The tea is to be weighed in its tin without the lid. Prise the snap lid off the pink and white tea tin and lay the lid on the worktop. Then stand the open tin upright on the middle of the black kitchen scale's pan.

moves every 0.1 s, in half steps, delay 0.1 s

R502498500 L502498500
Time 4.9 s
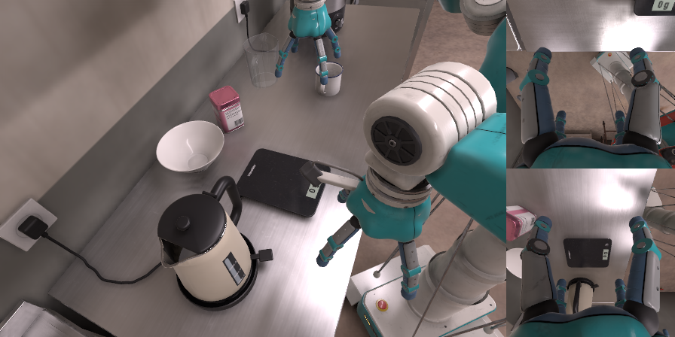C551 R519592400500600500534500406126t500427623i572500623m500572623r428500623e560552458 L528593294500600500465500594126t500573623i573500623m500427623r427500623e575547240

Le502490500
Le508468501
Le509454507
Le511452510
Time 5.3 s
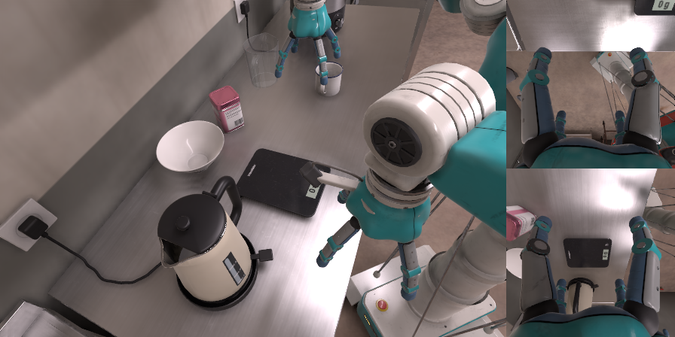C551 R519592400500600500534500406126t500427623i572500623m500572623r428500623e560553458 L528593293500600500465500594126t500573623i573500623m500427623r427500623e576544240

Le513452512
Rt500503500i497500500m500497500r503500500 Le512456514
Rt500512500i489500500m500489500r511500500 L500498502
R500496502t500509502i489500503m500489503r511500503 L500500502502502502500
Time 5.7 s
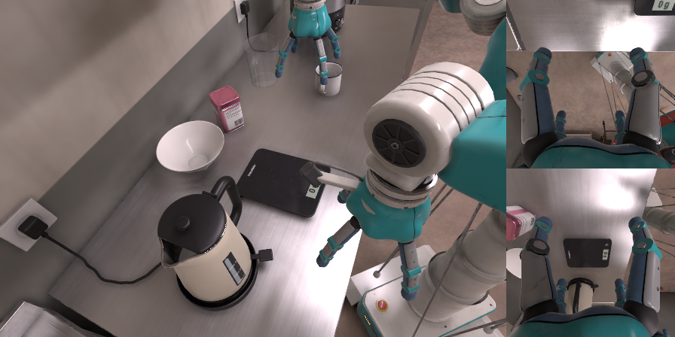C551 R519592400500600500534500406126t500429623i570500624m500570624r430500624e560553458 L528593293500600500465500594126t500573623i573500623m500427623r427500623e579533242

R496498503t500500499i500500499m500500499r500500499 L497506504504506503500
R494498503t500500499i498500499m500498499r502500499 L496508503504510503500
R493498505500498500500i500500498m500500498r500500498 L493512505505512505500
R491498507t500503500i497500499m500497499r503500499 L491518507507514507500
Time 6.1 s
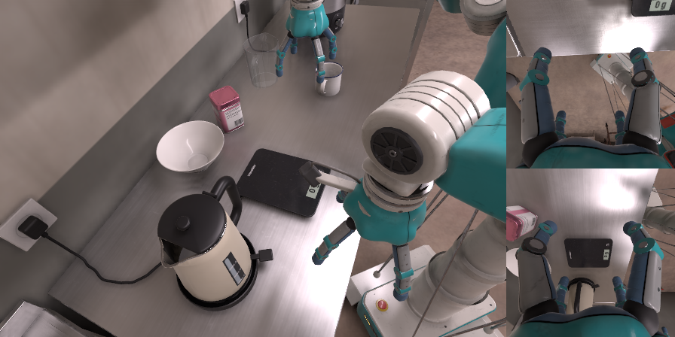C551 R518592401500600500535500406115t500435623i563500624m500563624r437500624e560553458 L527595294498600503471497596126t500573623i573500623m500427623r427500623e579534242

R489498509t500507501i491500501m500491501r509500501 L487522506509518509500
R487500508t500520502i471500501m500471501r529500501 L487526506511522511500
R485502510500498500500t500502501i496500501m500496501r504500501 L485530508511524511500
R482502512t500495499i508500499m500508499r492500499 L485530508512526514500
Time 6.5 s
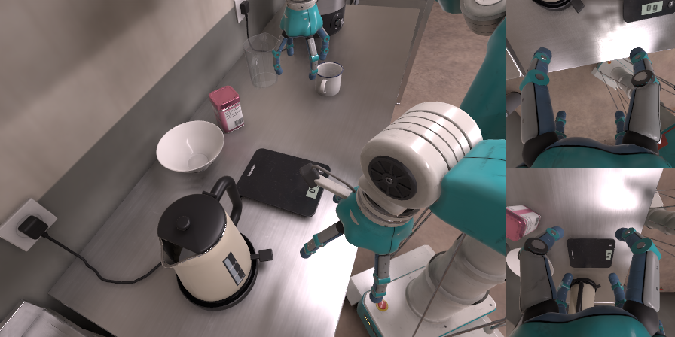C551 R515593403500600500535500406086t500448625i547500625m500547625r453500625e559553458 L523601296492599511486488598126t500573623i573500623m500427623r427500623e578538239

R480504514500498500500 L485532510512528516500
R476504515 L485532510512530518500
R474502515500496502500 L485530510512530518500
R472502514 L487530510512528520500
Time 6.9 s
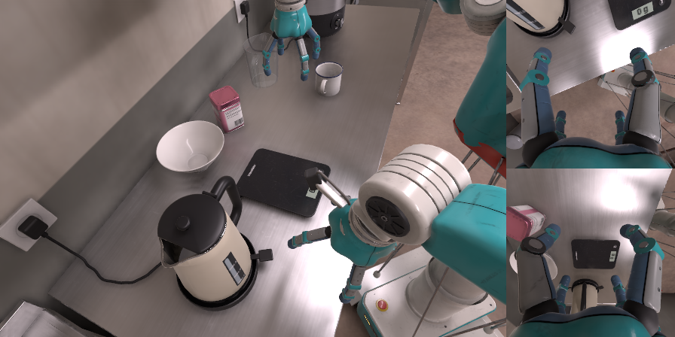C551 R509594406501600500537500407107t500439624i560500624m500560624r440500624e558555457 L519608298484596522509479597126t500573623i573500623m500427623r427500623e577545235

R470504516500498500500 L491530509510528519500
R467504518502496500500 L491528507510528519500
R465504518 L491526509509528521500
R465506520500498500500 L491526509509528523500
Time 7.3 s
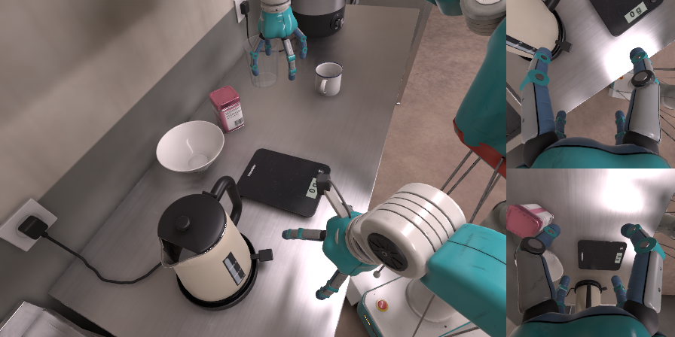C551 R502595409500600500540500408108t500439623i561500623m500561623r439500623e555558456 L516615301476591534534475591126t500573623i573500623m500427623r427500623e578553231

R467506518500496500500 L495524507509526523500
R468506516 L497524506507526523500
R468504516500498502500 L497522504507526523500e509526481
R469504518500496502500 L499520504507526523500e508528483
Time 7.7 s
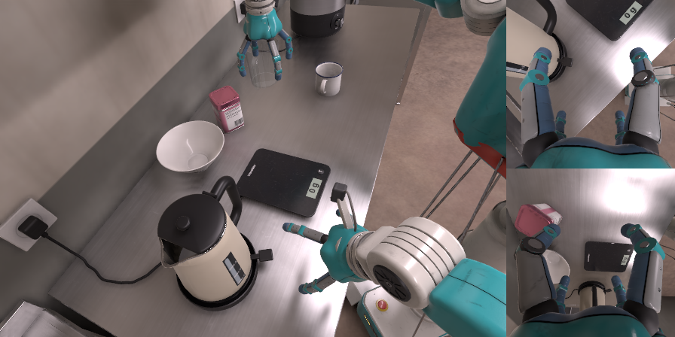C551 R494597413501600500542500409108t500439623i561500623m500561623r439500623e552560454 L515621302468584545556478580126t500573623i573500623m500427623r427500623e579561226

R469506520 L503520506507524525500
R469506518500496500500 L505520507507524527500
R467508518 L508516503507522527500
R468510516500498500500 L508514501505522527500
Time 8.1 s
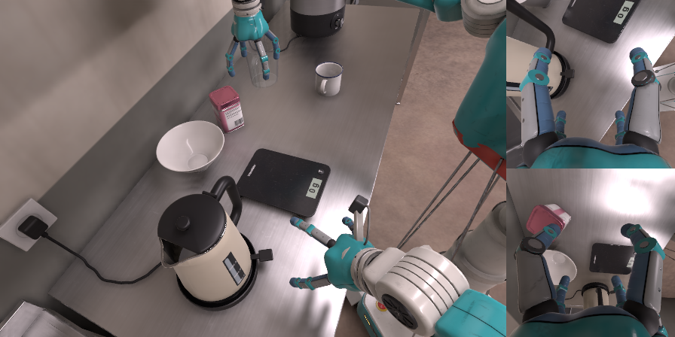C551 R487599417500600500545499411108t500439623i561500623m500561623r439500623e549563451 L515626304462574555573487567126t500573623i573500623m500427623r427500623e581568222

R470510516500496500500 L510514503505522527500
R470510516 L510514503507520527500
R468510516502498502500 L512512500505518527500
R468510516502496502500 L514510498504516529500
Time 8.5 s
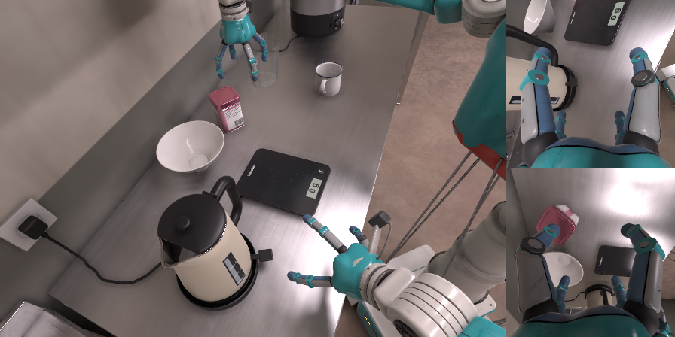C551 R479602420501600500546499411108t500439623i561500623m500561623r439500623e545565447 L516629304458563565584501554126t500573623i573500623m500427623r427500623e585575218

R468510516 L514508500504516531500
R469512518500498500500 L516508500504516531500
R470514516500496500500 L519506496504514529500
R472514516 L519504494504512529500
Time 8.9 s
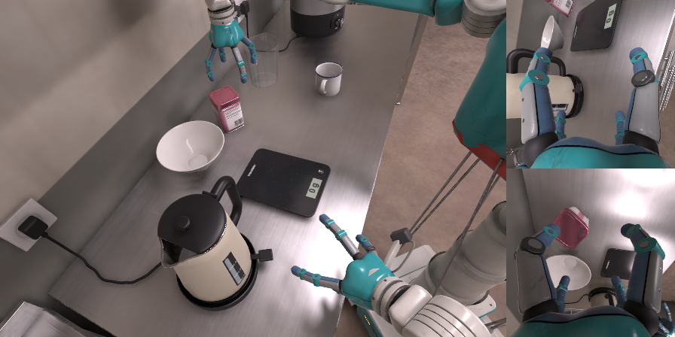C551 R472605424501600500549499413108t500439623i561500623m500561623r439500623e541567442 L519631304453551572588520544126t500573623i573500623m500427623r427500623e589581214

R474514515500498502500 L519504494504512531500
R474516511500496502500 L523504497504510531500
R476516511 L525502497504510533500e516508488
R483516508 L523502493504508533500e511496489
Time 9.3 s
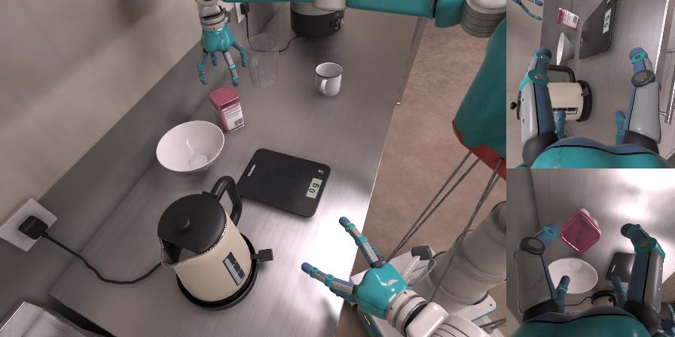C551 R465610427500600500551499414108t500439623i561500623m500561623r439500623e537568437 L523632303449537577584539537126t500573623i573500623m500427623r427500623e594586210

R485516508 L523498491502506531500e520512486
R489518509 L525498491502504529500e524522485
R491516507 L524496489503502527500e528528486
R493516507 L522496489503502525500e530530486
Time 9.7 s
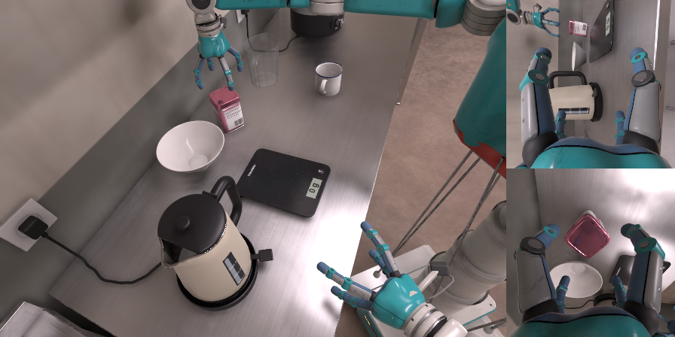C551 R462614429500600500551499414108t500439623i561500623m500561623r439500623e534568433 L528632301445523580574557535126t500573623i573500623m500427623r427500623e598588207

R497514506 L519496490501500520500e526524489
R500510502 L517496492502498518500e521518491
R502508500 L515496494500500514500e517514494
R502506500 L511496495501500510500e511508495
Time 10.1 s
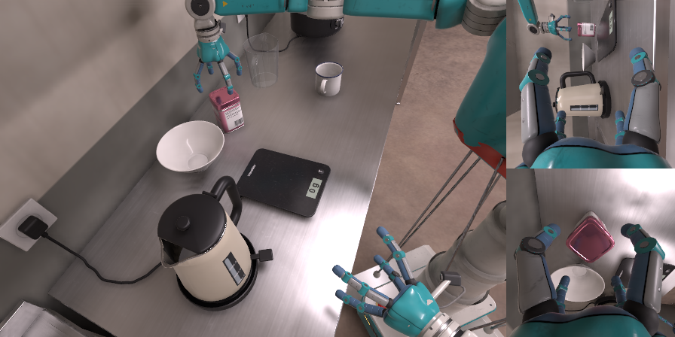C551 R461617429500600500551500414108t500439623i561500623m500561623r439500623e533570431 L532632299442514580565567536126t500573623i573500623m500427623r427500623e604594205

R500502500 L506498497501500506500e506506499
L504500499501500504500e504506499
hold
hold
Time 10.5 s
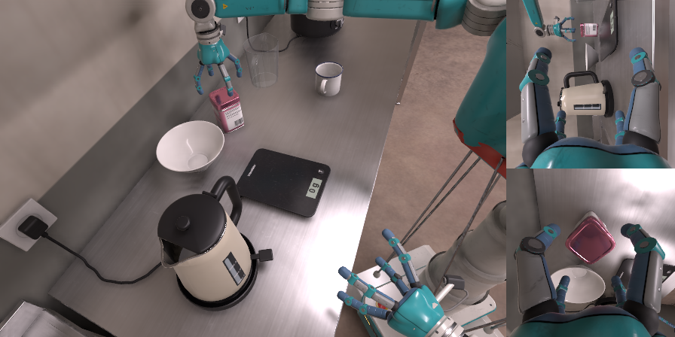C551 R461618429500600500551500414108t500439623i561500623m500561623r439500623e533570431 L533632298441510580562570536126t500573623i573500623m500427623r427500623e606595204

hold
hold
R502498500
hold
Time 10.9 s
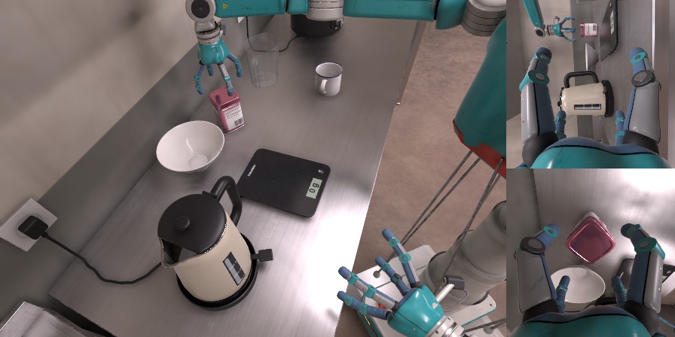C551 R461618429500600500551500414108t500439623i561500623m500561623r439500623e533570431 L533632298441510580562570536126t500573623i573500623m500427623r427500623e606595204

L502496500
R504496501 L504494501
hold
hold
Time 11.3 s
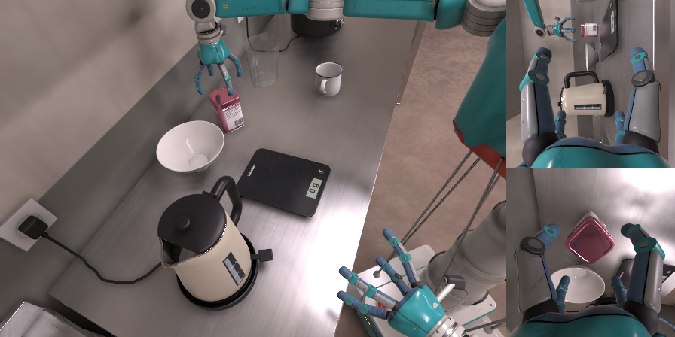C551 R461618429500600500551500414108t500439623i561500623m500561623r439500623e533570431 L533631298441510580562570536126t500573623i573500623m500427623r427500623e606595204

hold
R502500500t500506500i493500500m500493500r507500500
R502502500i491500500m500491500r509500500
R502506500i496500500m500496500r504500500
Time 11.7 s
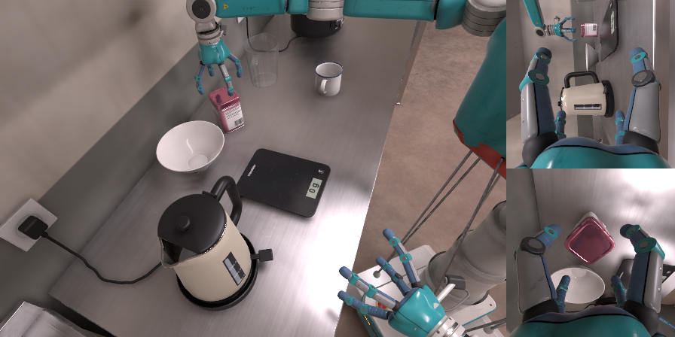C551 R461618429500600500551500414102t500442623i558500623m500558623r442500623e533571432 L533631298441510580562570536126t500573623i573500623m500427623r427500623e606595204

R500510500i496500500m500496500r504500500
R500516502
R500520502t500501500
R502522502t500503500
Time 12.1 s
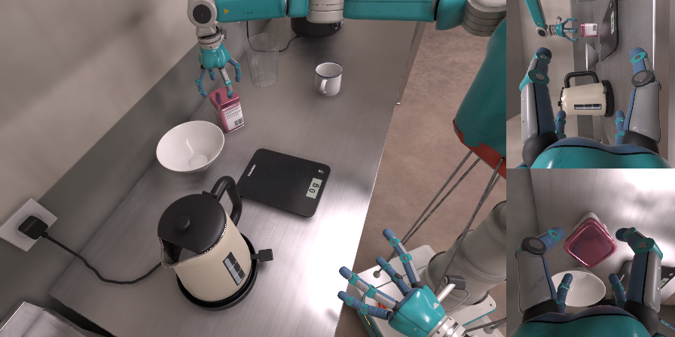C551 R461622429500600500551500414094t500445623i553500623m500553623r447500623e533572431 L533631298441510580562570536126t500573623i573500623m500427623r427500623e606595204

R502520500t500502500i495500500m500495500r505500500
R502520500t500510500i484500499m500484499r516500499
R502522500502502500500t500502500i496500500m500496500r504500500
R502520500t500499500i504500500m500504500r496500500
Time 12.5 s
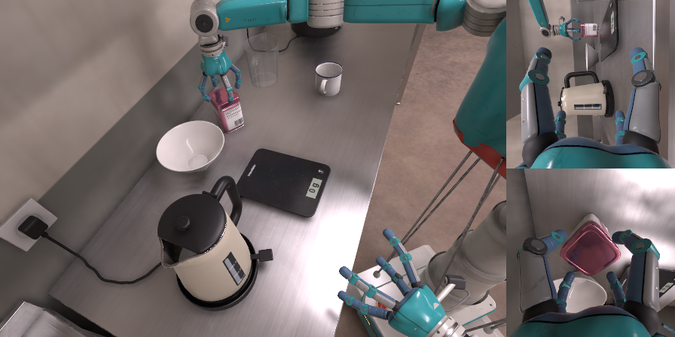C551 R461627430500600500551500414079t500451624i544500623m500544623r456500623e533574431 L533631298441510580562570536126t500573623i573500623m500427623r427500623e606595204

R502512500500500500500i509500500m500509500r491500500
R502508500i507500500r493500500
R502502498i503500500r497500500
Ri501500500m500501500r499500500
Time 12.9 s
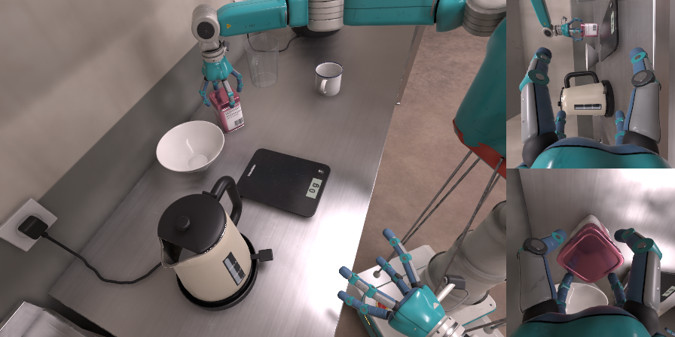C551 R461630429500600500550500414089t500448624i552500623m500551623r448500623e533576430 L533631298441510580562570536126t500573623i573500623m500427623r427500623e606595204

hold
R502498502
hold
Rt500504500i496500500m500496500r504500500
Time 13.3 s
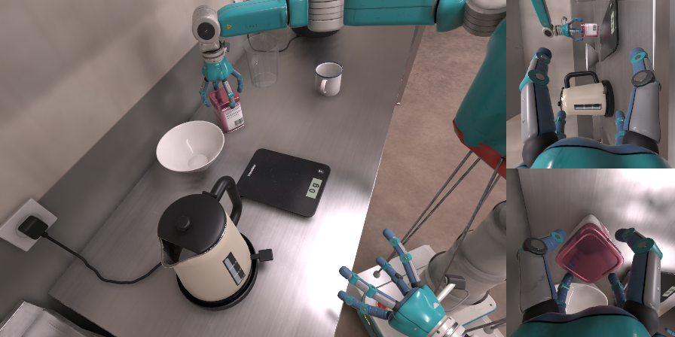C551 R461631429500600500550500414090t500448624i552500623m500552623r448500623e533576431 L533631298441510580562570536126t500573623i573500623m500427623r427500623e606595204

R502496500t500505500m500495500
Ri495500500r504500500
Ri495500500m500495500r505500500
Rt500497500i495500500m500495500
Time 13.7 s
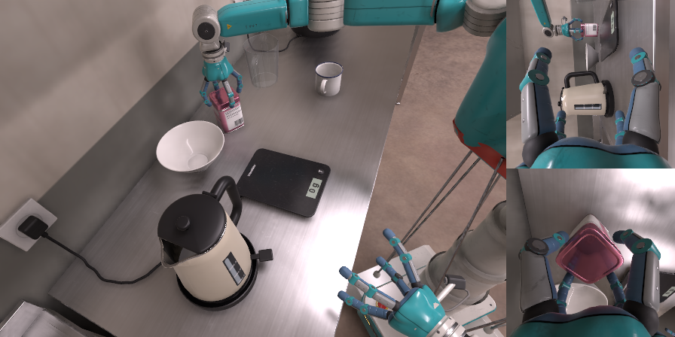C551 R461631429500600500550500414082t500452624i548500623m500547623r452500623e533576431 L533631298441510580562570536126t500573623i573500623m500427623r427500623e606595204

Ri495500500m500495500r505500500
Ri501500500m500499500r500500499
Rt500514499i481500497m500482497r519500497
Rt500528494i463500489m500464488r537500489
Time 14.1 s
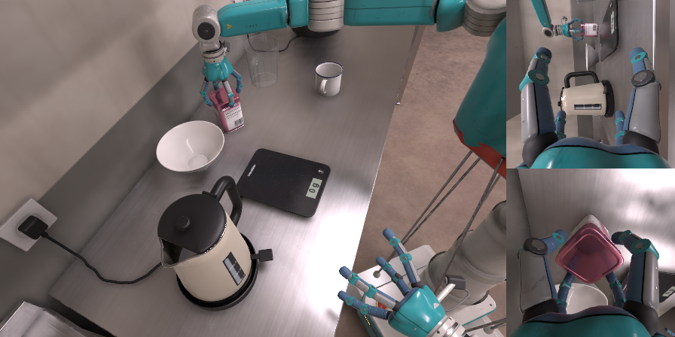C551 R461631429500600500550500414082t500450624i547500623m500545623r454500623e533576431 L533631298441510580562570536126t500573623i573500623m500427623r427500623e606595204

Rt500536489i451500479m500453478r548500479
hold
hold
hold
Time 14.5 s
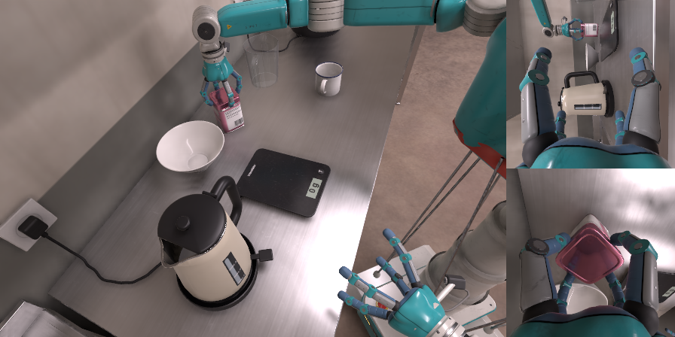C551 R461631429500600500550500414075t500454623i544500623m500542623r456500623e533576431 L533631298441510580562570536126t500573623i573500623m500427623r427500623e606595204

hold
R502494500
R502492500
hold
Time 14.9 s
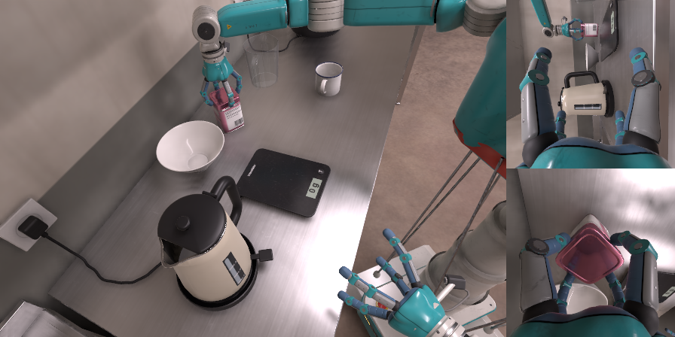C551 R461631429500600500550500414075t500454623i544500623m500542623r456500623e533576431 L533631298441510580562570536126t500573623i573500623m500427623r427500623e606595204

hold
hold
R502492500
R502490502
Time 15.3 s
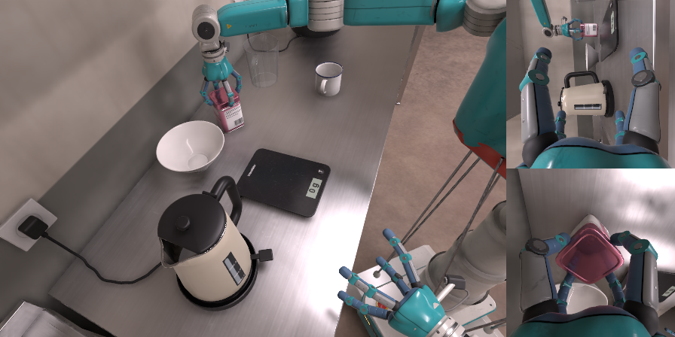C551 R461630429500600500550500414075t500454623i544500623m500542623r456500623e533576431 L533631298441510580562570536126t500573623i573500623m500427623r427500623e606595204

R502486500
R504482497
R509476491
R513472490
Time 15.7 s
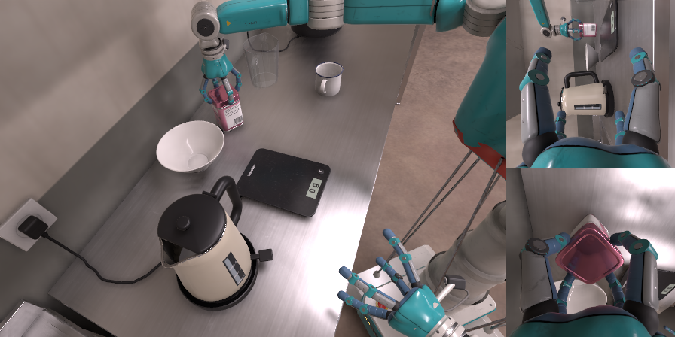C551 R461628429500600500550500414075t500454623i544500623m500542623r456500623e534575431 L533631298441510580562570536126t500573623i573500623m500427623r427500623e606595204

R518474484
R521476479i453501479r547501480
R524478469i453501479r547501480
R529478461i453501479r547501480
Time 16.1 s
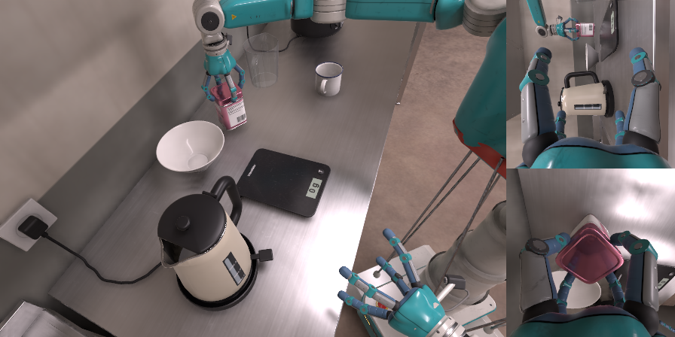C551 R465623424500600501550500414075t500454623i544500623m500542623r456500623e536574435 L533631298441510580562570536126t500573623i573500623m500427623r427500623e606595204

R532482456i453501479r547501480
R536486454500498500500i453502479r547502480
R539490449i453502479r547502480
R540492443498498500500i453502479r547502480
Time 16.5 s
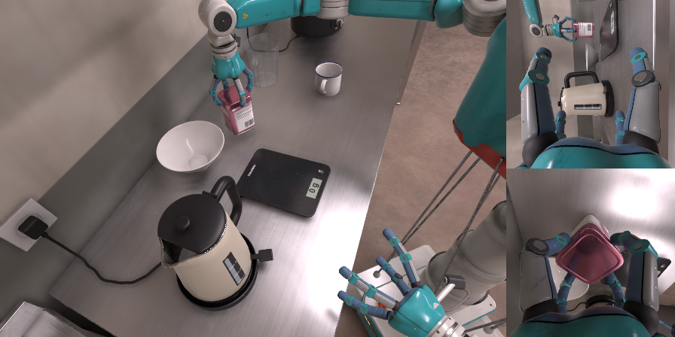C551 R472620414500600501551501414075t500454623i544500623m500542623r456500623e539574440 L533631298441510580562570536126t500573623i573500623m500427623r427500623e606595204

R543494435i453502479r547502480
R545494431500498500500i453502479r547502480
R543496431i453502479r547502480
R541496433500496498500i453502479r547502480
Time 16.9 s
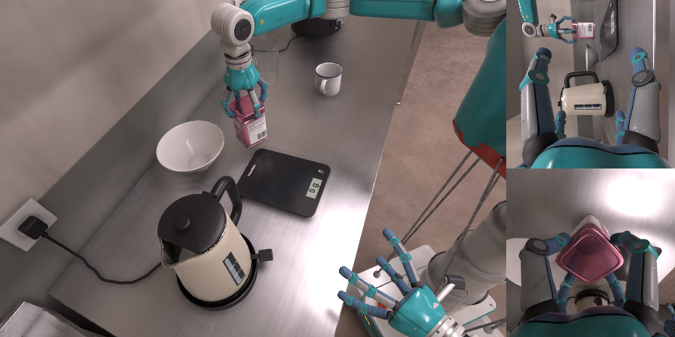C551 R481620400500600501552501415075t500454623i544500623m500542623r456500623e540574441 L533631298441510580562570536126t500573623i573500623m500427623r427500623e606595204

R541494433i453502479r547502480
R541492435498498500500i453502479r547502479
R543494431i453502479r547502479
R540496429500498500500i453502479r547502480e484520470
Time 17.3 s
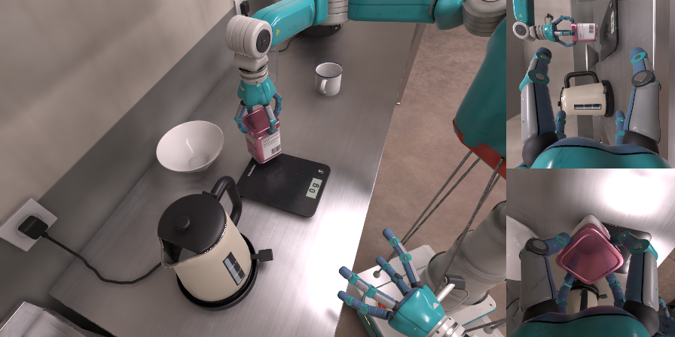C551 R490620385500600500554500416075t500454623i544500623m500542623r456500623e538576438 L533631298441510580562570536126t500573623i573500623m500427623r427500623e606595204

R534496424500496500500i453502479r547502480e479518461
R530494423i453502479r547502479e475498458
R534496424500498500500i453502479r547502479e475492458
R536494424500498500500i453503479r547503479e477498457
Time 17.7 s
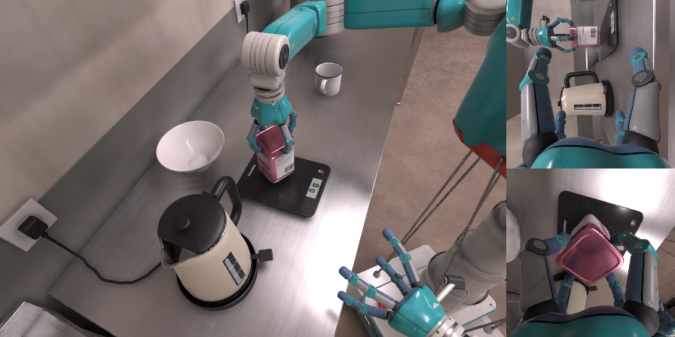C551 R497620368500600501555500417075t500454623i544500623m500542623r456500623e534579431 L533631298441510580562570536126t500573623i573500623m500427623r427500623e606595204

R538496426498498500500i453503479r547503480e478494455
R536498428498498500500i453503479r547503479e480492455
R534496426500496500500i453503479r547503479
R532494424i453503479r547503479
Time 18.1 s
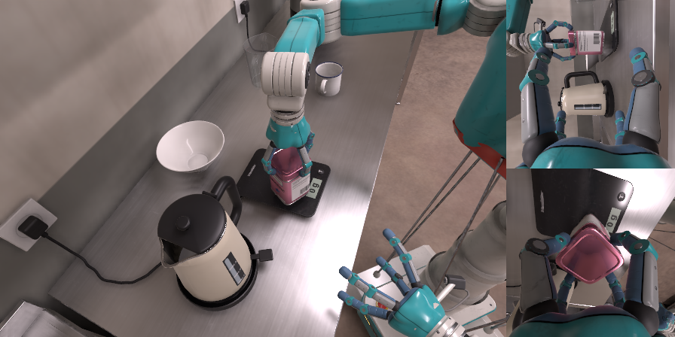C551 R505620351500600500557500418075t500454623i544500623m500542623r456500623e529577421 L533631298441510580562570536126t500573623i573500623m500427623r427500623e606595204

R528496427i453503479r547503479
R523498430500498500500i453503479r547503479
R521500436i453503479r547503479
R518500442498498500500i453503479r547503479
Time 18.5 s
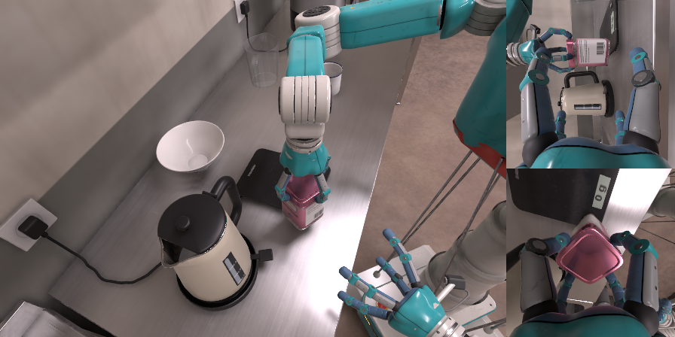C551 R510620335500600501558500419075t500454623i544500623m500542623r456500623e525579406 L533631298441510580562570536126t500573623i573500623m500427623r427500623e606595204

R515502449i453503479r547503479
R514504455i453503479r547503479
R511508463i453503479r547503479
R508510469t500533490i453503479r547503479
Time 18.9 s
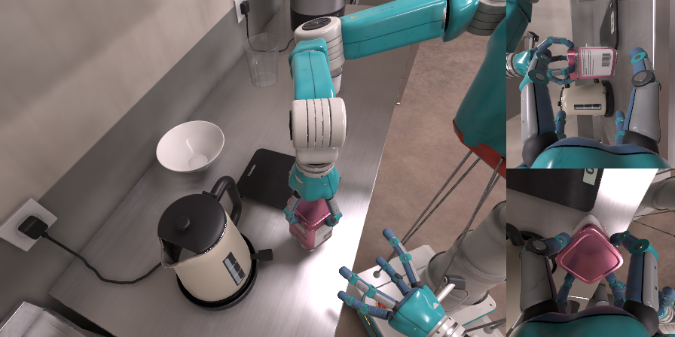C551 R513622324501600500559500419075t500454623i544500623m500542623r456500623e524580396 L533631298441510580562570536126t500573623i573500623m500427623r427500623e606595204

R505512476i453503479m500454479r547503479
R504512482i453503479r547503479
R506512489i453504479r547504479
R504512497i453504479r547504479
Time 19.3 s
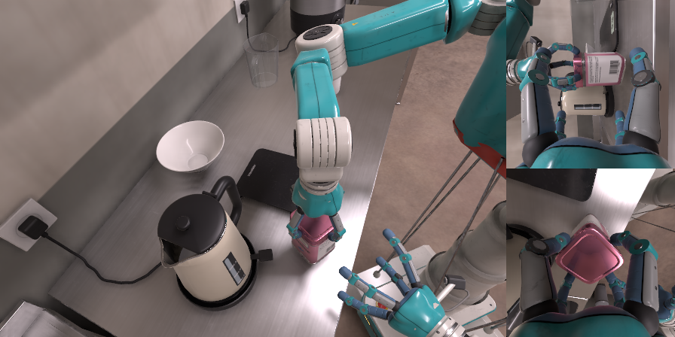C551 R514626319501600500559500419075t500454623i544500623m500542623r456500623e525582390 L533631298441510580562570536126t500573623i573500623m500427623r427500623e606595204

R502506500i453504479r547504479
R502502500i453504478r547504479
R502498500i453504478r547504479
Ri453504478r547504479
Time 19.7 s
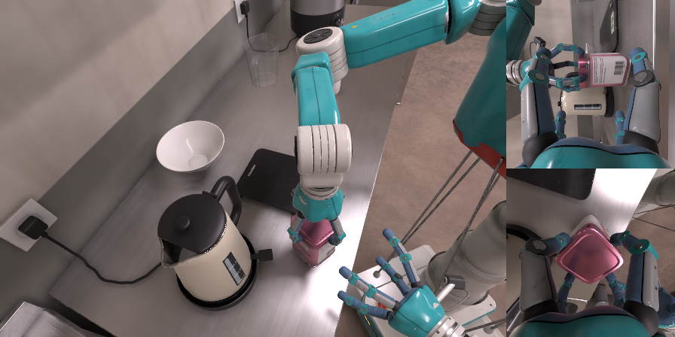C551 R514628319501600500559500419075t500454623i544500623m500542623r456500623e525583390 L533631298441510580562570536126t500573623i573500623m500427623r427500623e606595204

Ri453504479r547504479
Ri453504479r547504479
Ri453504479m500453478r547504479
R502498500i453504479r547504479
R502502500502500502500i453504479r547504479
R502502500t500532490i453504479r547504479
R502500500i453504479r547504479
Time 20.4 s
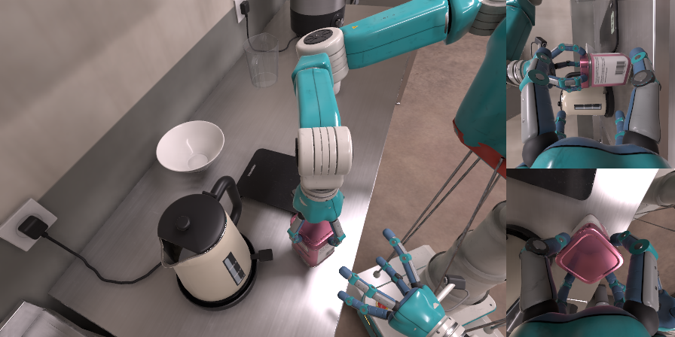C551 R514629319500600501559501419074t500454623i544500623m500542623r456500623e525583390 L533631298441510580562570536126t500573623i573500623m500427623r427500623e606595204

R504502503i453504479r547504479
R504502503i453504479r547504479
Ri453504479r547504479
R502498500i453504479r547504479
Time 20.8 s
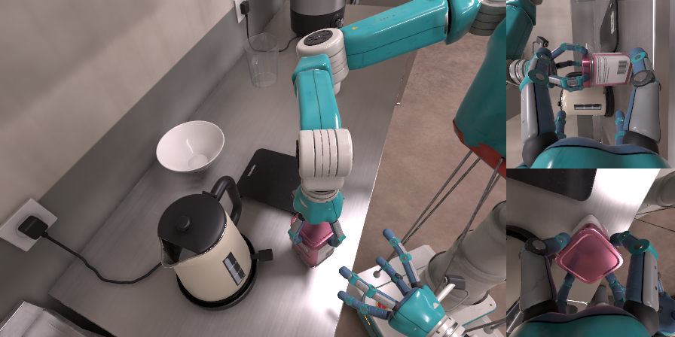C551 R514630319500600501559501419075t500454623i544500623m500542623r456500623e525584390 L533631298441510580562570536126t500573623i573500623m500427623r427500623e606595204

Ri453504479r547504479
R504498501i453504479r547504479
R504498501i453504479r547504479
R502498500i453504479r547504479
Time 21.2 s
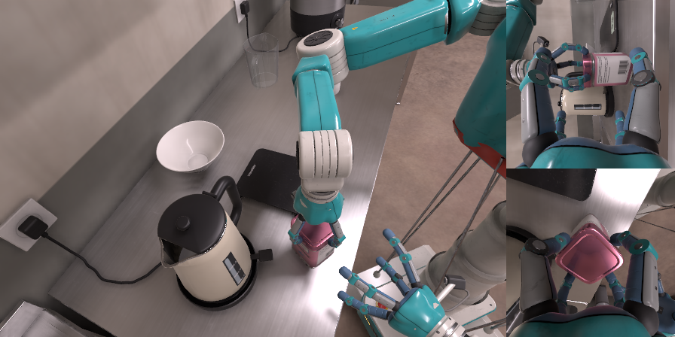C551 R514630319500600501559501419075t500454623i544500623m500542623r456500623e525584390 L533631298441510580562570536126t500573623i573500623m500427623r427500623e606595204

R502498500i453504479r547504479
R502500500t500532491i453504479r547504479
Ri453504479r547504479
R502496500i453504479r547504479
Ri453504479r547504479
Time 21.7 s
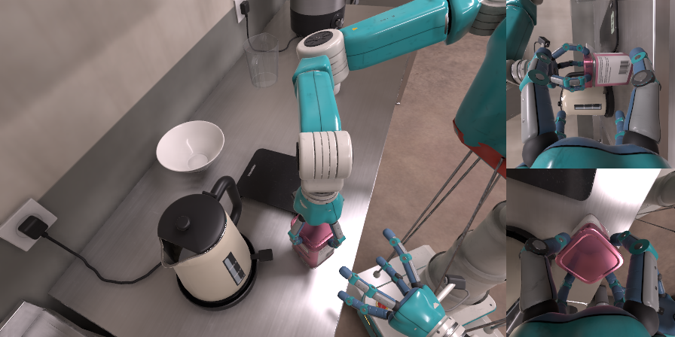C551 R514631319500600501559501419075t500454623i544500623m500542623r456500623e525584390 L533631298441510580562570536126t500573623i573500623m500427623r427500623e606595204

Ri453504479r547504479
Ri453504479r547504479
Ri453504479r547504479
Ri453504479r547504479
Ri453504479r547504479
Ri453505479r547504479 Lt500503499i503500499m500497499r497500499
Ri453505479r547505479 Lt500512494i512500494m500488494r488500494
Ri453505479r547505479 Lt500523485i523500485m500477485r477500485
Ri453505479r547505479 Lt500527479i527500479m500473479r473500479
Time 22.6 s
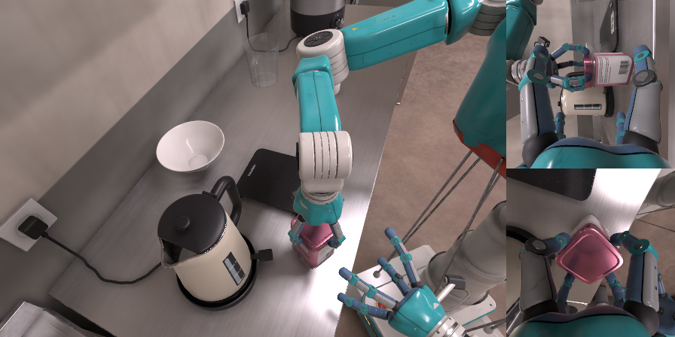C551 R514631319500600501559501419075t500454623i544500623m500542623r456500623e525584390 L533631298441510580562570536126t500580620i579500620m500421620r421500620e606595204

Ri453505479r547505479 Lt500520482i522500481m500478481r478500481
Ri453505479m500453477r546505479
Ri453505479r546505479 Lt500504495
Ri453505479r547505479
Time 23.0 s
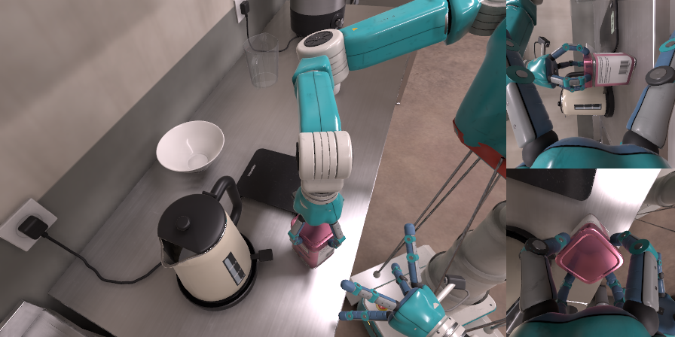C551 R514631319500600501559501419075t500454623i544500623m500542623r456500623e525584390 L533631298441510580562570536126t500603601i603500601m500397601r397500601e606595204

Ri453505479r547505479 Lt500500499r500500501
Ri453505479r546505479 Lt500483516r510500510
Ri453505479r546505479 Lt500471522r515500513
Ri453505479r546505479 Lr516500513
Ri453505479r546505479 Lt500484509r517500511
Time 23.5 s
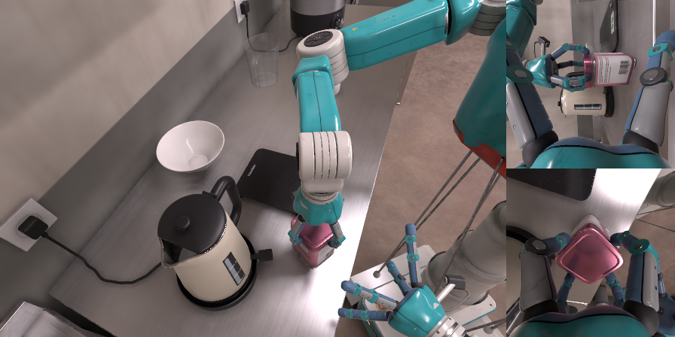C551 R514631319500600501559501419075t500454623i544500623m500542623r456500623e525584390 L533631298441510580562570536126t500590614i604500600m500396600r404500608e606595204

Rt500531491i453505479m500452477r546505479 Lt500493503r516500509
Ri453505479r546505479 Lr513500507
Ri453505479r546505479
Ri453505479r546505479
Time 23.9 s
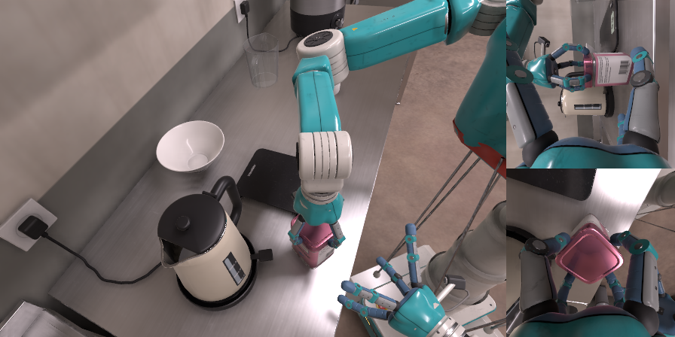C551 R514631319500600501559501419075t500454623i544500623m500542623r456500623e525584390 L533631298441510580562570536126t500573623i604500600m500396600r423500621e606595204

Ri453505479r546505479
Ri453505479r546505479
Ri453505479r546505479
Ri453505479r546505479
Ri453505479r546505479
Ri453505479r546505479
Ri453505479r546505479 L500498502
Ri453505479r546505479 L497500506
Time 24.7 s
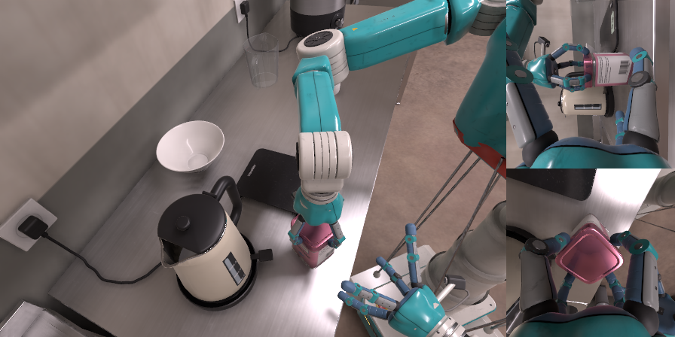C551 R514631319500600501559501419075t500454623i544500623m500542623r456500623e525584390 L533631298441510580562570536126t500573623i604500600m500396600r427500623e606595204

Ri453505479r546505479 L493500509502500502500
Ri453505479r546505479 L490502511
Ri453505479r546505479 L488502513502500502500
Ri453505479r546505479 L484504516502500502500
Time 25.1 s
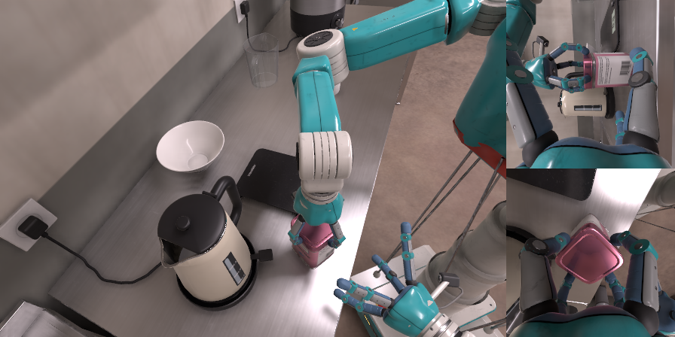C551 R514631319500600501559501419075t500454623i544500623m500542623r456500623e525584390 L531632299441509580561570537126t500573623i604500600m500396600r427500623e604596206

Ri453505479r546505479 L479508523504500503500
Ri453505479r546505479 L477508525504500503500
Ri453505479r546505479 L477506525504500503500
Ri453505479r546505479 L478504525504500503500
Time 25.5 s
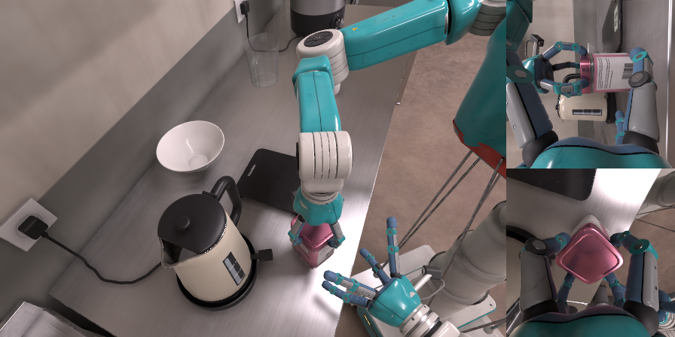C551 R514631319500600501559501419075t500454623i544500623m500542623r456500623e525584390 L526634304441506581560570538126t500573623i604500600m500396600r427500623e599598211

Ri453505479r546505479 L478504529502500502500
Ri453505479r546505479 L476502531
Ri453505479r546505479 L478502531
Rt500531492i453505479r546505479 L480502528
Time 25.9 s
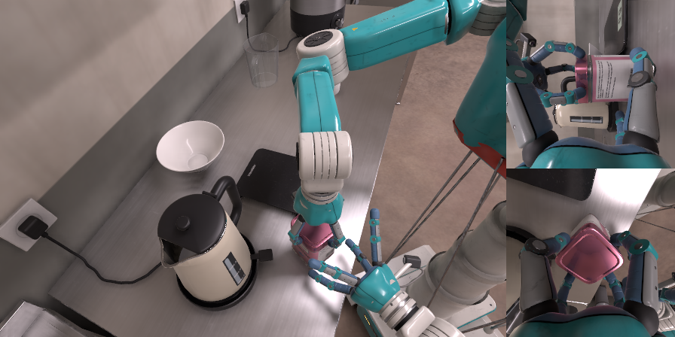C551 R514631319500600501559501419075t500454623i544500623m500542623r456500623e525584390 L521635310441504581559570539126t500573623i604500600m500396600r427500623e594600218

Ri453505479r546505479 L485500522
Ri453505479r546505479 L490498517
Ri453506479r546505479 L492498515
Ri453506479r546506479 L497498510
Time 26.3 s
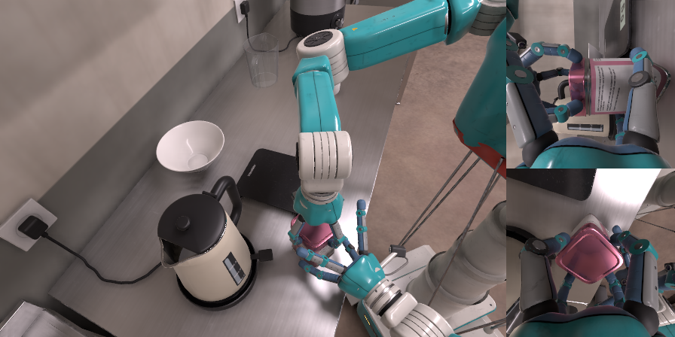C551 R514631319500600501559501419075t500454623i544500623m500542623r456500623e525584390 L517636315441504581559570539126t500573623i604500600m500396600r427500623e591601223

Ri453506479r546506479 L499498506
Ri453506479r546506479
Ri453506479r546506479
Ri453506479r546506479
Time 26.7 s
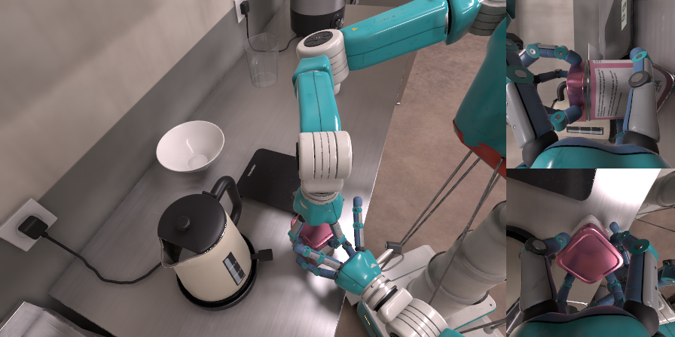C551 R514631319500600501559501419075t500454623i544500623m500542623r456500623e525584390 L516636316441504581559571539126t500573623i604500600m500396600r427500623e590601225

Ri453506479r546506479 L502496500
Ri453506479r546506479 Lt500504498
Ri453506479r546506479 Lt500510495r505500501
Ri453506479r546506479 Lt500498500r513500504
Ri453506479r546506479 Lt500497501r513500503
Ri453506479r546506479 Lt500489504r512500502
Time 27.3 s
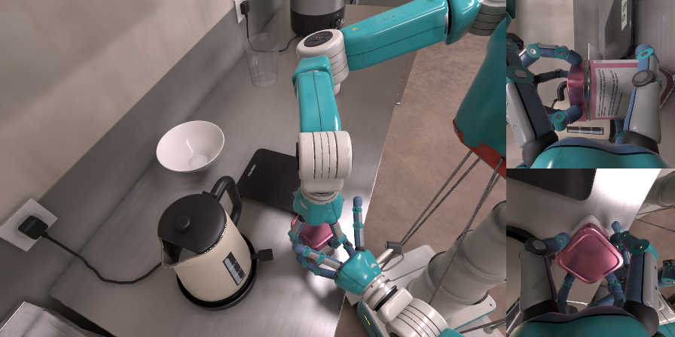C551 R514631319500600501559501419075t500454623i544500623m500542623r456500623e525584390 L516636316441504581559570539126t500576621i604500600m500396600r434500625e590601225

Ri453506479r546506479 Lt500490504r509500501
Ri453506479r546506479 Lr510500501
Ri453506479r546506479 Lt500495502r513500501
Rt500530492i453506479r546506479 Lr515500501
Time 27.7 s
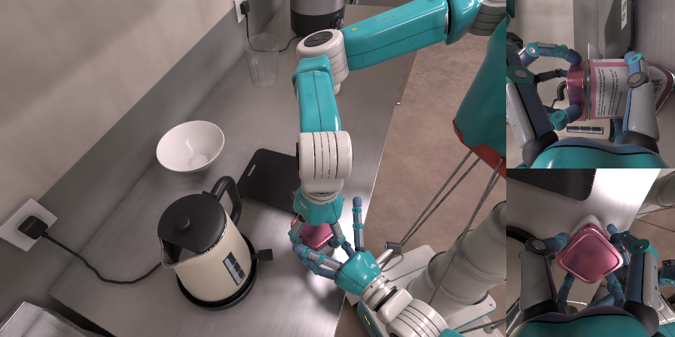C551 R514631319500600501559501419075t500454623i544500623m500542623r456500623e525584390 L516636316441504581559571539126t500565625i604500600m500396600r442500626e590601225

Ri453506479r546506479 Lr516500501
Ri453506479r546506479 Lt500499500r517500500
Ri453506479r546506479 Lt500502498r517500500
Ri453506479r546506479 Lt500508496r517500500
R500496500i453506479r546506479 L505496505502502500500t500511494
Ri453506479r546506479 Lt500505497
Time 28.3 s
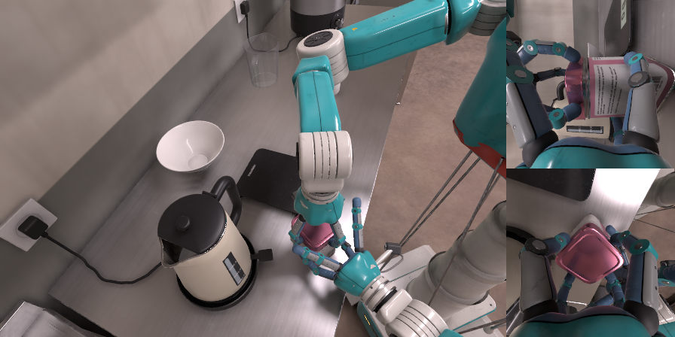C551 R514631319500600501559501419075t500454623i544500623m500542623r456500623e525584390 L515637316441504581559571539126t500567624i604500600m500396600r447500626e590601225

Ri453506479r546506479 Lt500493502
Ri453506479r546506479 Lt500487504
Ri453506479r546506479 Lt500487504
Ri453506479r546506479 Lt500490502
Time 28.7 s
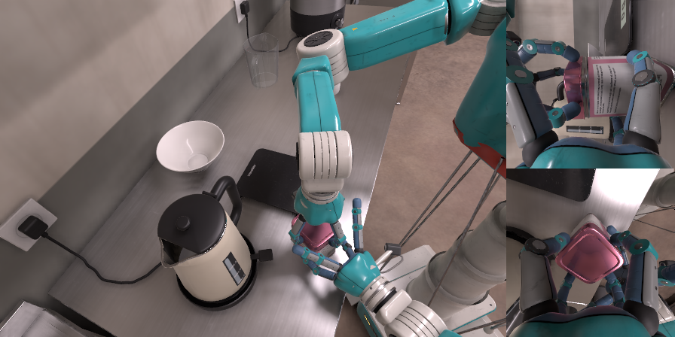C551 R514631319500600501559501419075t500454623i544500623m500542623r456500623e525584390 L516637316441504581559571539126t500567623i604500600m500396600r448500626e590601225

Ri453506479r546506479 Lt500490502
Ri453506479r546506479 Lt500489502
Ri453506479r546506479 Lt500489502
Ri453506478r546506478 Lt500488502
Ri453506478r546506478 Lt500487502
Ri453506479r546506479
Ri453506479r546506479
Ri453506479r546506479
Ri453506479r546506479
Ri453506479r546506479
Ri453506479r546506479 Lt500498499r512500499
Ri453506479r546506479 Lt500497500r514500500
Ri453506478r546506478
Ri453506478r546506478 Lr513500500
Ri453506479r546506478
Ri453506479r546506478 Lt500496500
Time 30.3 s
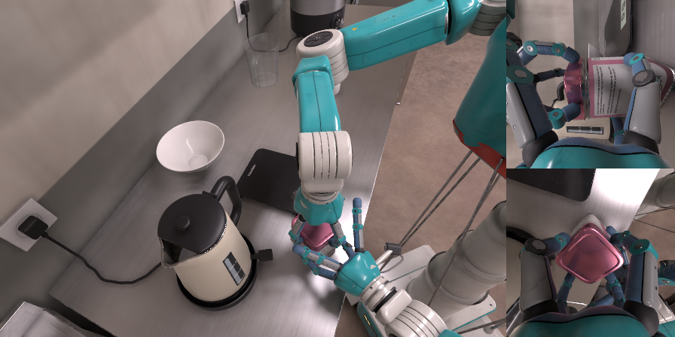C551 R514631319501600501559501419075t500454623i544500623m500542623r456500623e525584390 L516637316441504581559571539126t500564623i604500600m500396600r447500626e590601225

Ri453507479r546506478 Lr512500500
Ri453507479r546506479
Ri453507479r546506479
Ri453507479r546507479
Ri453507479r546507479
Ri453507479r546507479
Ri453507479r546507479
Ri453507479r546507479
Ri453507479r546507479
Ri453507479r546507479
Ri453507479r546507479
Rt500529493i453507479r546507479
Ri453507479r546507479
Ri453507479r546507479
Ri453507479r546507479
Ri453507479r546507479
Ri453507479r546507479
Ri453507479r546507479
Ri453507479r546507479
Ri453507479r546507479
Ri453507479r546507479
Ri453507479r546507479
Ri453507479r546507479 Lt500492501
Ri453507479r546507479
Ri453507479r546507479 Lt500492501
Ri453507479r546507479
Ri453507479r546507479
Ri453507479r546507479
Ri453507479r546507479
Ri453507479r546507479
Ri453507479r546507479
Ri453507479r546507479
Ri453507479r546507479
Ri453507479r546507479
Ri453507479r546507479
Ri453507479r546507479
Ri453507479r546507479 L504496503
Ri453507479r546507479 L504498503
Ri453507478r546507478
Ri453507479r546507479
Ri453507479r546507479 L504498503
Ri453507479r546507479
Ri453507479r546507479
Ri453507478r546507478
Ri453507478r546507478
Ri453507479r546507478
Ri453507479r546507478
Ri453507479r546507478
Ri453507479r546507479
Ri453507478r546507478
Ri453507478r546507478 L506500501
Ri453508479r546507478
Ri453508479r546507478 L504502501
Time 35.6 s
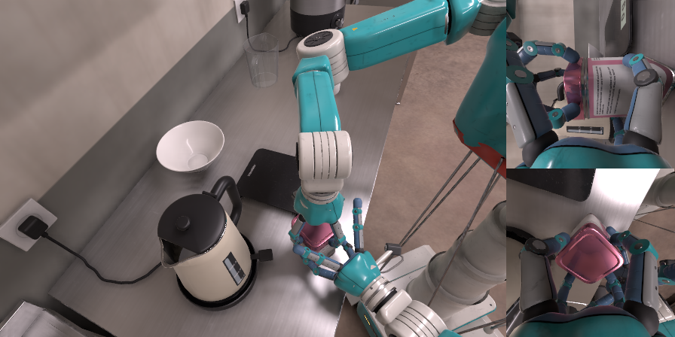C551 R514631319500600501559501419075t500454623i544500623m500542623r456500623e525584390 L516637316441503581558571539126t500563623i604500600m500396600r447500626e590601225

Ri453508479r546507478
R500496500i453508478r546508478 L504502501
Ri453508478r546508478 L504504503
Ri453508479r546508478
Ri453508479r546508478 L504504501
Ri453508479r546508478
Rt500528493i453508478r546508478 L504506501
Ri453508478r546508478
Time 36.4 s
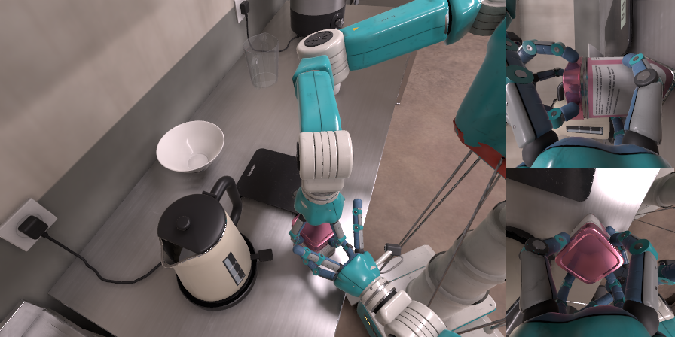C551 R515631319500600501559501419075t500454623i544500623m500542623r456500623e525584390 L516637316442503581558571540126t500563623i604500600m500396600r448500626e590601225

Ri453508479r546508478
Ri453508479r546508478 L502506500
Ri453508479r546508478 L504508501
Ri453508479r546508479 L504508501r511500500
Ri453508479r546508478 L504510501
R500496500500500500500i453508479r546508479 L502498500
Ri453508479r546508479
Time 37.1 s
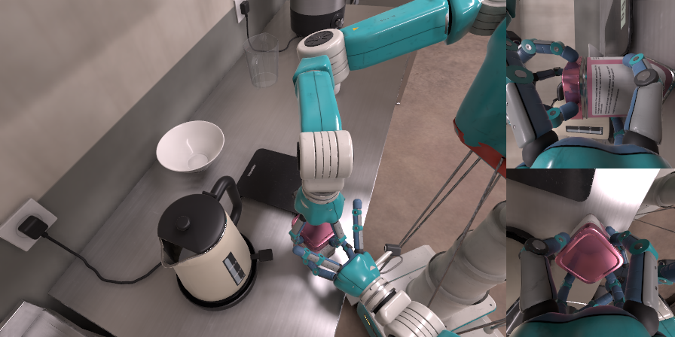C551 R515631319500600501559501419075t500454623i544500623m500542623r456500623e525584390 L516637316441503581558571540126t500563623i604500600m500396600r448500626e590601226

Ri453508478r546508478 L502498500500500500500
Ri453508478r546508478
Ri453508478r546508478
Ri453508478r546508478
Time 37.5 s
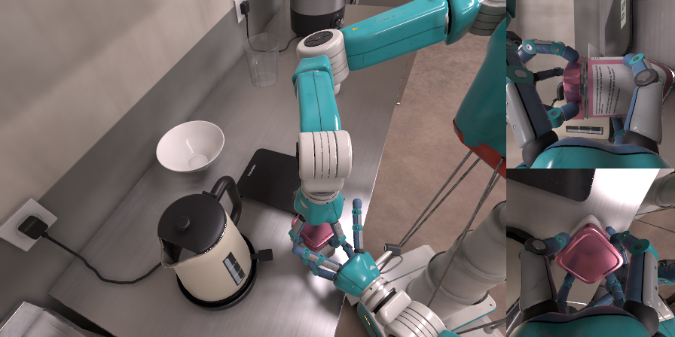C551 R514631319500600501559500419075t500454623i544500623m500542623r456500623e525584390 L516637316441503581559571540126t500563623i604500600m500396600r448500626e590601225

Ri453508478r546508478 L504500501
Ri453508478r546508478 L504502501
Ri453508479r546508478 L504504501
Ri453508479r546508479 L504506501
Ri453508479r546508479 L504508501498500498500
Ri453508479r546508479 L504508501
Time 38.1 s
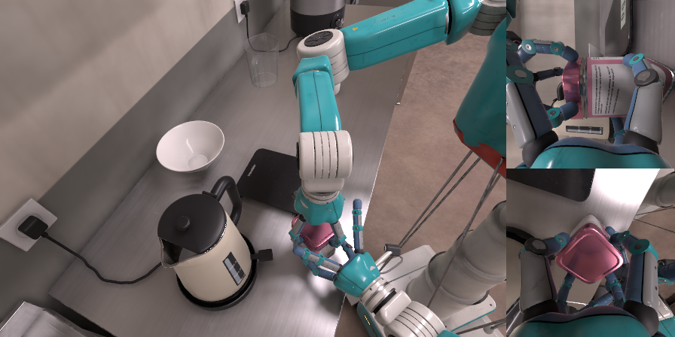C551 R515631319500600501559501419075t500454623i544500623m500542623r456500623e525584390 L516637316441503581558571540126t500563623i604500600m500396600r448500626e590601226

Ri453508478r546508478 L504510501
Ri453508478r546508478 L504512501
Ri453508479r546508479 L504512499
Ri453508479r546508479
Ri453508478r546508478
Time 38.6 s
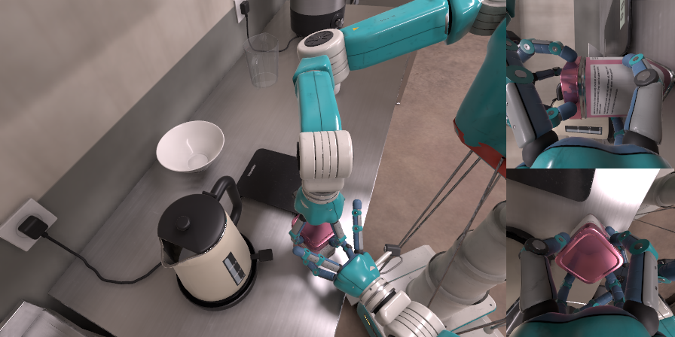C551 R515631319500600501559500419075t500454623i544500623m500542623r456500623e525584390 L516638316441503581558571540126t500563623i604500600m500396600r448500626e590601226

Ri453508478r546508478
Ri453508478r546508478
Ri453508479r546508479
Ri453508479r546508479
Ri453508478r546508478
Ri453508478r546508478
Ri453508478r546508478
R500494500i453508479r546508479
R500494500500500502500i453508479r546508479
R500492500i453508478r546508478
R500492502498500502500t500528494i453508479r546508479
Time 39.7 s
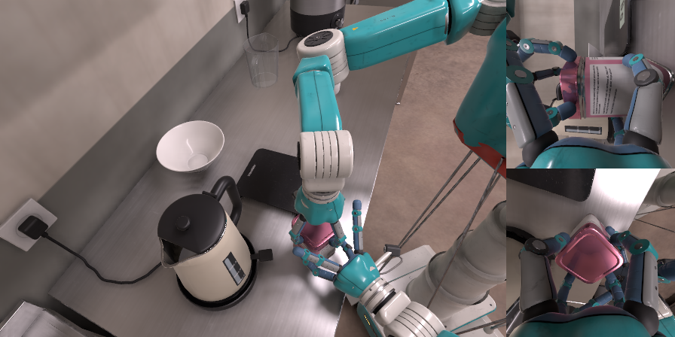C551 R515631319500600501559501419075t500454623i544500623m500542623r456500623e525584390 L516638316441503581558571540126t500563623i604500600m500396600r448500626e590602226

R500490500i453508478r546508478
R500496502500500502500i453508478r546508478
R502496502500500502500i453508478r546508478
Ri453508479r546508479
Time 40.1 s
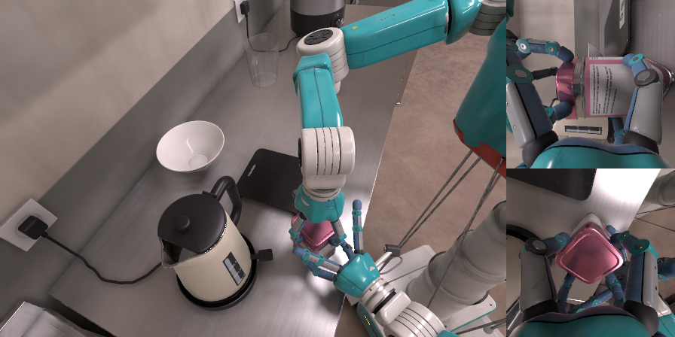C551 R514630319498600500559501419075t500454623i544500623m500542623r456500623e525584390 L516638316441503581558571540126t500563623i604500600m500396600r448500626e590602226

R502496502500500502500i453508478r546508478
Ri453508478r546508478
R500496500i453508478r546508478
Ri453508478r546508478
Ri453508478r546508478
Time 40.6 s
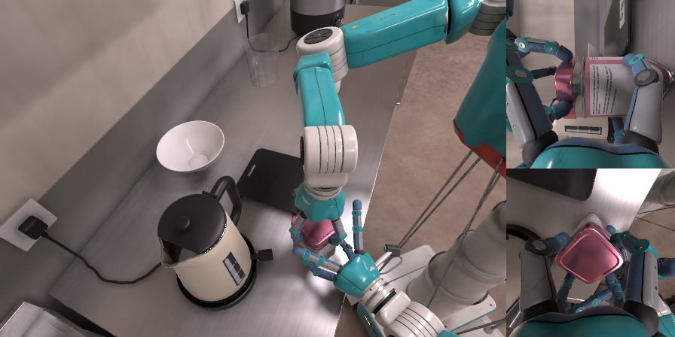C551 R514629319497600499559501419075t500454623i544500623m500542623r456500623e525584391 L516638316441503581558571540126t500563623i604500600m500396600r448500626e590602226

Ri453508478r546508478
Ri453508478r546508478
Ri453508478r546508478
Ri453508478r546508478
Ri453508478r546508478
Ri453508478r546508478
R502496500i453508478r546508478
R502492500i453508478r546508478
R500488500i453508478r546508478
R500486500i453508478r546508478
R500484500i453508478r546508478
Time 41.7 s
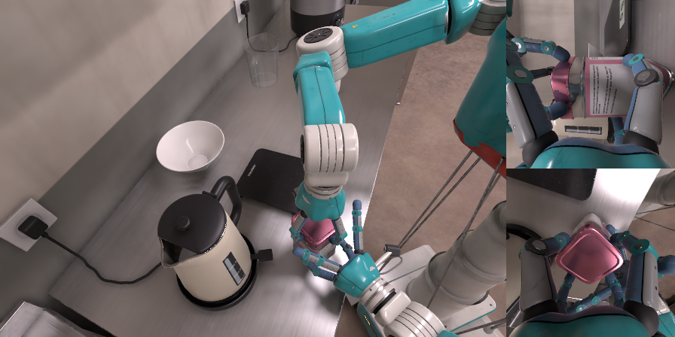C551 R514628319497600499559501419075t500454623i544500623m500542623r456500623e525583391 L516638316441503581558571540126t500563623i604500600m500396600r448500626e590602226

R500478500500500498500i453508478r546508478
R502474502i453508478r546508478
R503474510500500498500i453508478r546508478
R501478522500500498500i453508478r546508478
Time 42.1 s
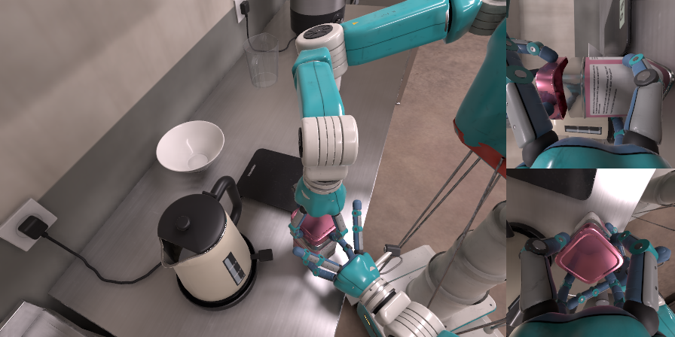C551 R514624319498600499559501419075t500454623i544500623m500542623r456500623e524581390 L516638316441503581558571540126t500563623i604500600m500396600r448500626e590602226

R502482531500500498500i453508478r546508478
R503488537500500498500i453508478r546508478
R505494541i453508478r546508478e499482540
R504496547i453508478r546508478e500474548
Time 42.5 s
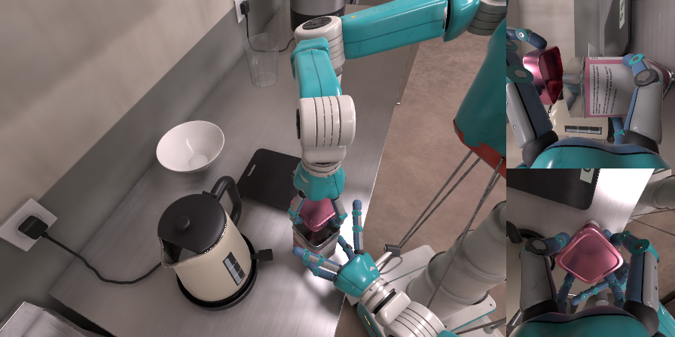C551 R515620325500600500559500419075t500454623i544500623m500542623r456500623e524579396 L516638316441502581558571540126t500563623i604500600m500396600r448500626e590602226

R505496551i453508478r546508478
R507498553i453508478r546508478
R509500556i453508478r546508478
R509504558i453509478r546508478
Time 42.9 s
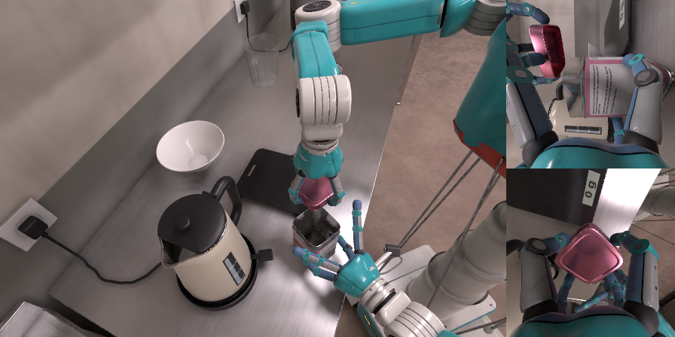C551 R516620336500600499559500419075t500454623i544500623m500542623r456500623e525576408 L516638316441503581558571540126t500563623i604500600m500396600r448500626e590602226

R510506564i453509478r546508478
R513510568i453509478r546508478
R515514573i453509478r546508478 L502508500
R514516577i453509478r546508478
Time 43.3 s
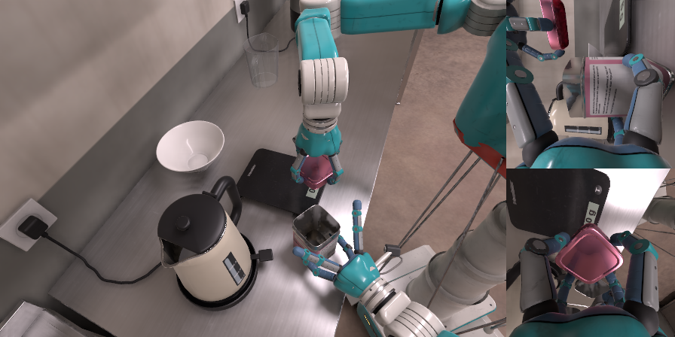C551 R518622350500600499559500419075t500454623i544500623m500542623r456500623e529576422 L516638316441503581558570540126t500563623i604500600m500396600r448500626e590602226

R514516577i453509478r546509478
R515516573i453509478r546509478
R515518571i453509478r546509478
R515520571i453509478r546509478 L502506500
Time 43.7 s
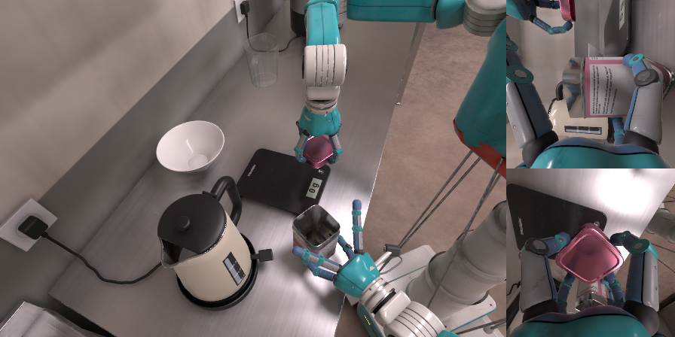C551 R521626367500600499559500419075t500454623i544500623m500542623r456500623e538574438 L516638316441503581559570540126t500563623i604500600m500396600r448500626e590601226

R515520571i453509478r546509478e549488557
R516522563i453509478r546509478
R517526555i453509478r546509478 L502504500
R514526548i453509478r546509478
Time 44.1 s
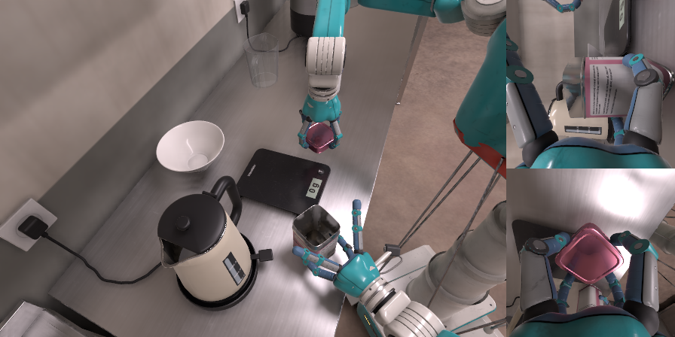C551 R525631382500600499559500419075t500454623i544500623m500542623r456500623e548571450 L516638316441503581559570540126t500563623i604500600m500396600r448500626e590601226

R510528544i453509478r546509478
R509530538i453509478r546509478 L502504500
R508532529t500527494i453509478r546509478 L502502500
R509532525i453509478r546509478
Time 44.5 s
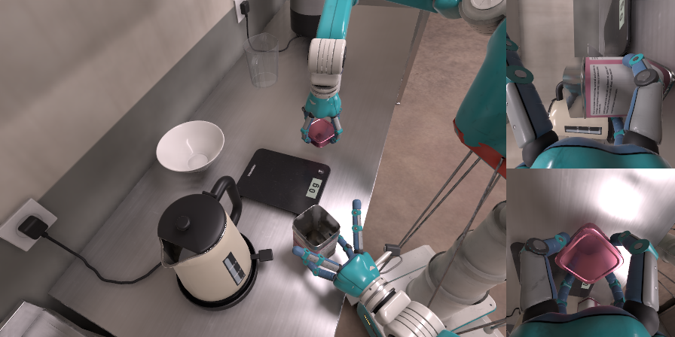C551 R527638391500600500559500419075t500454623i544500623m500542623r456500623e555568456 L516638316441503581559570540126t500563623i604500600m500396600r448500626e590601226

R507530521i453509478r546509478 L502502500
R506530519i453509478r546509478
R504526515i453509478r546509478 L502500500
R503524508i453509478r546509478
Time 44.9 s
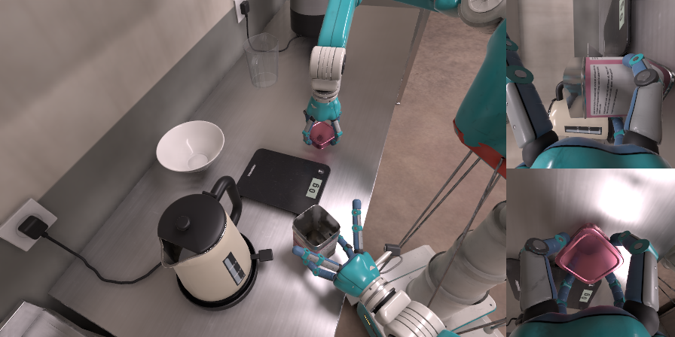C551 R529645396500600500559500419075t500454623i544500623m500542623r456500623e558569458 L516638316441503581559570540126t500563623i604500600m500396600r448500626e590601226

R501522504i453509478r546509478
R501520504i453509478r546509478
R500516502i453509478r546509478
R500512500i453509478r546509478
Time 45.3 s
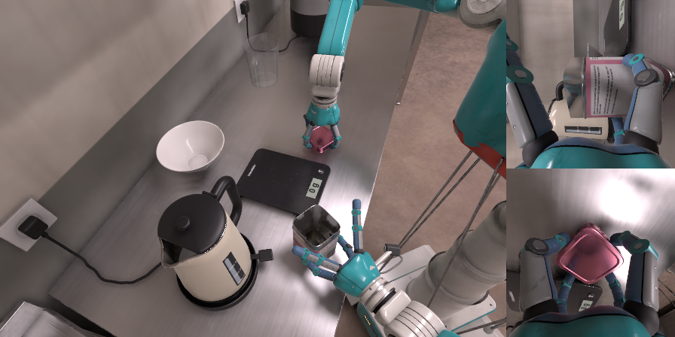C551 R529651398500600500559500419075t500454623i544500623m500542623r456500623e559571459 L516638316441503581559570540126t500563623i604500600m500396600r448500626e590601226

R500510502i453509478r546509478
R502506502i453509478r546509478
Ri453509478r546509478
Ri453509478r546509478
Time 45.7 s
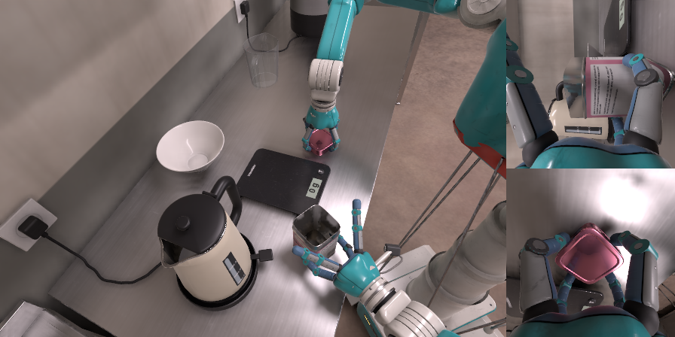C551 R529654398500600500559500419075t500454623i544500623m500542623r456500623e558573458 L516638316441503581559570540126t500563623i604500600m500396600r448500626e590601226

Ri453509478r546509478
Ri453509478r546509478
Ri453509478r546509478
R500498500i453509478r546509478
R500502500i453509478r546509478
R502504500i453509478r546509478
R502504502i453509478r546509478
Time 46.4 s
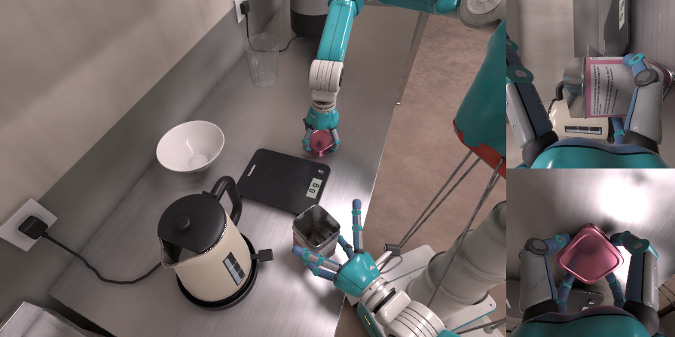C551 R529654398500600500559500419075t500454623i544500623m500542623r456500623e558573458 L516638316441503581559570540126t500563623i604500600m500396600r448500626e590601226

R500502502i453509478r546509478
R500502502i453509478r546509478
Ri453509478r546509478
R500500500i453509478r546509478
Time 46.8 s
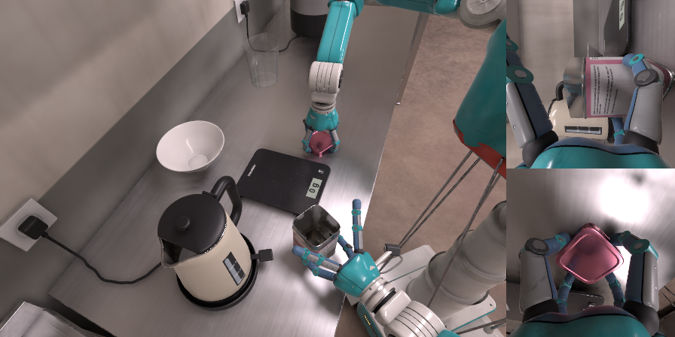C551 R529655398500600500559500419075t500454623i544500623m500542623r456500623e558574458 L516638316441503581559570540126t500563623i604500600m500396600r448500626e590601226

R500500500i453509478r546509478
R502502500i453509478r546509478
Ri453509478r546509478
R500496500i453509478r546509478 L500498500
Ri453509478r546509478
Ri453509478r546509478 L502498500
Ri453509478r546509478
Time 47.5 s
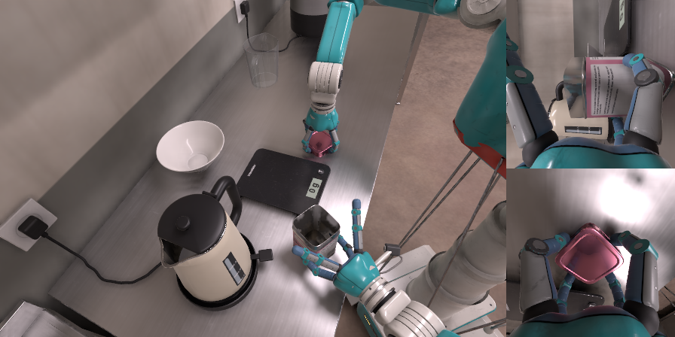C551 R528655398500600500559500419075t500454623i544500623m500542623r456500623e558574458 L516638316441504581559570539126t500563623i604500600m500396600r448500626e590601226

Ri453509478r546509478
Ri453509478r546509478
R502498500t500519497i463506487m500464487r536506487 Lt500495501i501500499m500499499r508500500
Rt500506500i489502499m500489499r511502499 Lt500499500r502500500
Rt500499500i501500500m500501500r499500500 Lt500501500r499500500
Rt500498500i502500500m500502500r498500500 Lt500502501i502500498m500498498r498500501
Rt500497500i503500500m500503500r497500500 Lt500503501r497500501
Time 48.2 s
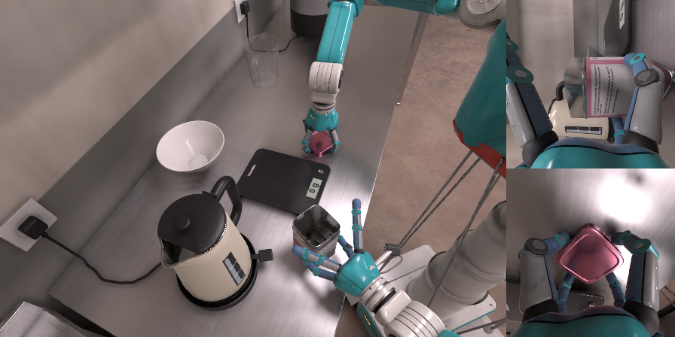C551 R528655398500600500559500419079t500452623i546500623m500544623r454500623e558574458 L516638316441504581559570539126t500565623i604500601m500396601r446500625e590601226

Rt500496500i504500500m500504500r496500500 Lt500503501r498500501
Rt500491500i510500500m500512500r490500500 Lt500503499i501500498m500499498r497500500
Rt500495500i508500500m500510500r492500500 Lt500508496i500500501m500500501r491500499
Ri505500500 Lt500514494i498500503m500502503r481500495
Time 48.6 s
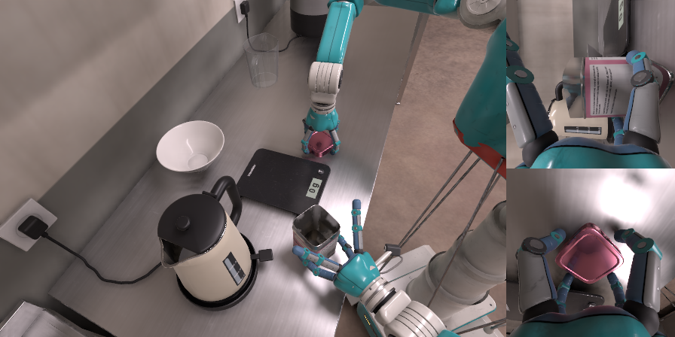C551 R528655398500600500559500419093t500445623i553500623m500551623r447500623e558574458 L516638316441504581559570539126t500569623i603500601m500397601r442500626e590601226

Lt500513494i496500504m500504504r477500491
Li494500505m500506505r482500491
Lt500504498i494500505m500506505r489500494
Li494500504m500506504
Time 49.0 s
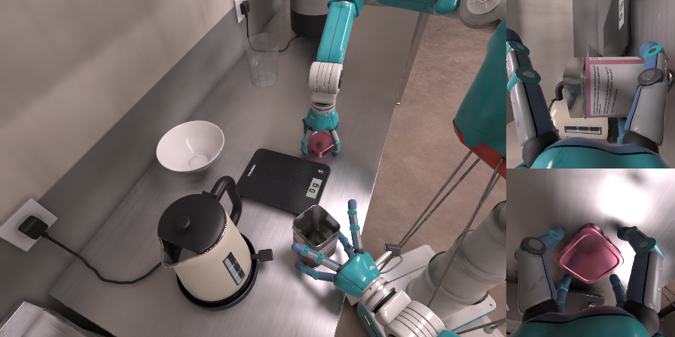C551 R528655398500600500559500419097t500445623i555500623m500556623r444500623e558574458 L516638316441504581559570539126t500582617i597500608m500403608r420500618e590601226

Li495500503m500505503
Li495500502m500505502
Li496500501m500504501
R502498500 Li495500501m500505501
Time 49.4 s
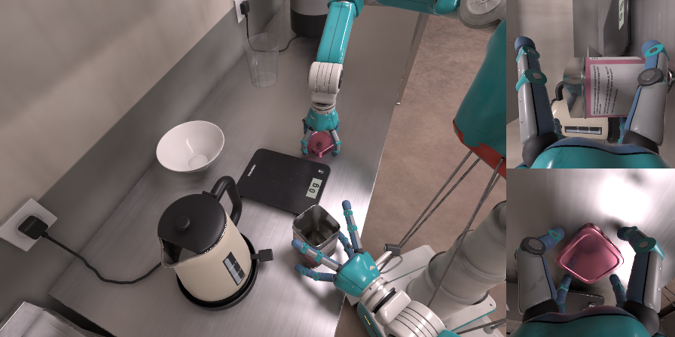C551 R528655398500600500559500419097t500445623i555500623m500556623r444500623e558574458 L516638316441504581559571539126t500584616i588500615m500412615r417500617e590601226

Li497500501m500503501
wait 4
R500500500
hold
hold
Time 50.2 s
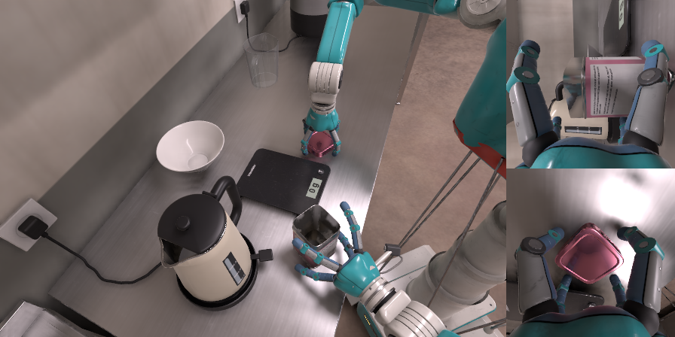C551 R528655398500600500559500419097t500445623i555500623m500556623r444500623e558574458 L516638316441504581559571539126t500584616i584500616m500416616r417500617e590601226

hold
R502496500t500497500i503500500m500503500r497500500 L502496498
R502494500 L504496497
R502490502m500502500 L507496493
R502486502 L510496489
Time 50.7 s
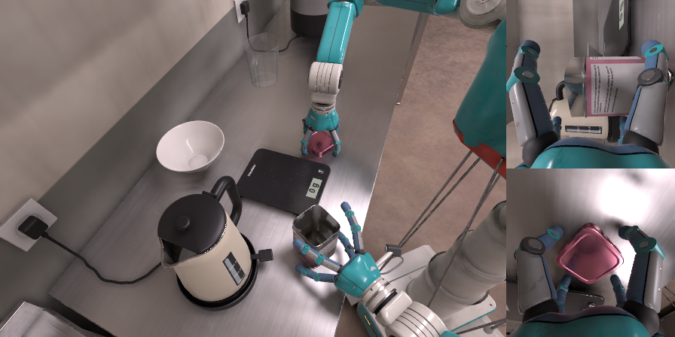C551 R529655398500600500559500419102t500442623i557500623m500558623r442500623e558574458 L516638315442504581559571539126t500584616i584500616m500416616r417500617e590601225

R502480500 L512494485
R502476498 L514494484
R502472498 L517492478
R502470498 L521490477
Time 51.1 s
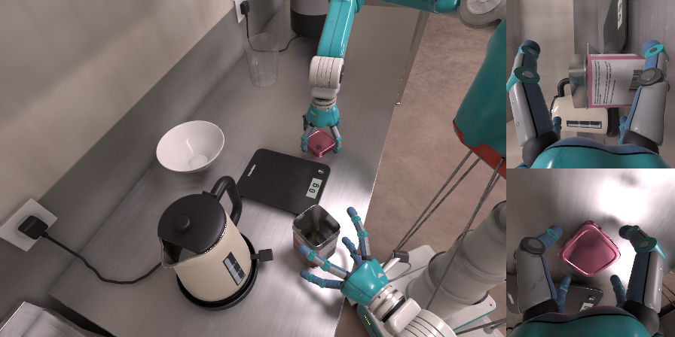C551 R529651398500600500559500419102t500442623i558500623m500558623r442500623e559572459 L519637312441504581559570539126t500584616i584500616m500416616r417500617e592601222

R503464496 L524488471
R499460490 L525486467
R494456483 L527486467
R493456477 L526486469
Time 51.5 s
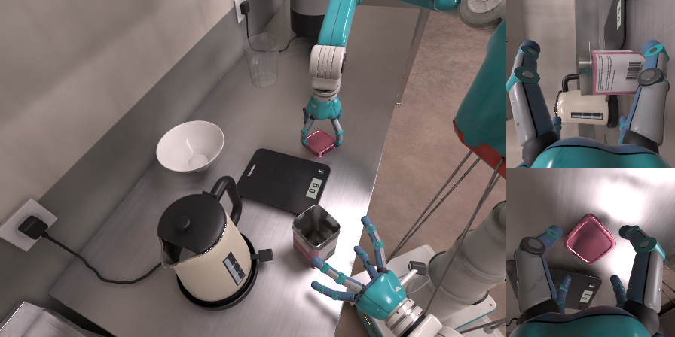C551 R528643396500600500559500419102t500442623i558500623m500558623r442500623e559568459 L523635305441504581559571539126t500584616i584500616m500416616r417500617e597599215

R494456469 L524482469
R495458463 L524480469
R494458457 L524482473
R492460451 L521484477
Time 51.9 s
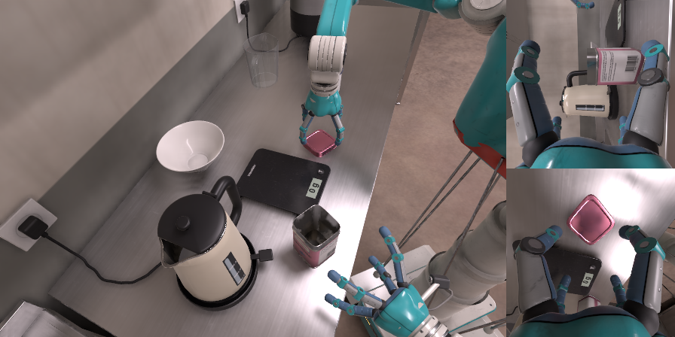C551 R527634389500600500559500419102t500442623i558500623m500558623r442500623e555568456 L529631298441504581559570539126t500584616i584500616m500416616r417500617e602596207

R491460442 L517486480
R490462436 L513488481
R489466432 L510488483
R491470432 L510490487
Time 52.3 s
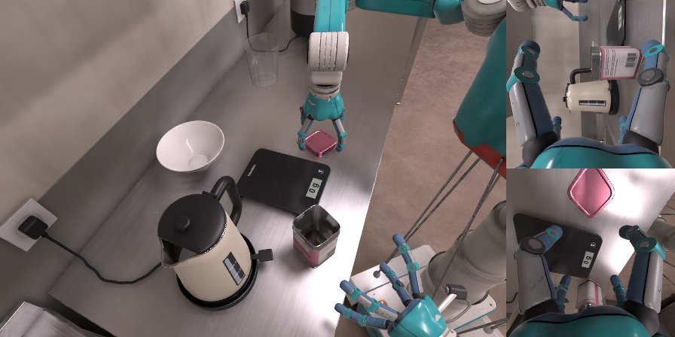C551 R524626376500600500559500419102t500442623i558500623m500558623r442500623e545572447 L532629294441504581559570539126t500584616i584500616m500416616r417500617e605593203

R491470432 L507492491
R491470430500500500500 L506494497
R489474428
R487478428
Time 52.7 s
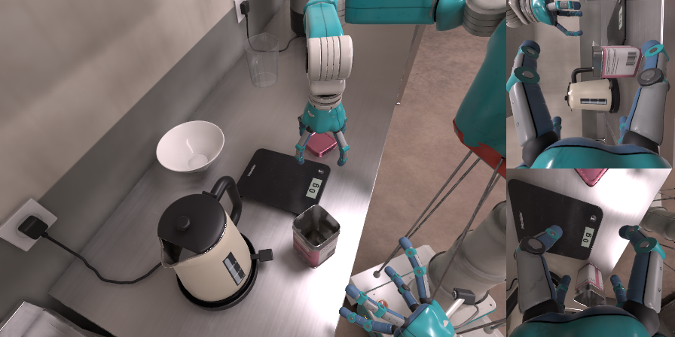C551 R522620360500600500559500419102t500442623i558500623m500558623r442500623e535576433 L533628292441504581559571539126t500584616i584500616m500416616r417500617e607591201

R485480427500500500500
R488482426
R492486424e475486426
R492490424e479470431
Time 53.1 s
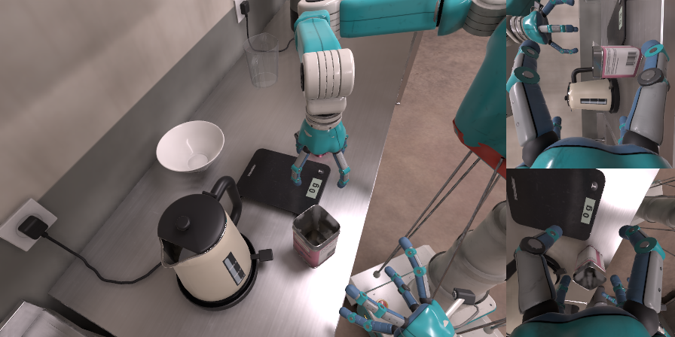C551 R519616343501600500559500419102t500442623i558500623m500558623r442500623e527576416 L533628292441504581559570539126t500584616i584500616m500416616r417500617e607591201

R489496428e485482433
R491504434e490498436
R491512442
R492516451
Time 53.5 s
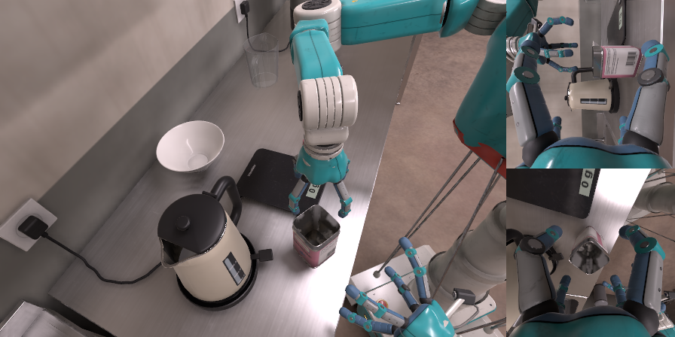C551 R516617328501600500559500419102t500442623i558500623m500558623r442500623e524573401 L533628292441504581559570539126t500584616i584500616m500416616r417500617e607591201

R495528461
R495536473
R498540488
R501538496
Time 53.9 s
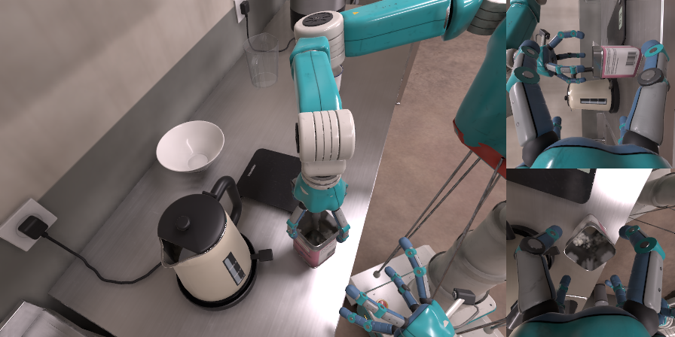C551 R514624320501600500559500419102t500442623i558500623m500558623r442500623e523576392 L533628292441504581559570539126t500584616i584500616m500416616r417500617e607591201

R504536499
R504532501
R502526500
R502522500
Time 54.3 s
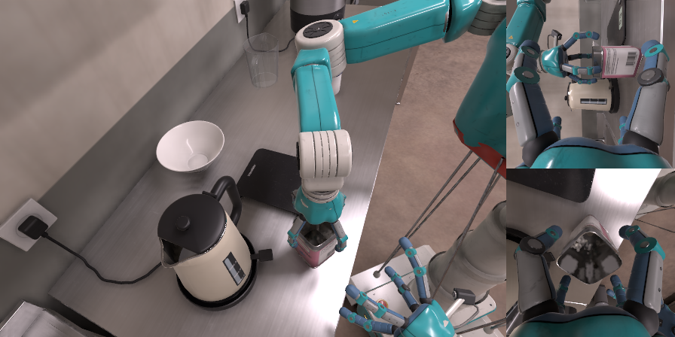C551 R515632320500600500559500419102t500442623i558500623m500558623r442500623e524580391 L533628292441504581559570539126t500584616i584500616m500416616r417500617e607591201

R500518500
R500512500
R502506500
R502502500
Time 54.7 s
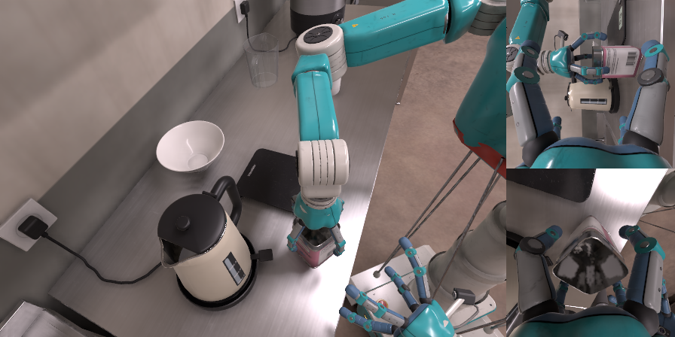C551 R514636319500600500559500419102t500442623i558500623m500558623r442500623e525582391 L533628292441504581559570539126t500584616i584500616m500416616r417500617e607591201

hold
R502498500
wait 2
Rt500506500i496500500m500496500r505500500
Rt500507500i495500500m500495500r506500500
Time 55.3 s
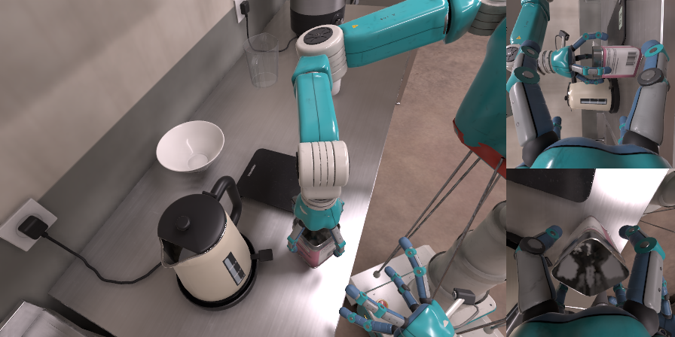C551 R514637319500600500559500419102t500442623i558500623m500558623r442500623e525583391 L533628292441504581559570539126t500584616i584500616m500416616r417500617e607591201

Rt500505500i495500500m500495500r506500500
Ri495500500m500495500r506500500
Ri495500500m500495500r506500500
Rt500501500i495500500m500495500r506500500
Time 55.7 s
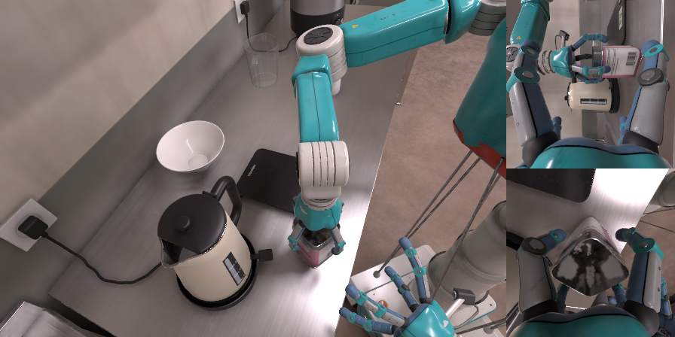C551 R514637319500600500559500419091t500448623i552500623m500552623r449500623e525583391 L533628292441504581559570539126t500584616i584500616m500416616r417500617e607591201

Rt500502500i495500500m500495500r506500500
Rt500503500i495500500m500495500r505500500
Rt500504500i495500500m500495500r505500500
Rt500504500i495500500m500495500r505500500
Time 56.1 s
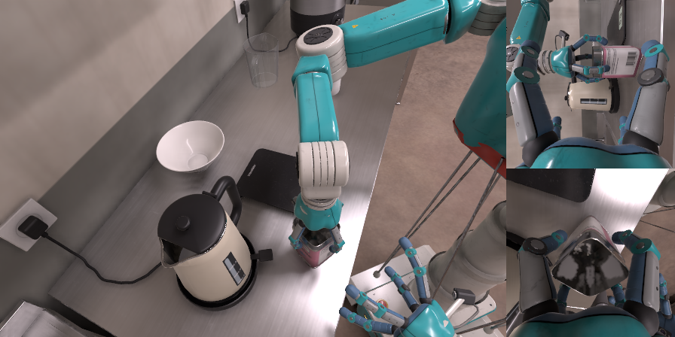C551 R514637319500600500559500419083t500450623i546500623m500546623r455500623e525583391 L533628292441504581559570539126t500584616i584500616m500416616r417500617e607591201

Rt500504500i495500500m500495500r505500500
Rt500504500i495500500m500495500r505500500
Rt500505500i499500500m500495500r500500501
Rt500505500m500499500r499500500
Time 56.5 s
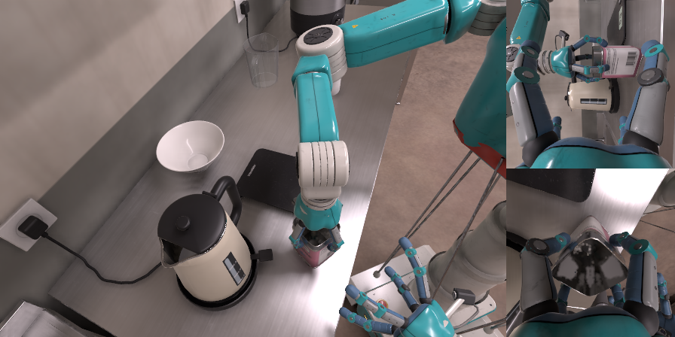C551 R514637319500600500559500419073t500455623i543500623m500542623r458500623e525583391 L533628292441504581559570539126t500584616i584500616m500416616r417500617e607591201

Rt500505500m500501500
Rt500503499i494500499m500494499r507500499
Rt500509498i484500497m500483497r516500497
Rt500516496i475500494m500474493r524500494
Rt500517497i475500494m500474493r525500494
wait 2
R502494500
R502492500
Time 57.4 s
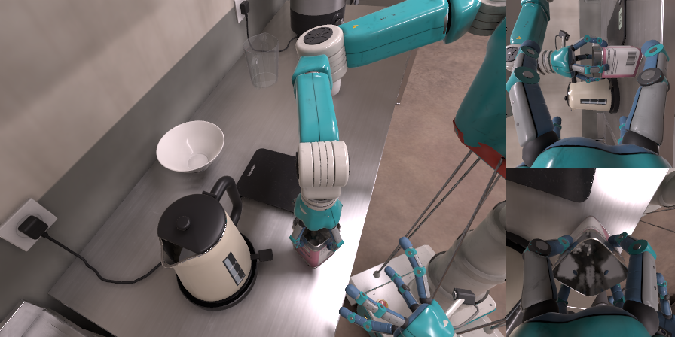C551 R514637319500600500559500419068t500459623i541500623m500540623r460500623e525583391 L533628292441504581559570539126t500584616i584500616m500416616r417500617e607591201

R502486500
R502482500
R502478500
R500472502
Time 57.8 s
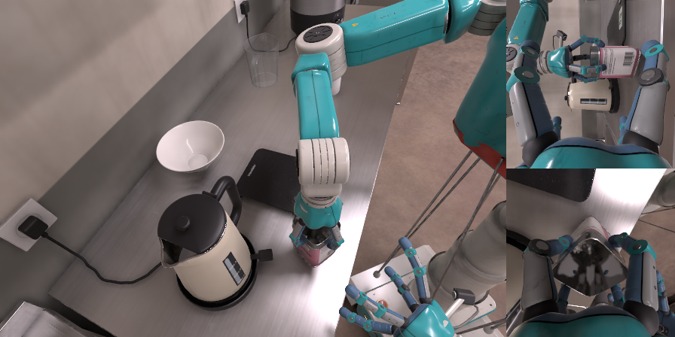C551 R514635319500600500559500419068t500459623i541500623m500540623r460500623e525582391 L533628292441504581559570539126t500584616i584500616m500416616r417500617e607591201

R497470510
R496470518
R492472527
R490476533
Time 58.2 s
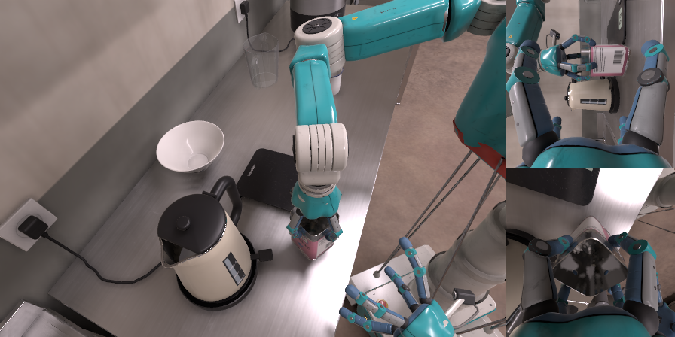C551 R513629322500600500559500419068t500459623i541500623m500540623r460500623e524579393 L533628292441504581559570539126t500584616i584500616m500416616r417500617e607591201

R489482541
R488484549t500516496i475501494m501475493r524501494
R487488555i475501494m501475493r524501494
R486492557i476501494m501475493r524501494
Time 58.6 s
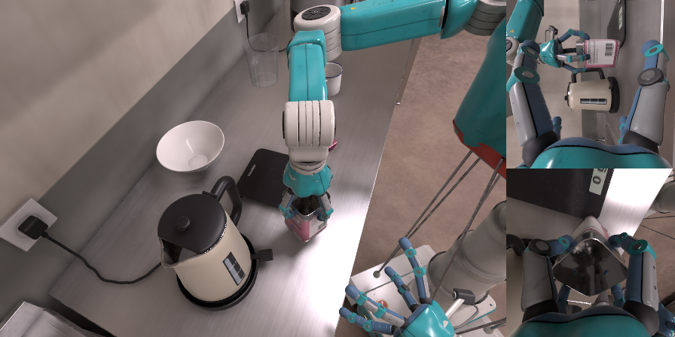C551 R510626332500600500559500419068t500459623i541500623m500540623r459500623e524577401 L533628292441504581559570539126t500584616i584500616m500416616r417500617e607591201

R482492560i476501494m501475493r524501494
R480492562i476502494m501475493r524501494
R482494562i475502494m501474493r524501494
R482496560i475502494m501474493r524501494
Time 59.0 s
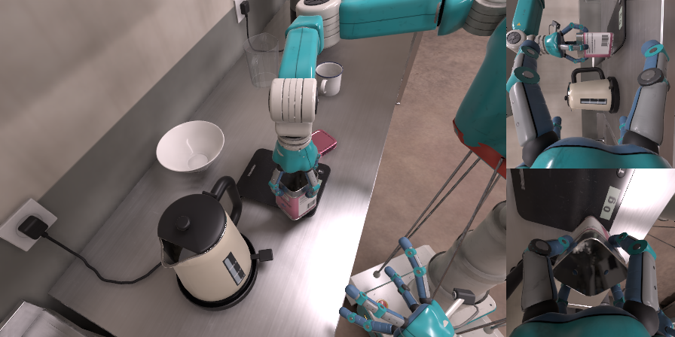C551 R506625345500600500559500419068t500459623i541500623m500540623r460500623e526575413 L533628292441504581559570539126t500584616i584500616m500416616r417500617e607591201

R484498556i476502494m501475493r524502494
R485496554i476502494m501475493r524502494
R486498549i476502494m501475493r524502494
R487500541i475502494m501475493r524502494
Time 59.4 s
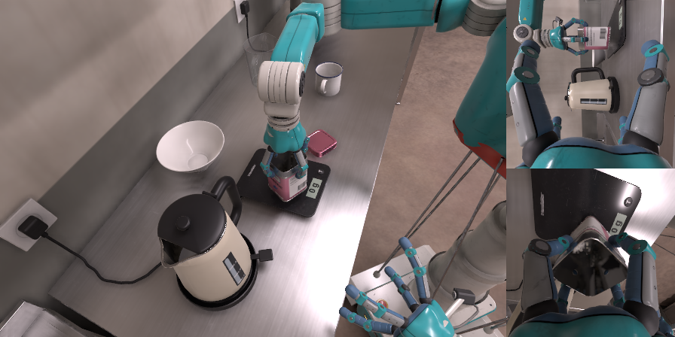C551 R502626357500600500559500419068t500459623i541500623m500540623r460500623e529574423 L533628292441504581559570539126t500584616i584500616m500416616r417500617e607591201

R487504535i475502494m501475493r524502494
R490506529i476502494m501475493r524502494
R493506523i476502494m501475493r524502494
R495506520i475502494m501475493r524502494
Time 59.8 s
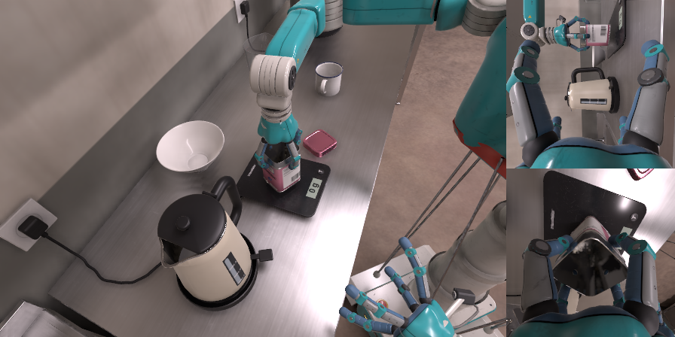C551 R499627364501600500559500419068t500459623i541500623m500540623r460500623e532574428 L533628292441504581559570539126t500584616i584500616m500416616r417500617e607591201

R498508514i475502494m501475493r524502494
R499508506i475502493m501475493r524502493
R500504502i475502493m502475493r524502493
R500500500i476502494m502475493r524502494
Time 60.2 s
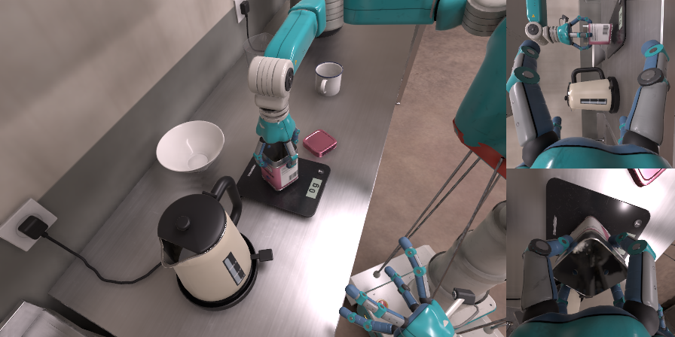C551 R498630367500600500559500419068t500459623i541500623m500540623r460500623e533574430 L533628292441504581559570539126t500584616i584500616m500416616r417500617e607591201

Ri475503494m502475493r524502494
Ri475503494m502475493r524502494
Ri475503494m502475493r524502494
Ri475503493m502475493r524503493
Ri475503493m502475493r524503493
R502498502i475503493m502475493r524503494
R502500502i475503493m502475493r524503494
R502500500i475503493m502475493r524503494
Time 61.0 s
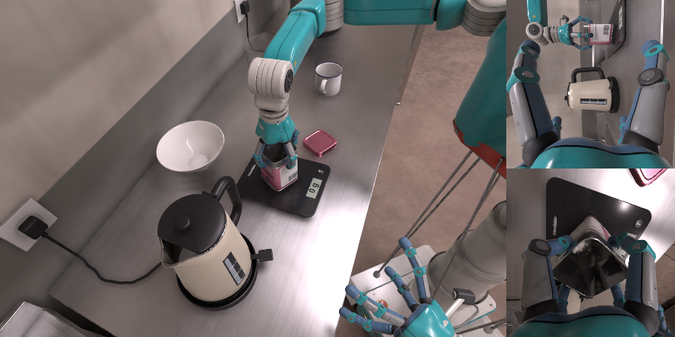C551 R498630367500600500559500419068t500459623i541500623m500540623r460500623e533575430 L533628292441504581559570539126t500584616i584500616m500416616r417500617e607591201

R502500500i475503493m502475493r524503493
R504500501i475503493m502475493r524503493
R504500501i475503493m502475493r524503494
Ri475503493m502475493r524503494
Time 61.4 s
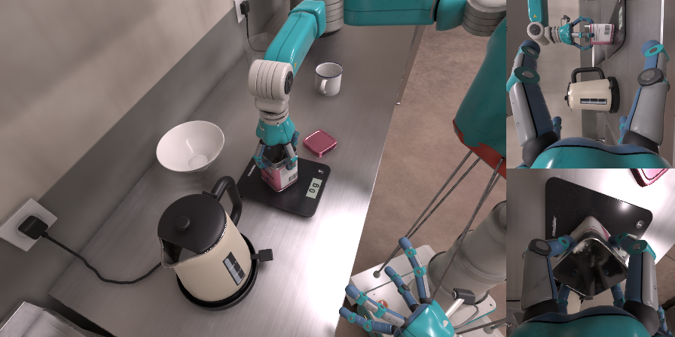C551 R498631367500600500559500419068t500459623i541500623m500540623r460500623e533575430 L533628292441504581559570539126t500584616i584500616m500416616r417500617e607591201

R502498500i475503493m502475493r524503493
R502498500i475503493m502475493r524503493
R502500500i475503493m502475493r524503494
Ri475503493m502474493r524503494
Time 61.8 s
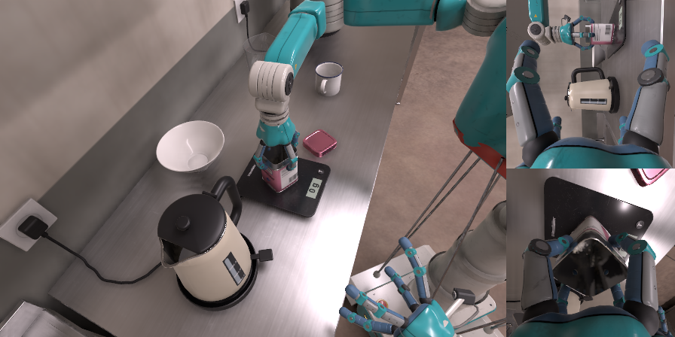C551 R498632367500600500559500419068t500459623i541500623m500540623r460500623e533575430 L533628292441504581559570539126t500584616i584500616m500416616r417500617e607591201

R502498500i475503493m502474493r524503494
Ri475503494m502474493r524503494
R502500500i475504494m502474493r524503494
R502496500i475504493m502474493r524503494
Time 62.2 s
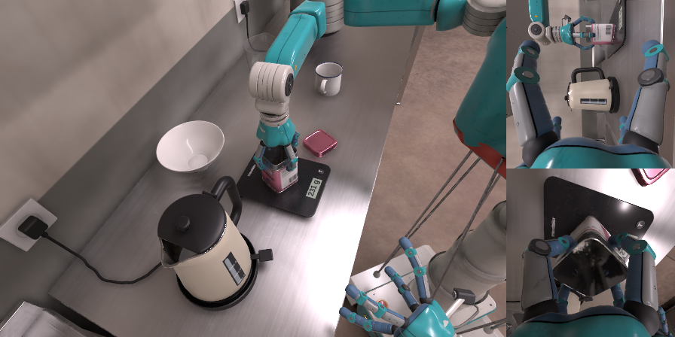C551 R498632367500600500559500419068t500459623i541500623m500540623r460500623e533575430 L533628292441504581559570539126t500584616i584500616m500416616r417500617e607591201

Ri475504493m502474493r524503494
Ri475504493m502474493r524503494
Ri475504493m502474493r524503494
Ri475504493m502474493r524504494
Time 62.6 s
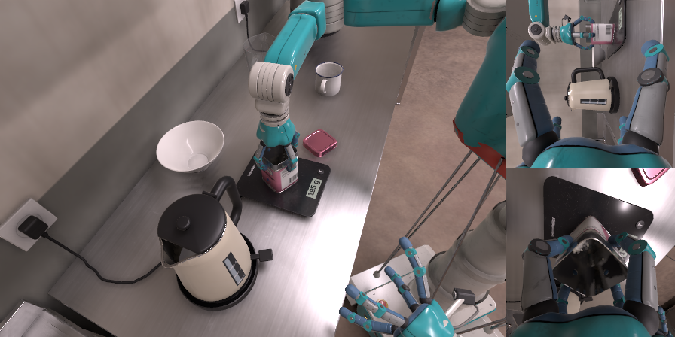C551 R498632367501600500559500419068t500459623i541500623m500540623r460500623e533575430 L533628292441504581559570539126t500584616i584500616m500416616r417500617e607591201

Ri475504493m502474493r524504494
Rt500509498i486502497m501485497r514502497
R500498500t500501500i499500500m500499500r501500500
Rt500499500i501500500m500501500r499500500
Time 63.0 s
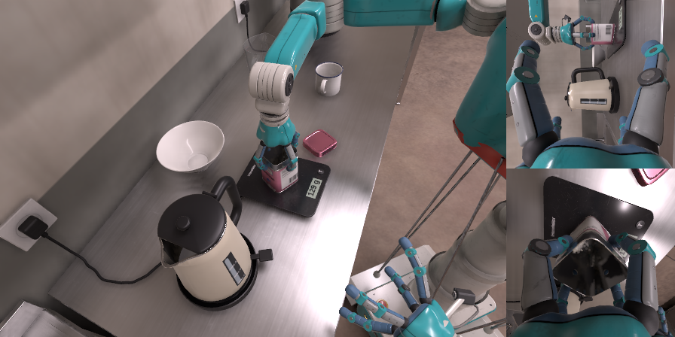C551 R498632367500600500559500419068t500459623i541500623m500540623r459500623e533575430 L533628292441504581559570539126t500584616i584500616m500416616r417500617e607591201

Rt500498500i502500500m500502500r498500500
R502498500t500497500i503500500m500503500r497500500
Rt500493500i507500500m500507500r493500500
Rt500486500i514500500m500514500r486500500
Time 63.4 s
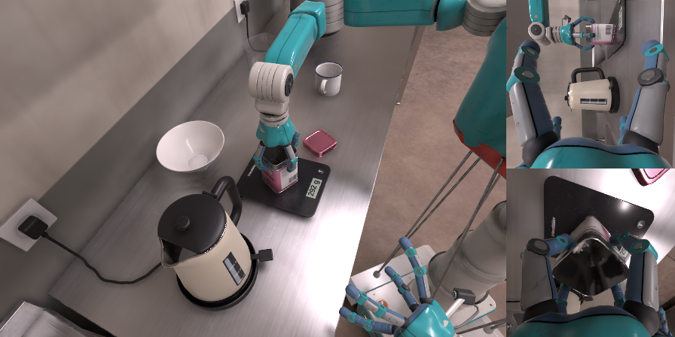C551 R498632367500600500559500419073t500456623i544500623m500543623r457500623e533576430 L533628292441504581559570539126t500584616i584500616m500416616r417500617e607591201

Rt500489500i512500500
hold
hold
Ri501500500
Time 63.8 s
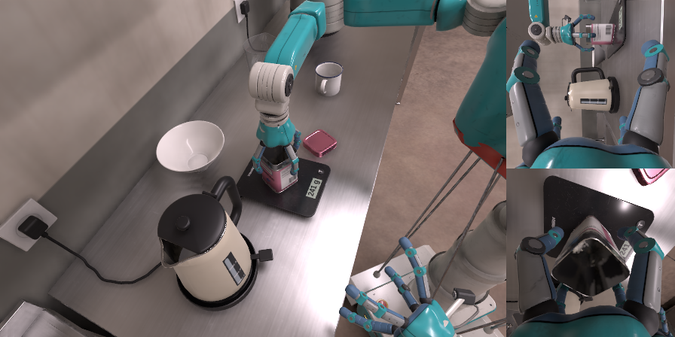C551 R498632367500600500559500419098t500444623i556500623m500556623r444500623e533576430 L533628292441504581559570539126t500584616i584500616m500416616r417500617e607591201

hold
hold
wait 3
R502494502t500493500i507500500m500507500r493500500
R502490502t500484500i515500500m500516500r484500500
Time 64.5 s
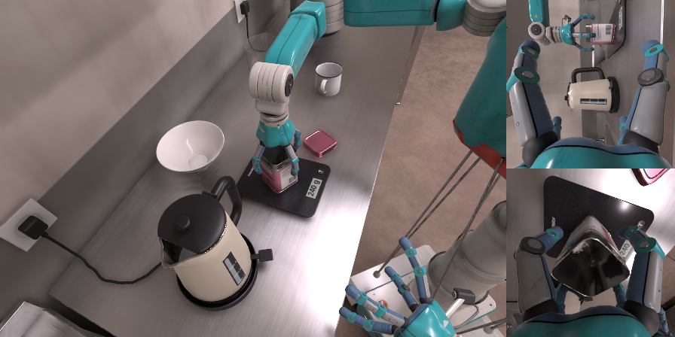C551 R498632367500600500559500419100t500443623i557500623m500557623r443500623e533576430 L533628292441504581559570539126t500584616i584500616m500416616r417500617e607591201

R502484500t500486500i514500500
R502476498
R502468500
R502462502t500499500
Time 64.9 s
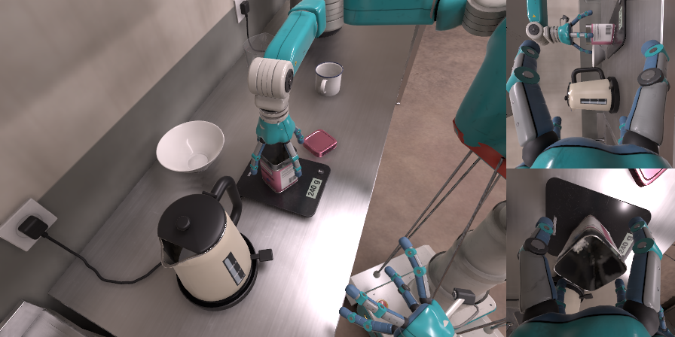C551 R498630367500600500559500419126t500428623i572500623m500572623r428500623e533574430 L533628292441504581559570539126t500584616i584500616m500416616r417500617e607591201

R502454502
R502448502
R505442505
R509438509
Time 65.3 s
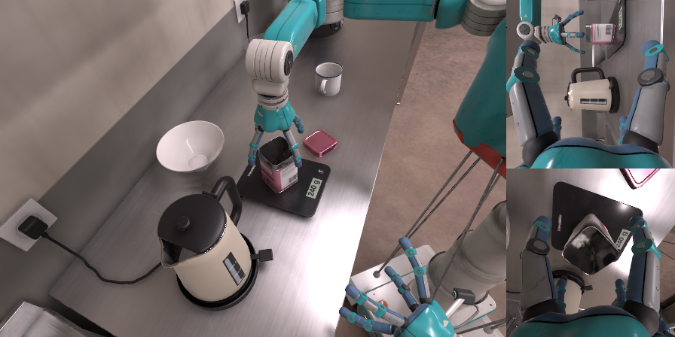C551 R498620367500600500559500419126t500427623i573500623m500573623r427500623e533570431 L533628292441504581559570539126t500584616i584500616m500416616r417500617e607591201

R514438516
R519446523
R524452531
R527458538
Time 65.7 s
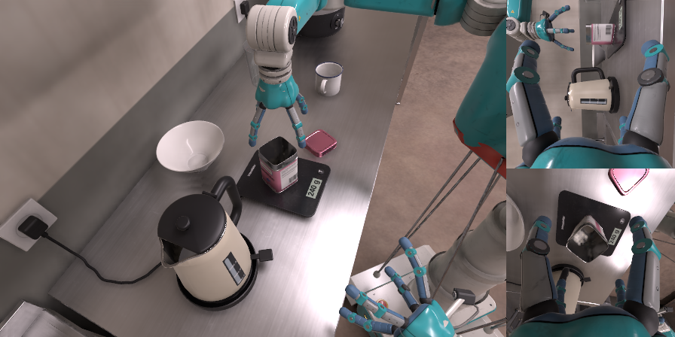C551 R501608370500600500559500419126t500427623i573500623m500573623r427500623e534564434 L533628292441504581559570539126t500584616i584500616m500416616r417500617e607591201

R527464538
R525468538
R522476533
R521482527
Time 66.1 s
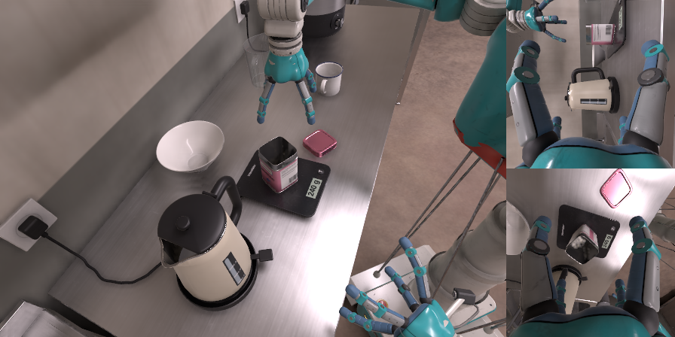C551 R506600378500600500559500419126t500427623i573500623m500573623r427500623e540559441 L533628292441504581559571539126t500584616i584500616m500416616r417500617e607591201

R519486521
R516488516
R511490511
R507494507
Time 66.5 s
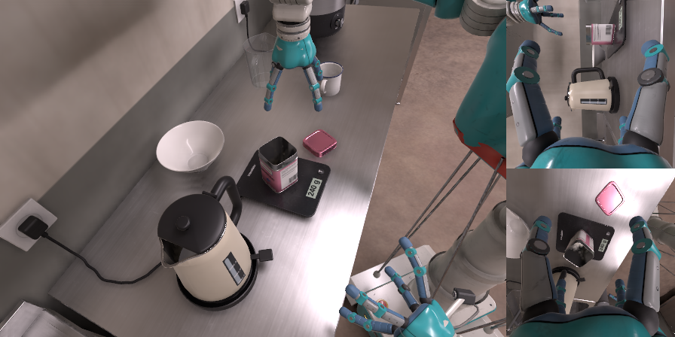C551 R510597383500600500559500419126t500427623i573500623m500573623r427500623e544556446 L533628292441504581559571539126t500584616i584500616m500416616r417500617e607591201

R504496503
hold
hold
hold
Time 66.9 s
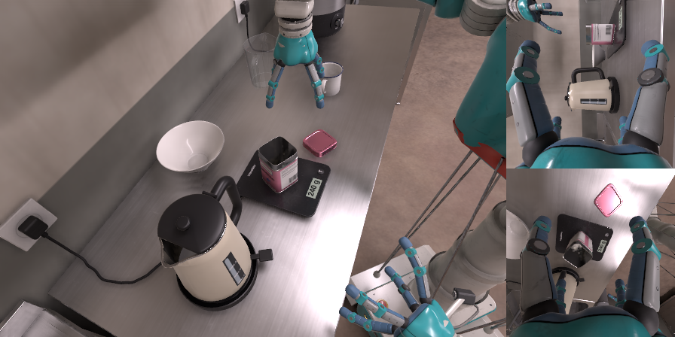C551 R511596384500600500559500419126t500427623i573500623m500573623r427500623e545555447 L533628292441504581559570539126t500584616i584500616m500416616r417500617e607591201

hold
hold
hold
hold
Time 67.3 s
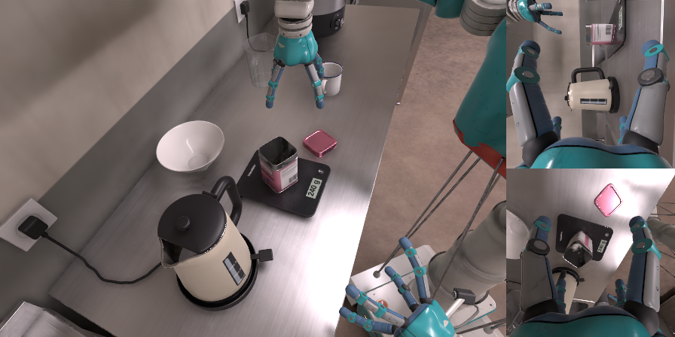C551 R511596384500600500559500419126t500427623i573500623m500573623r427500623e545555447 L533628292441504581559570539126t500584616i584500616m500416616r417500617e607591201

hold
hold
hold
hold
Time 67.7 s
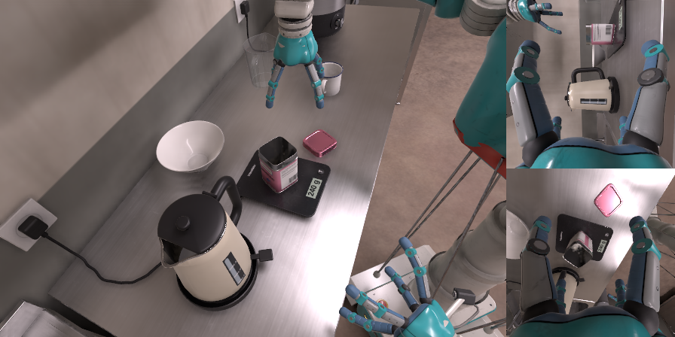C551 R511596384500600500559500419126t500427623i573500623m500573623r427500623e545555447 L533628292441504581559570539126t500584616i584500616m500416616r417500617e607591201

done
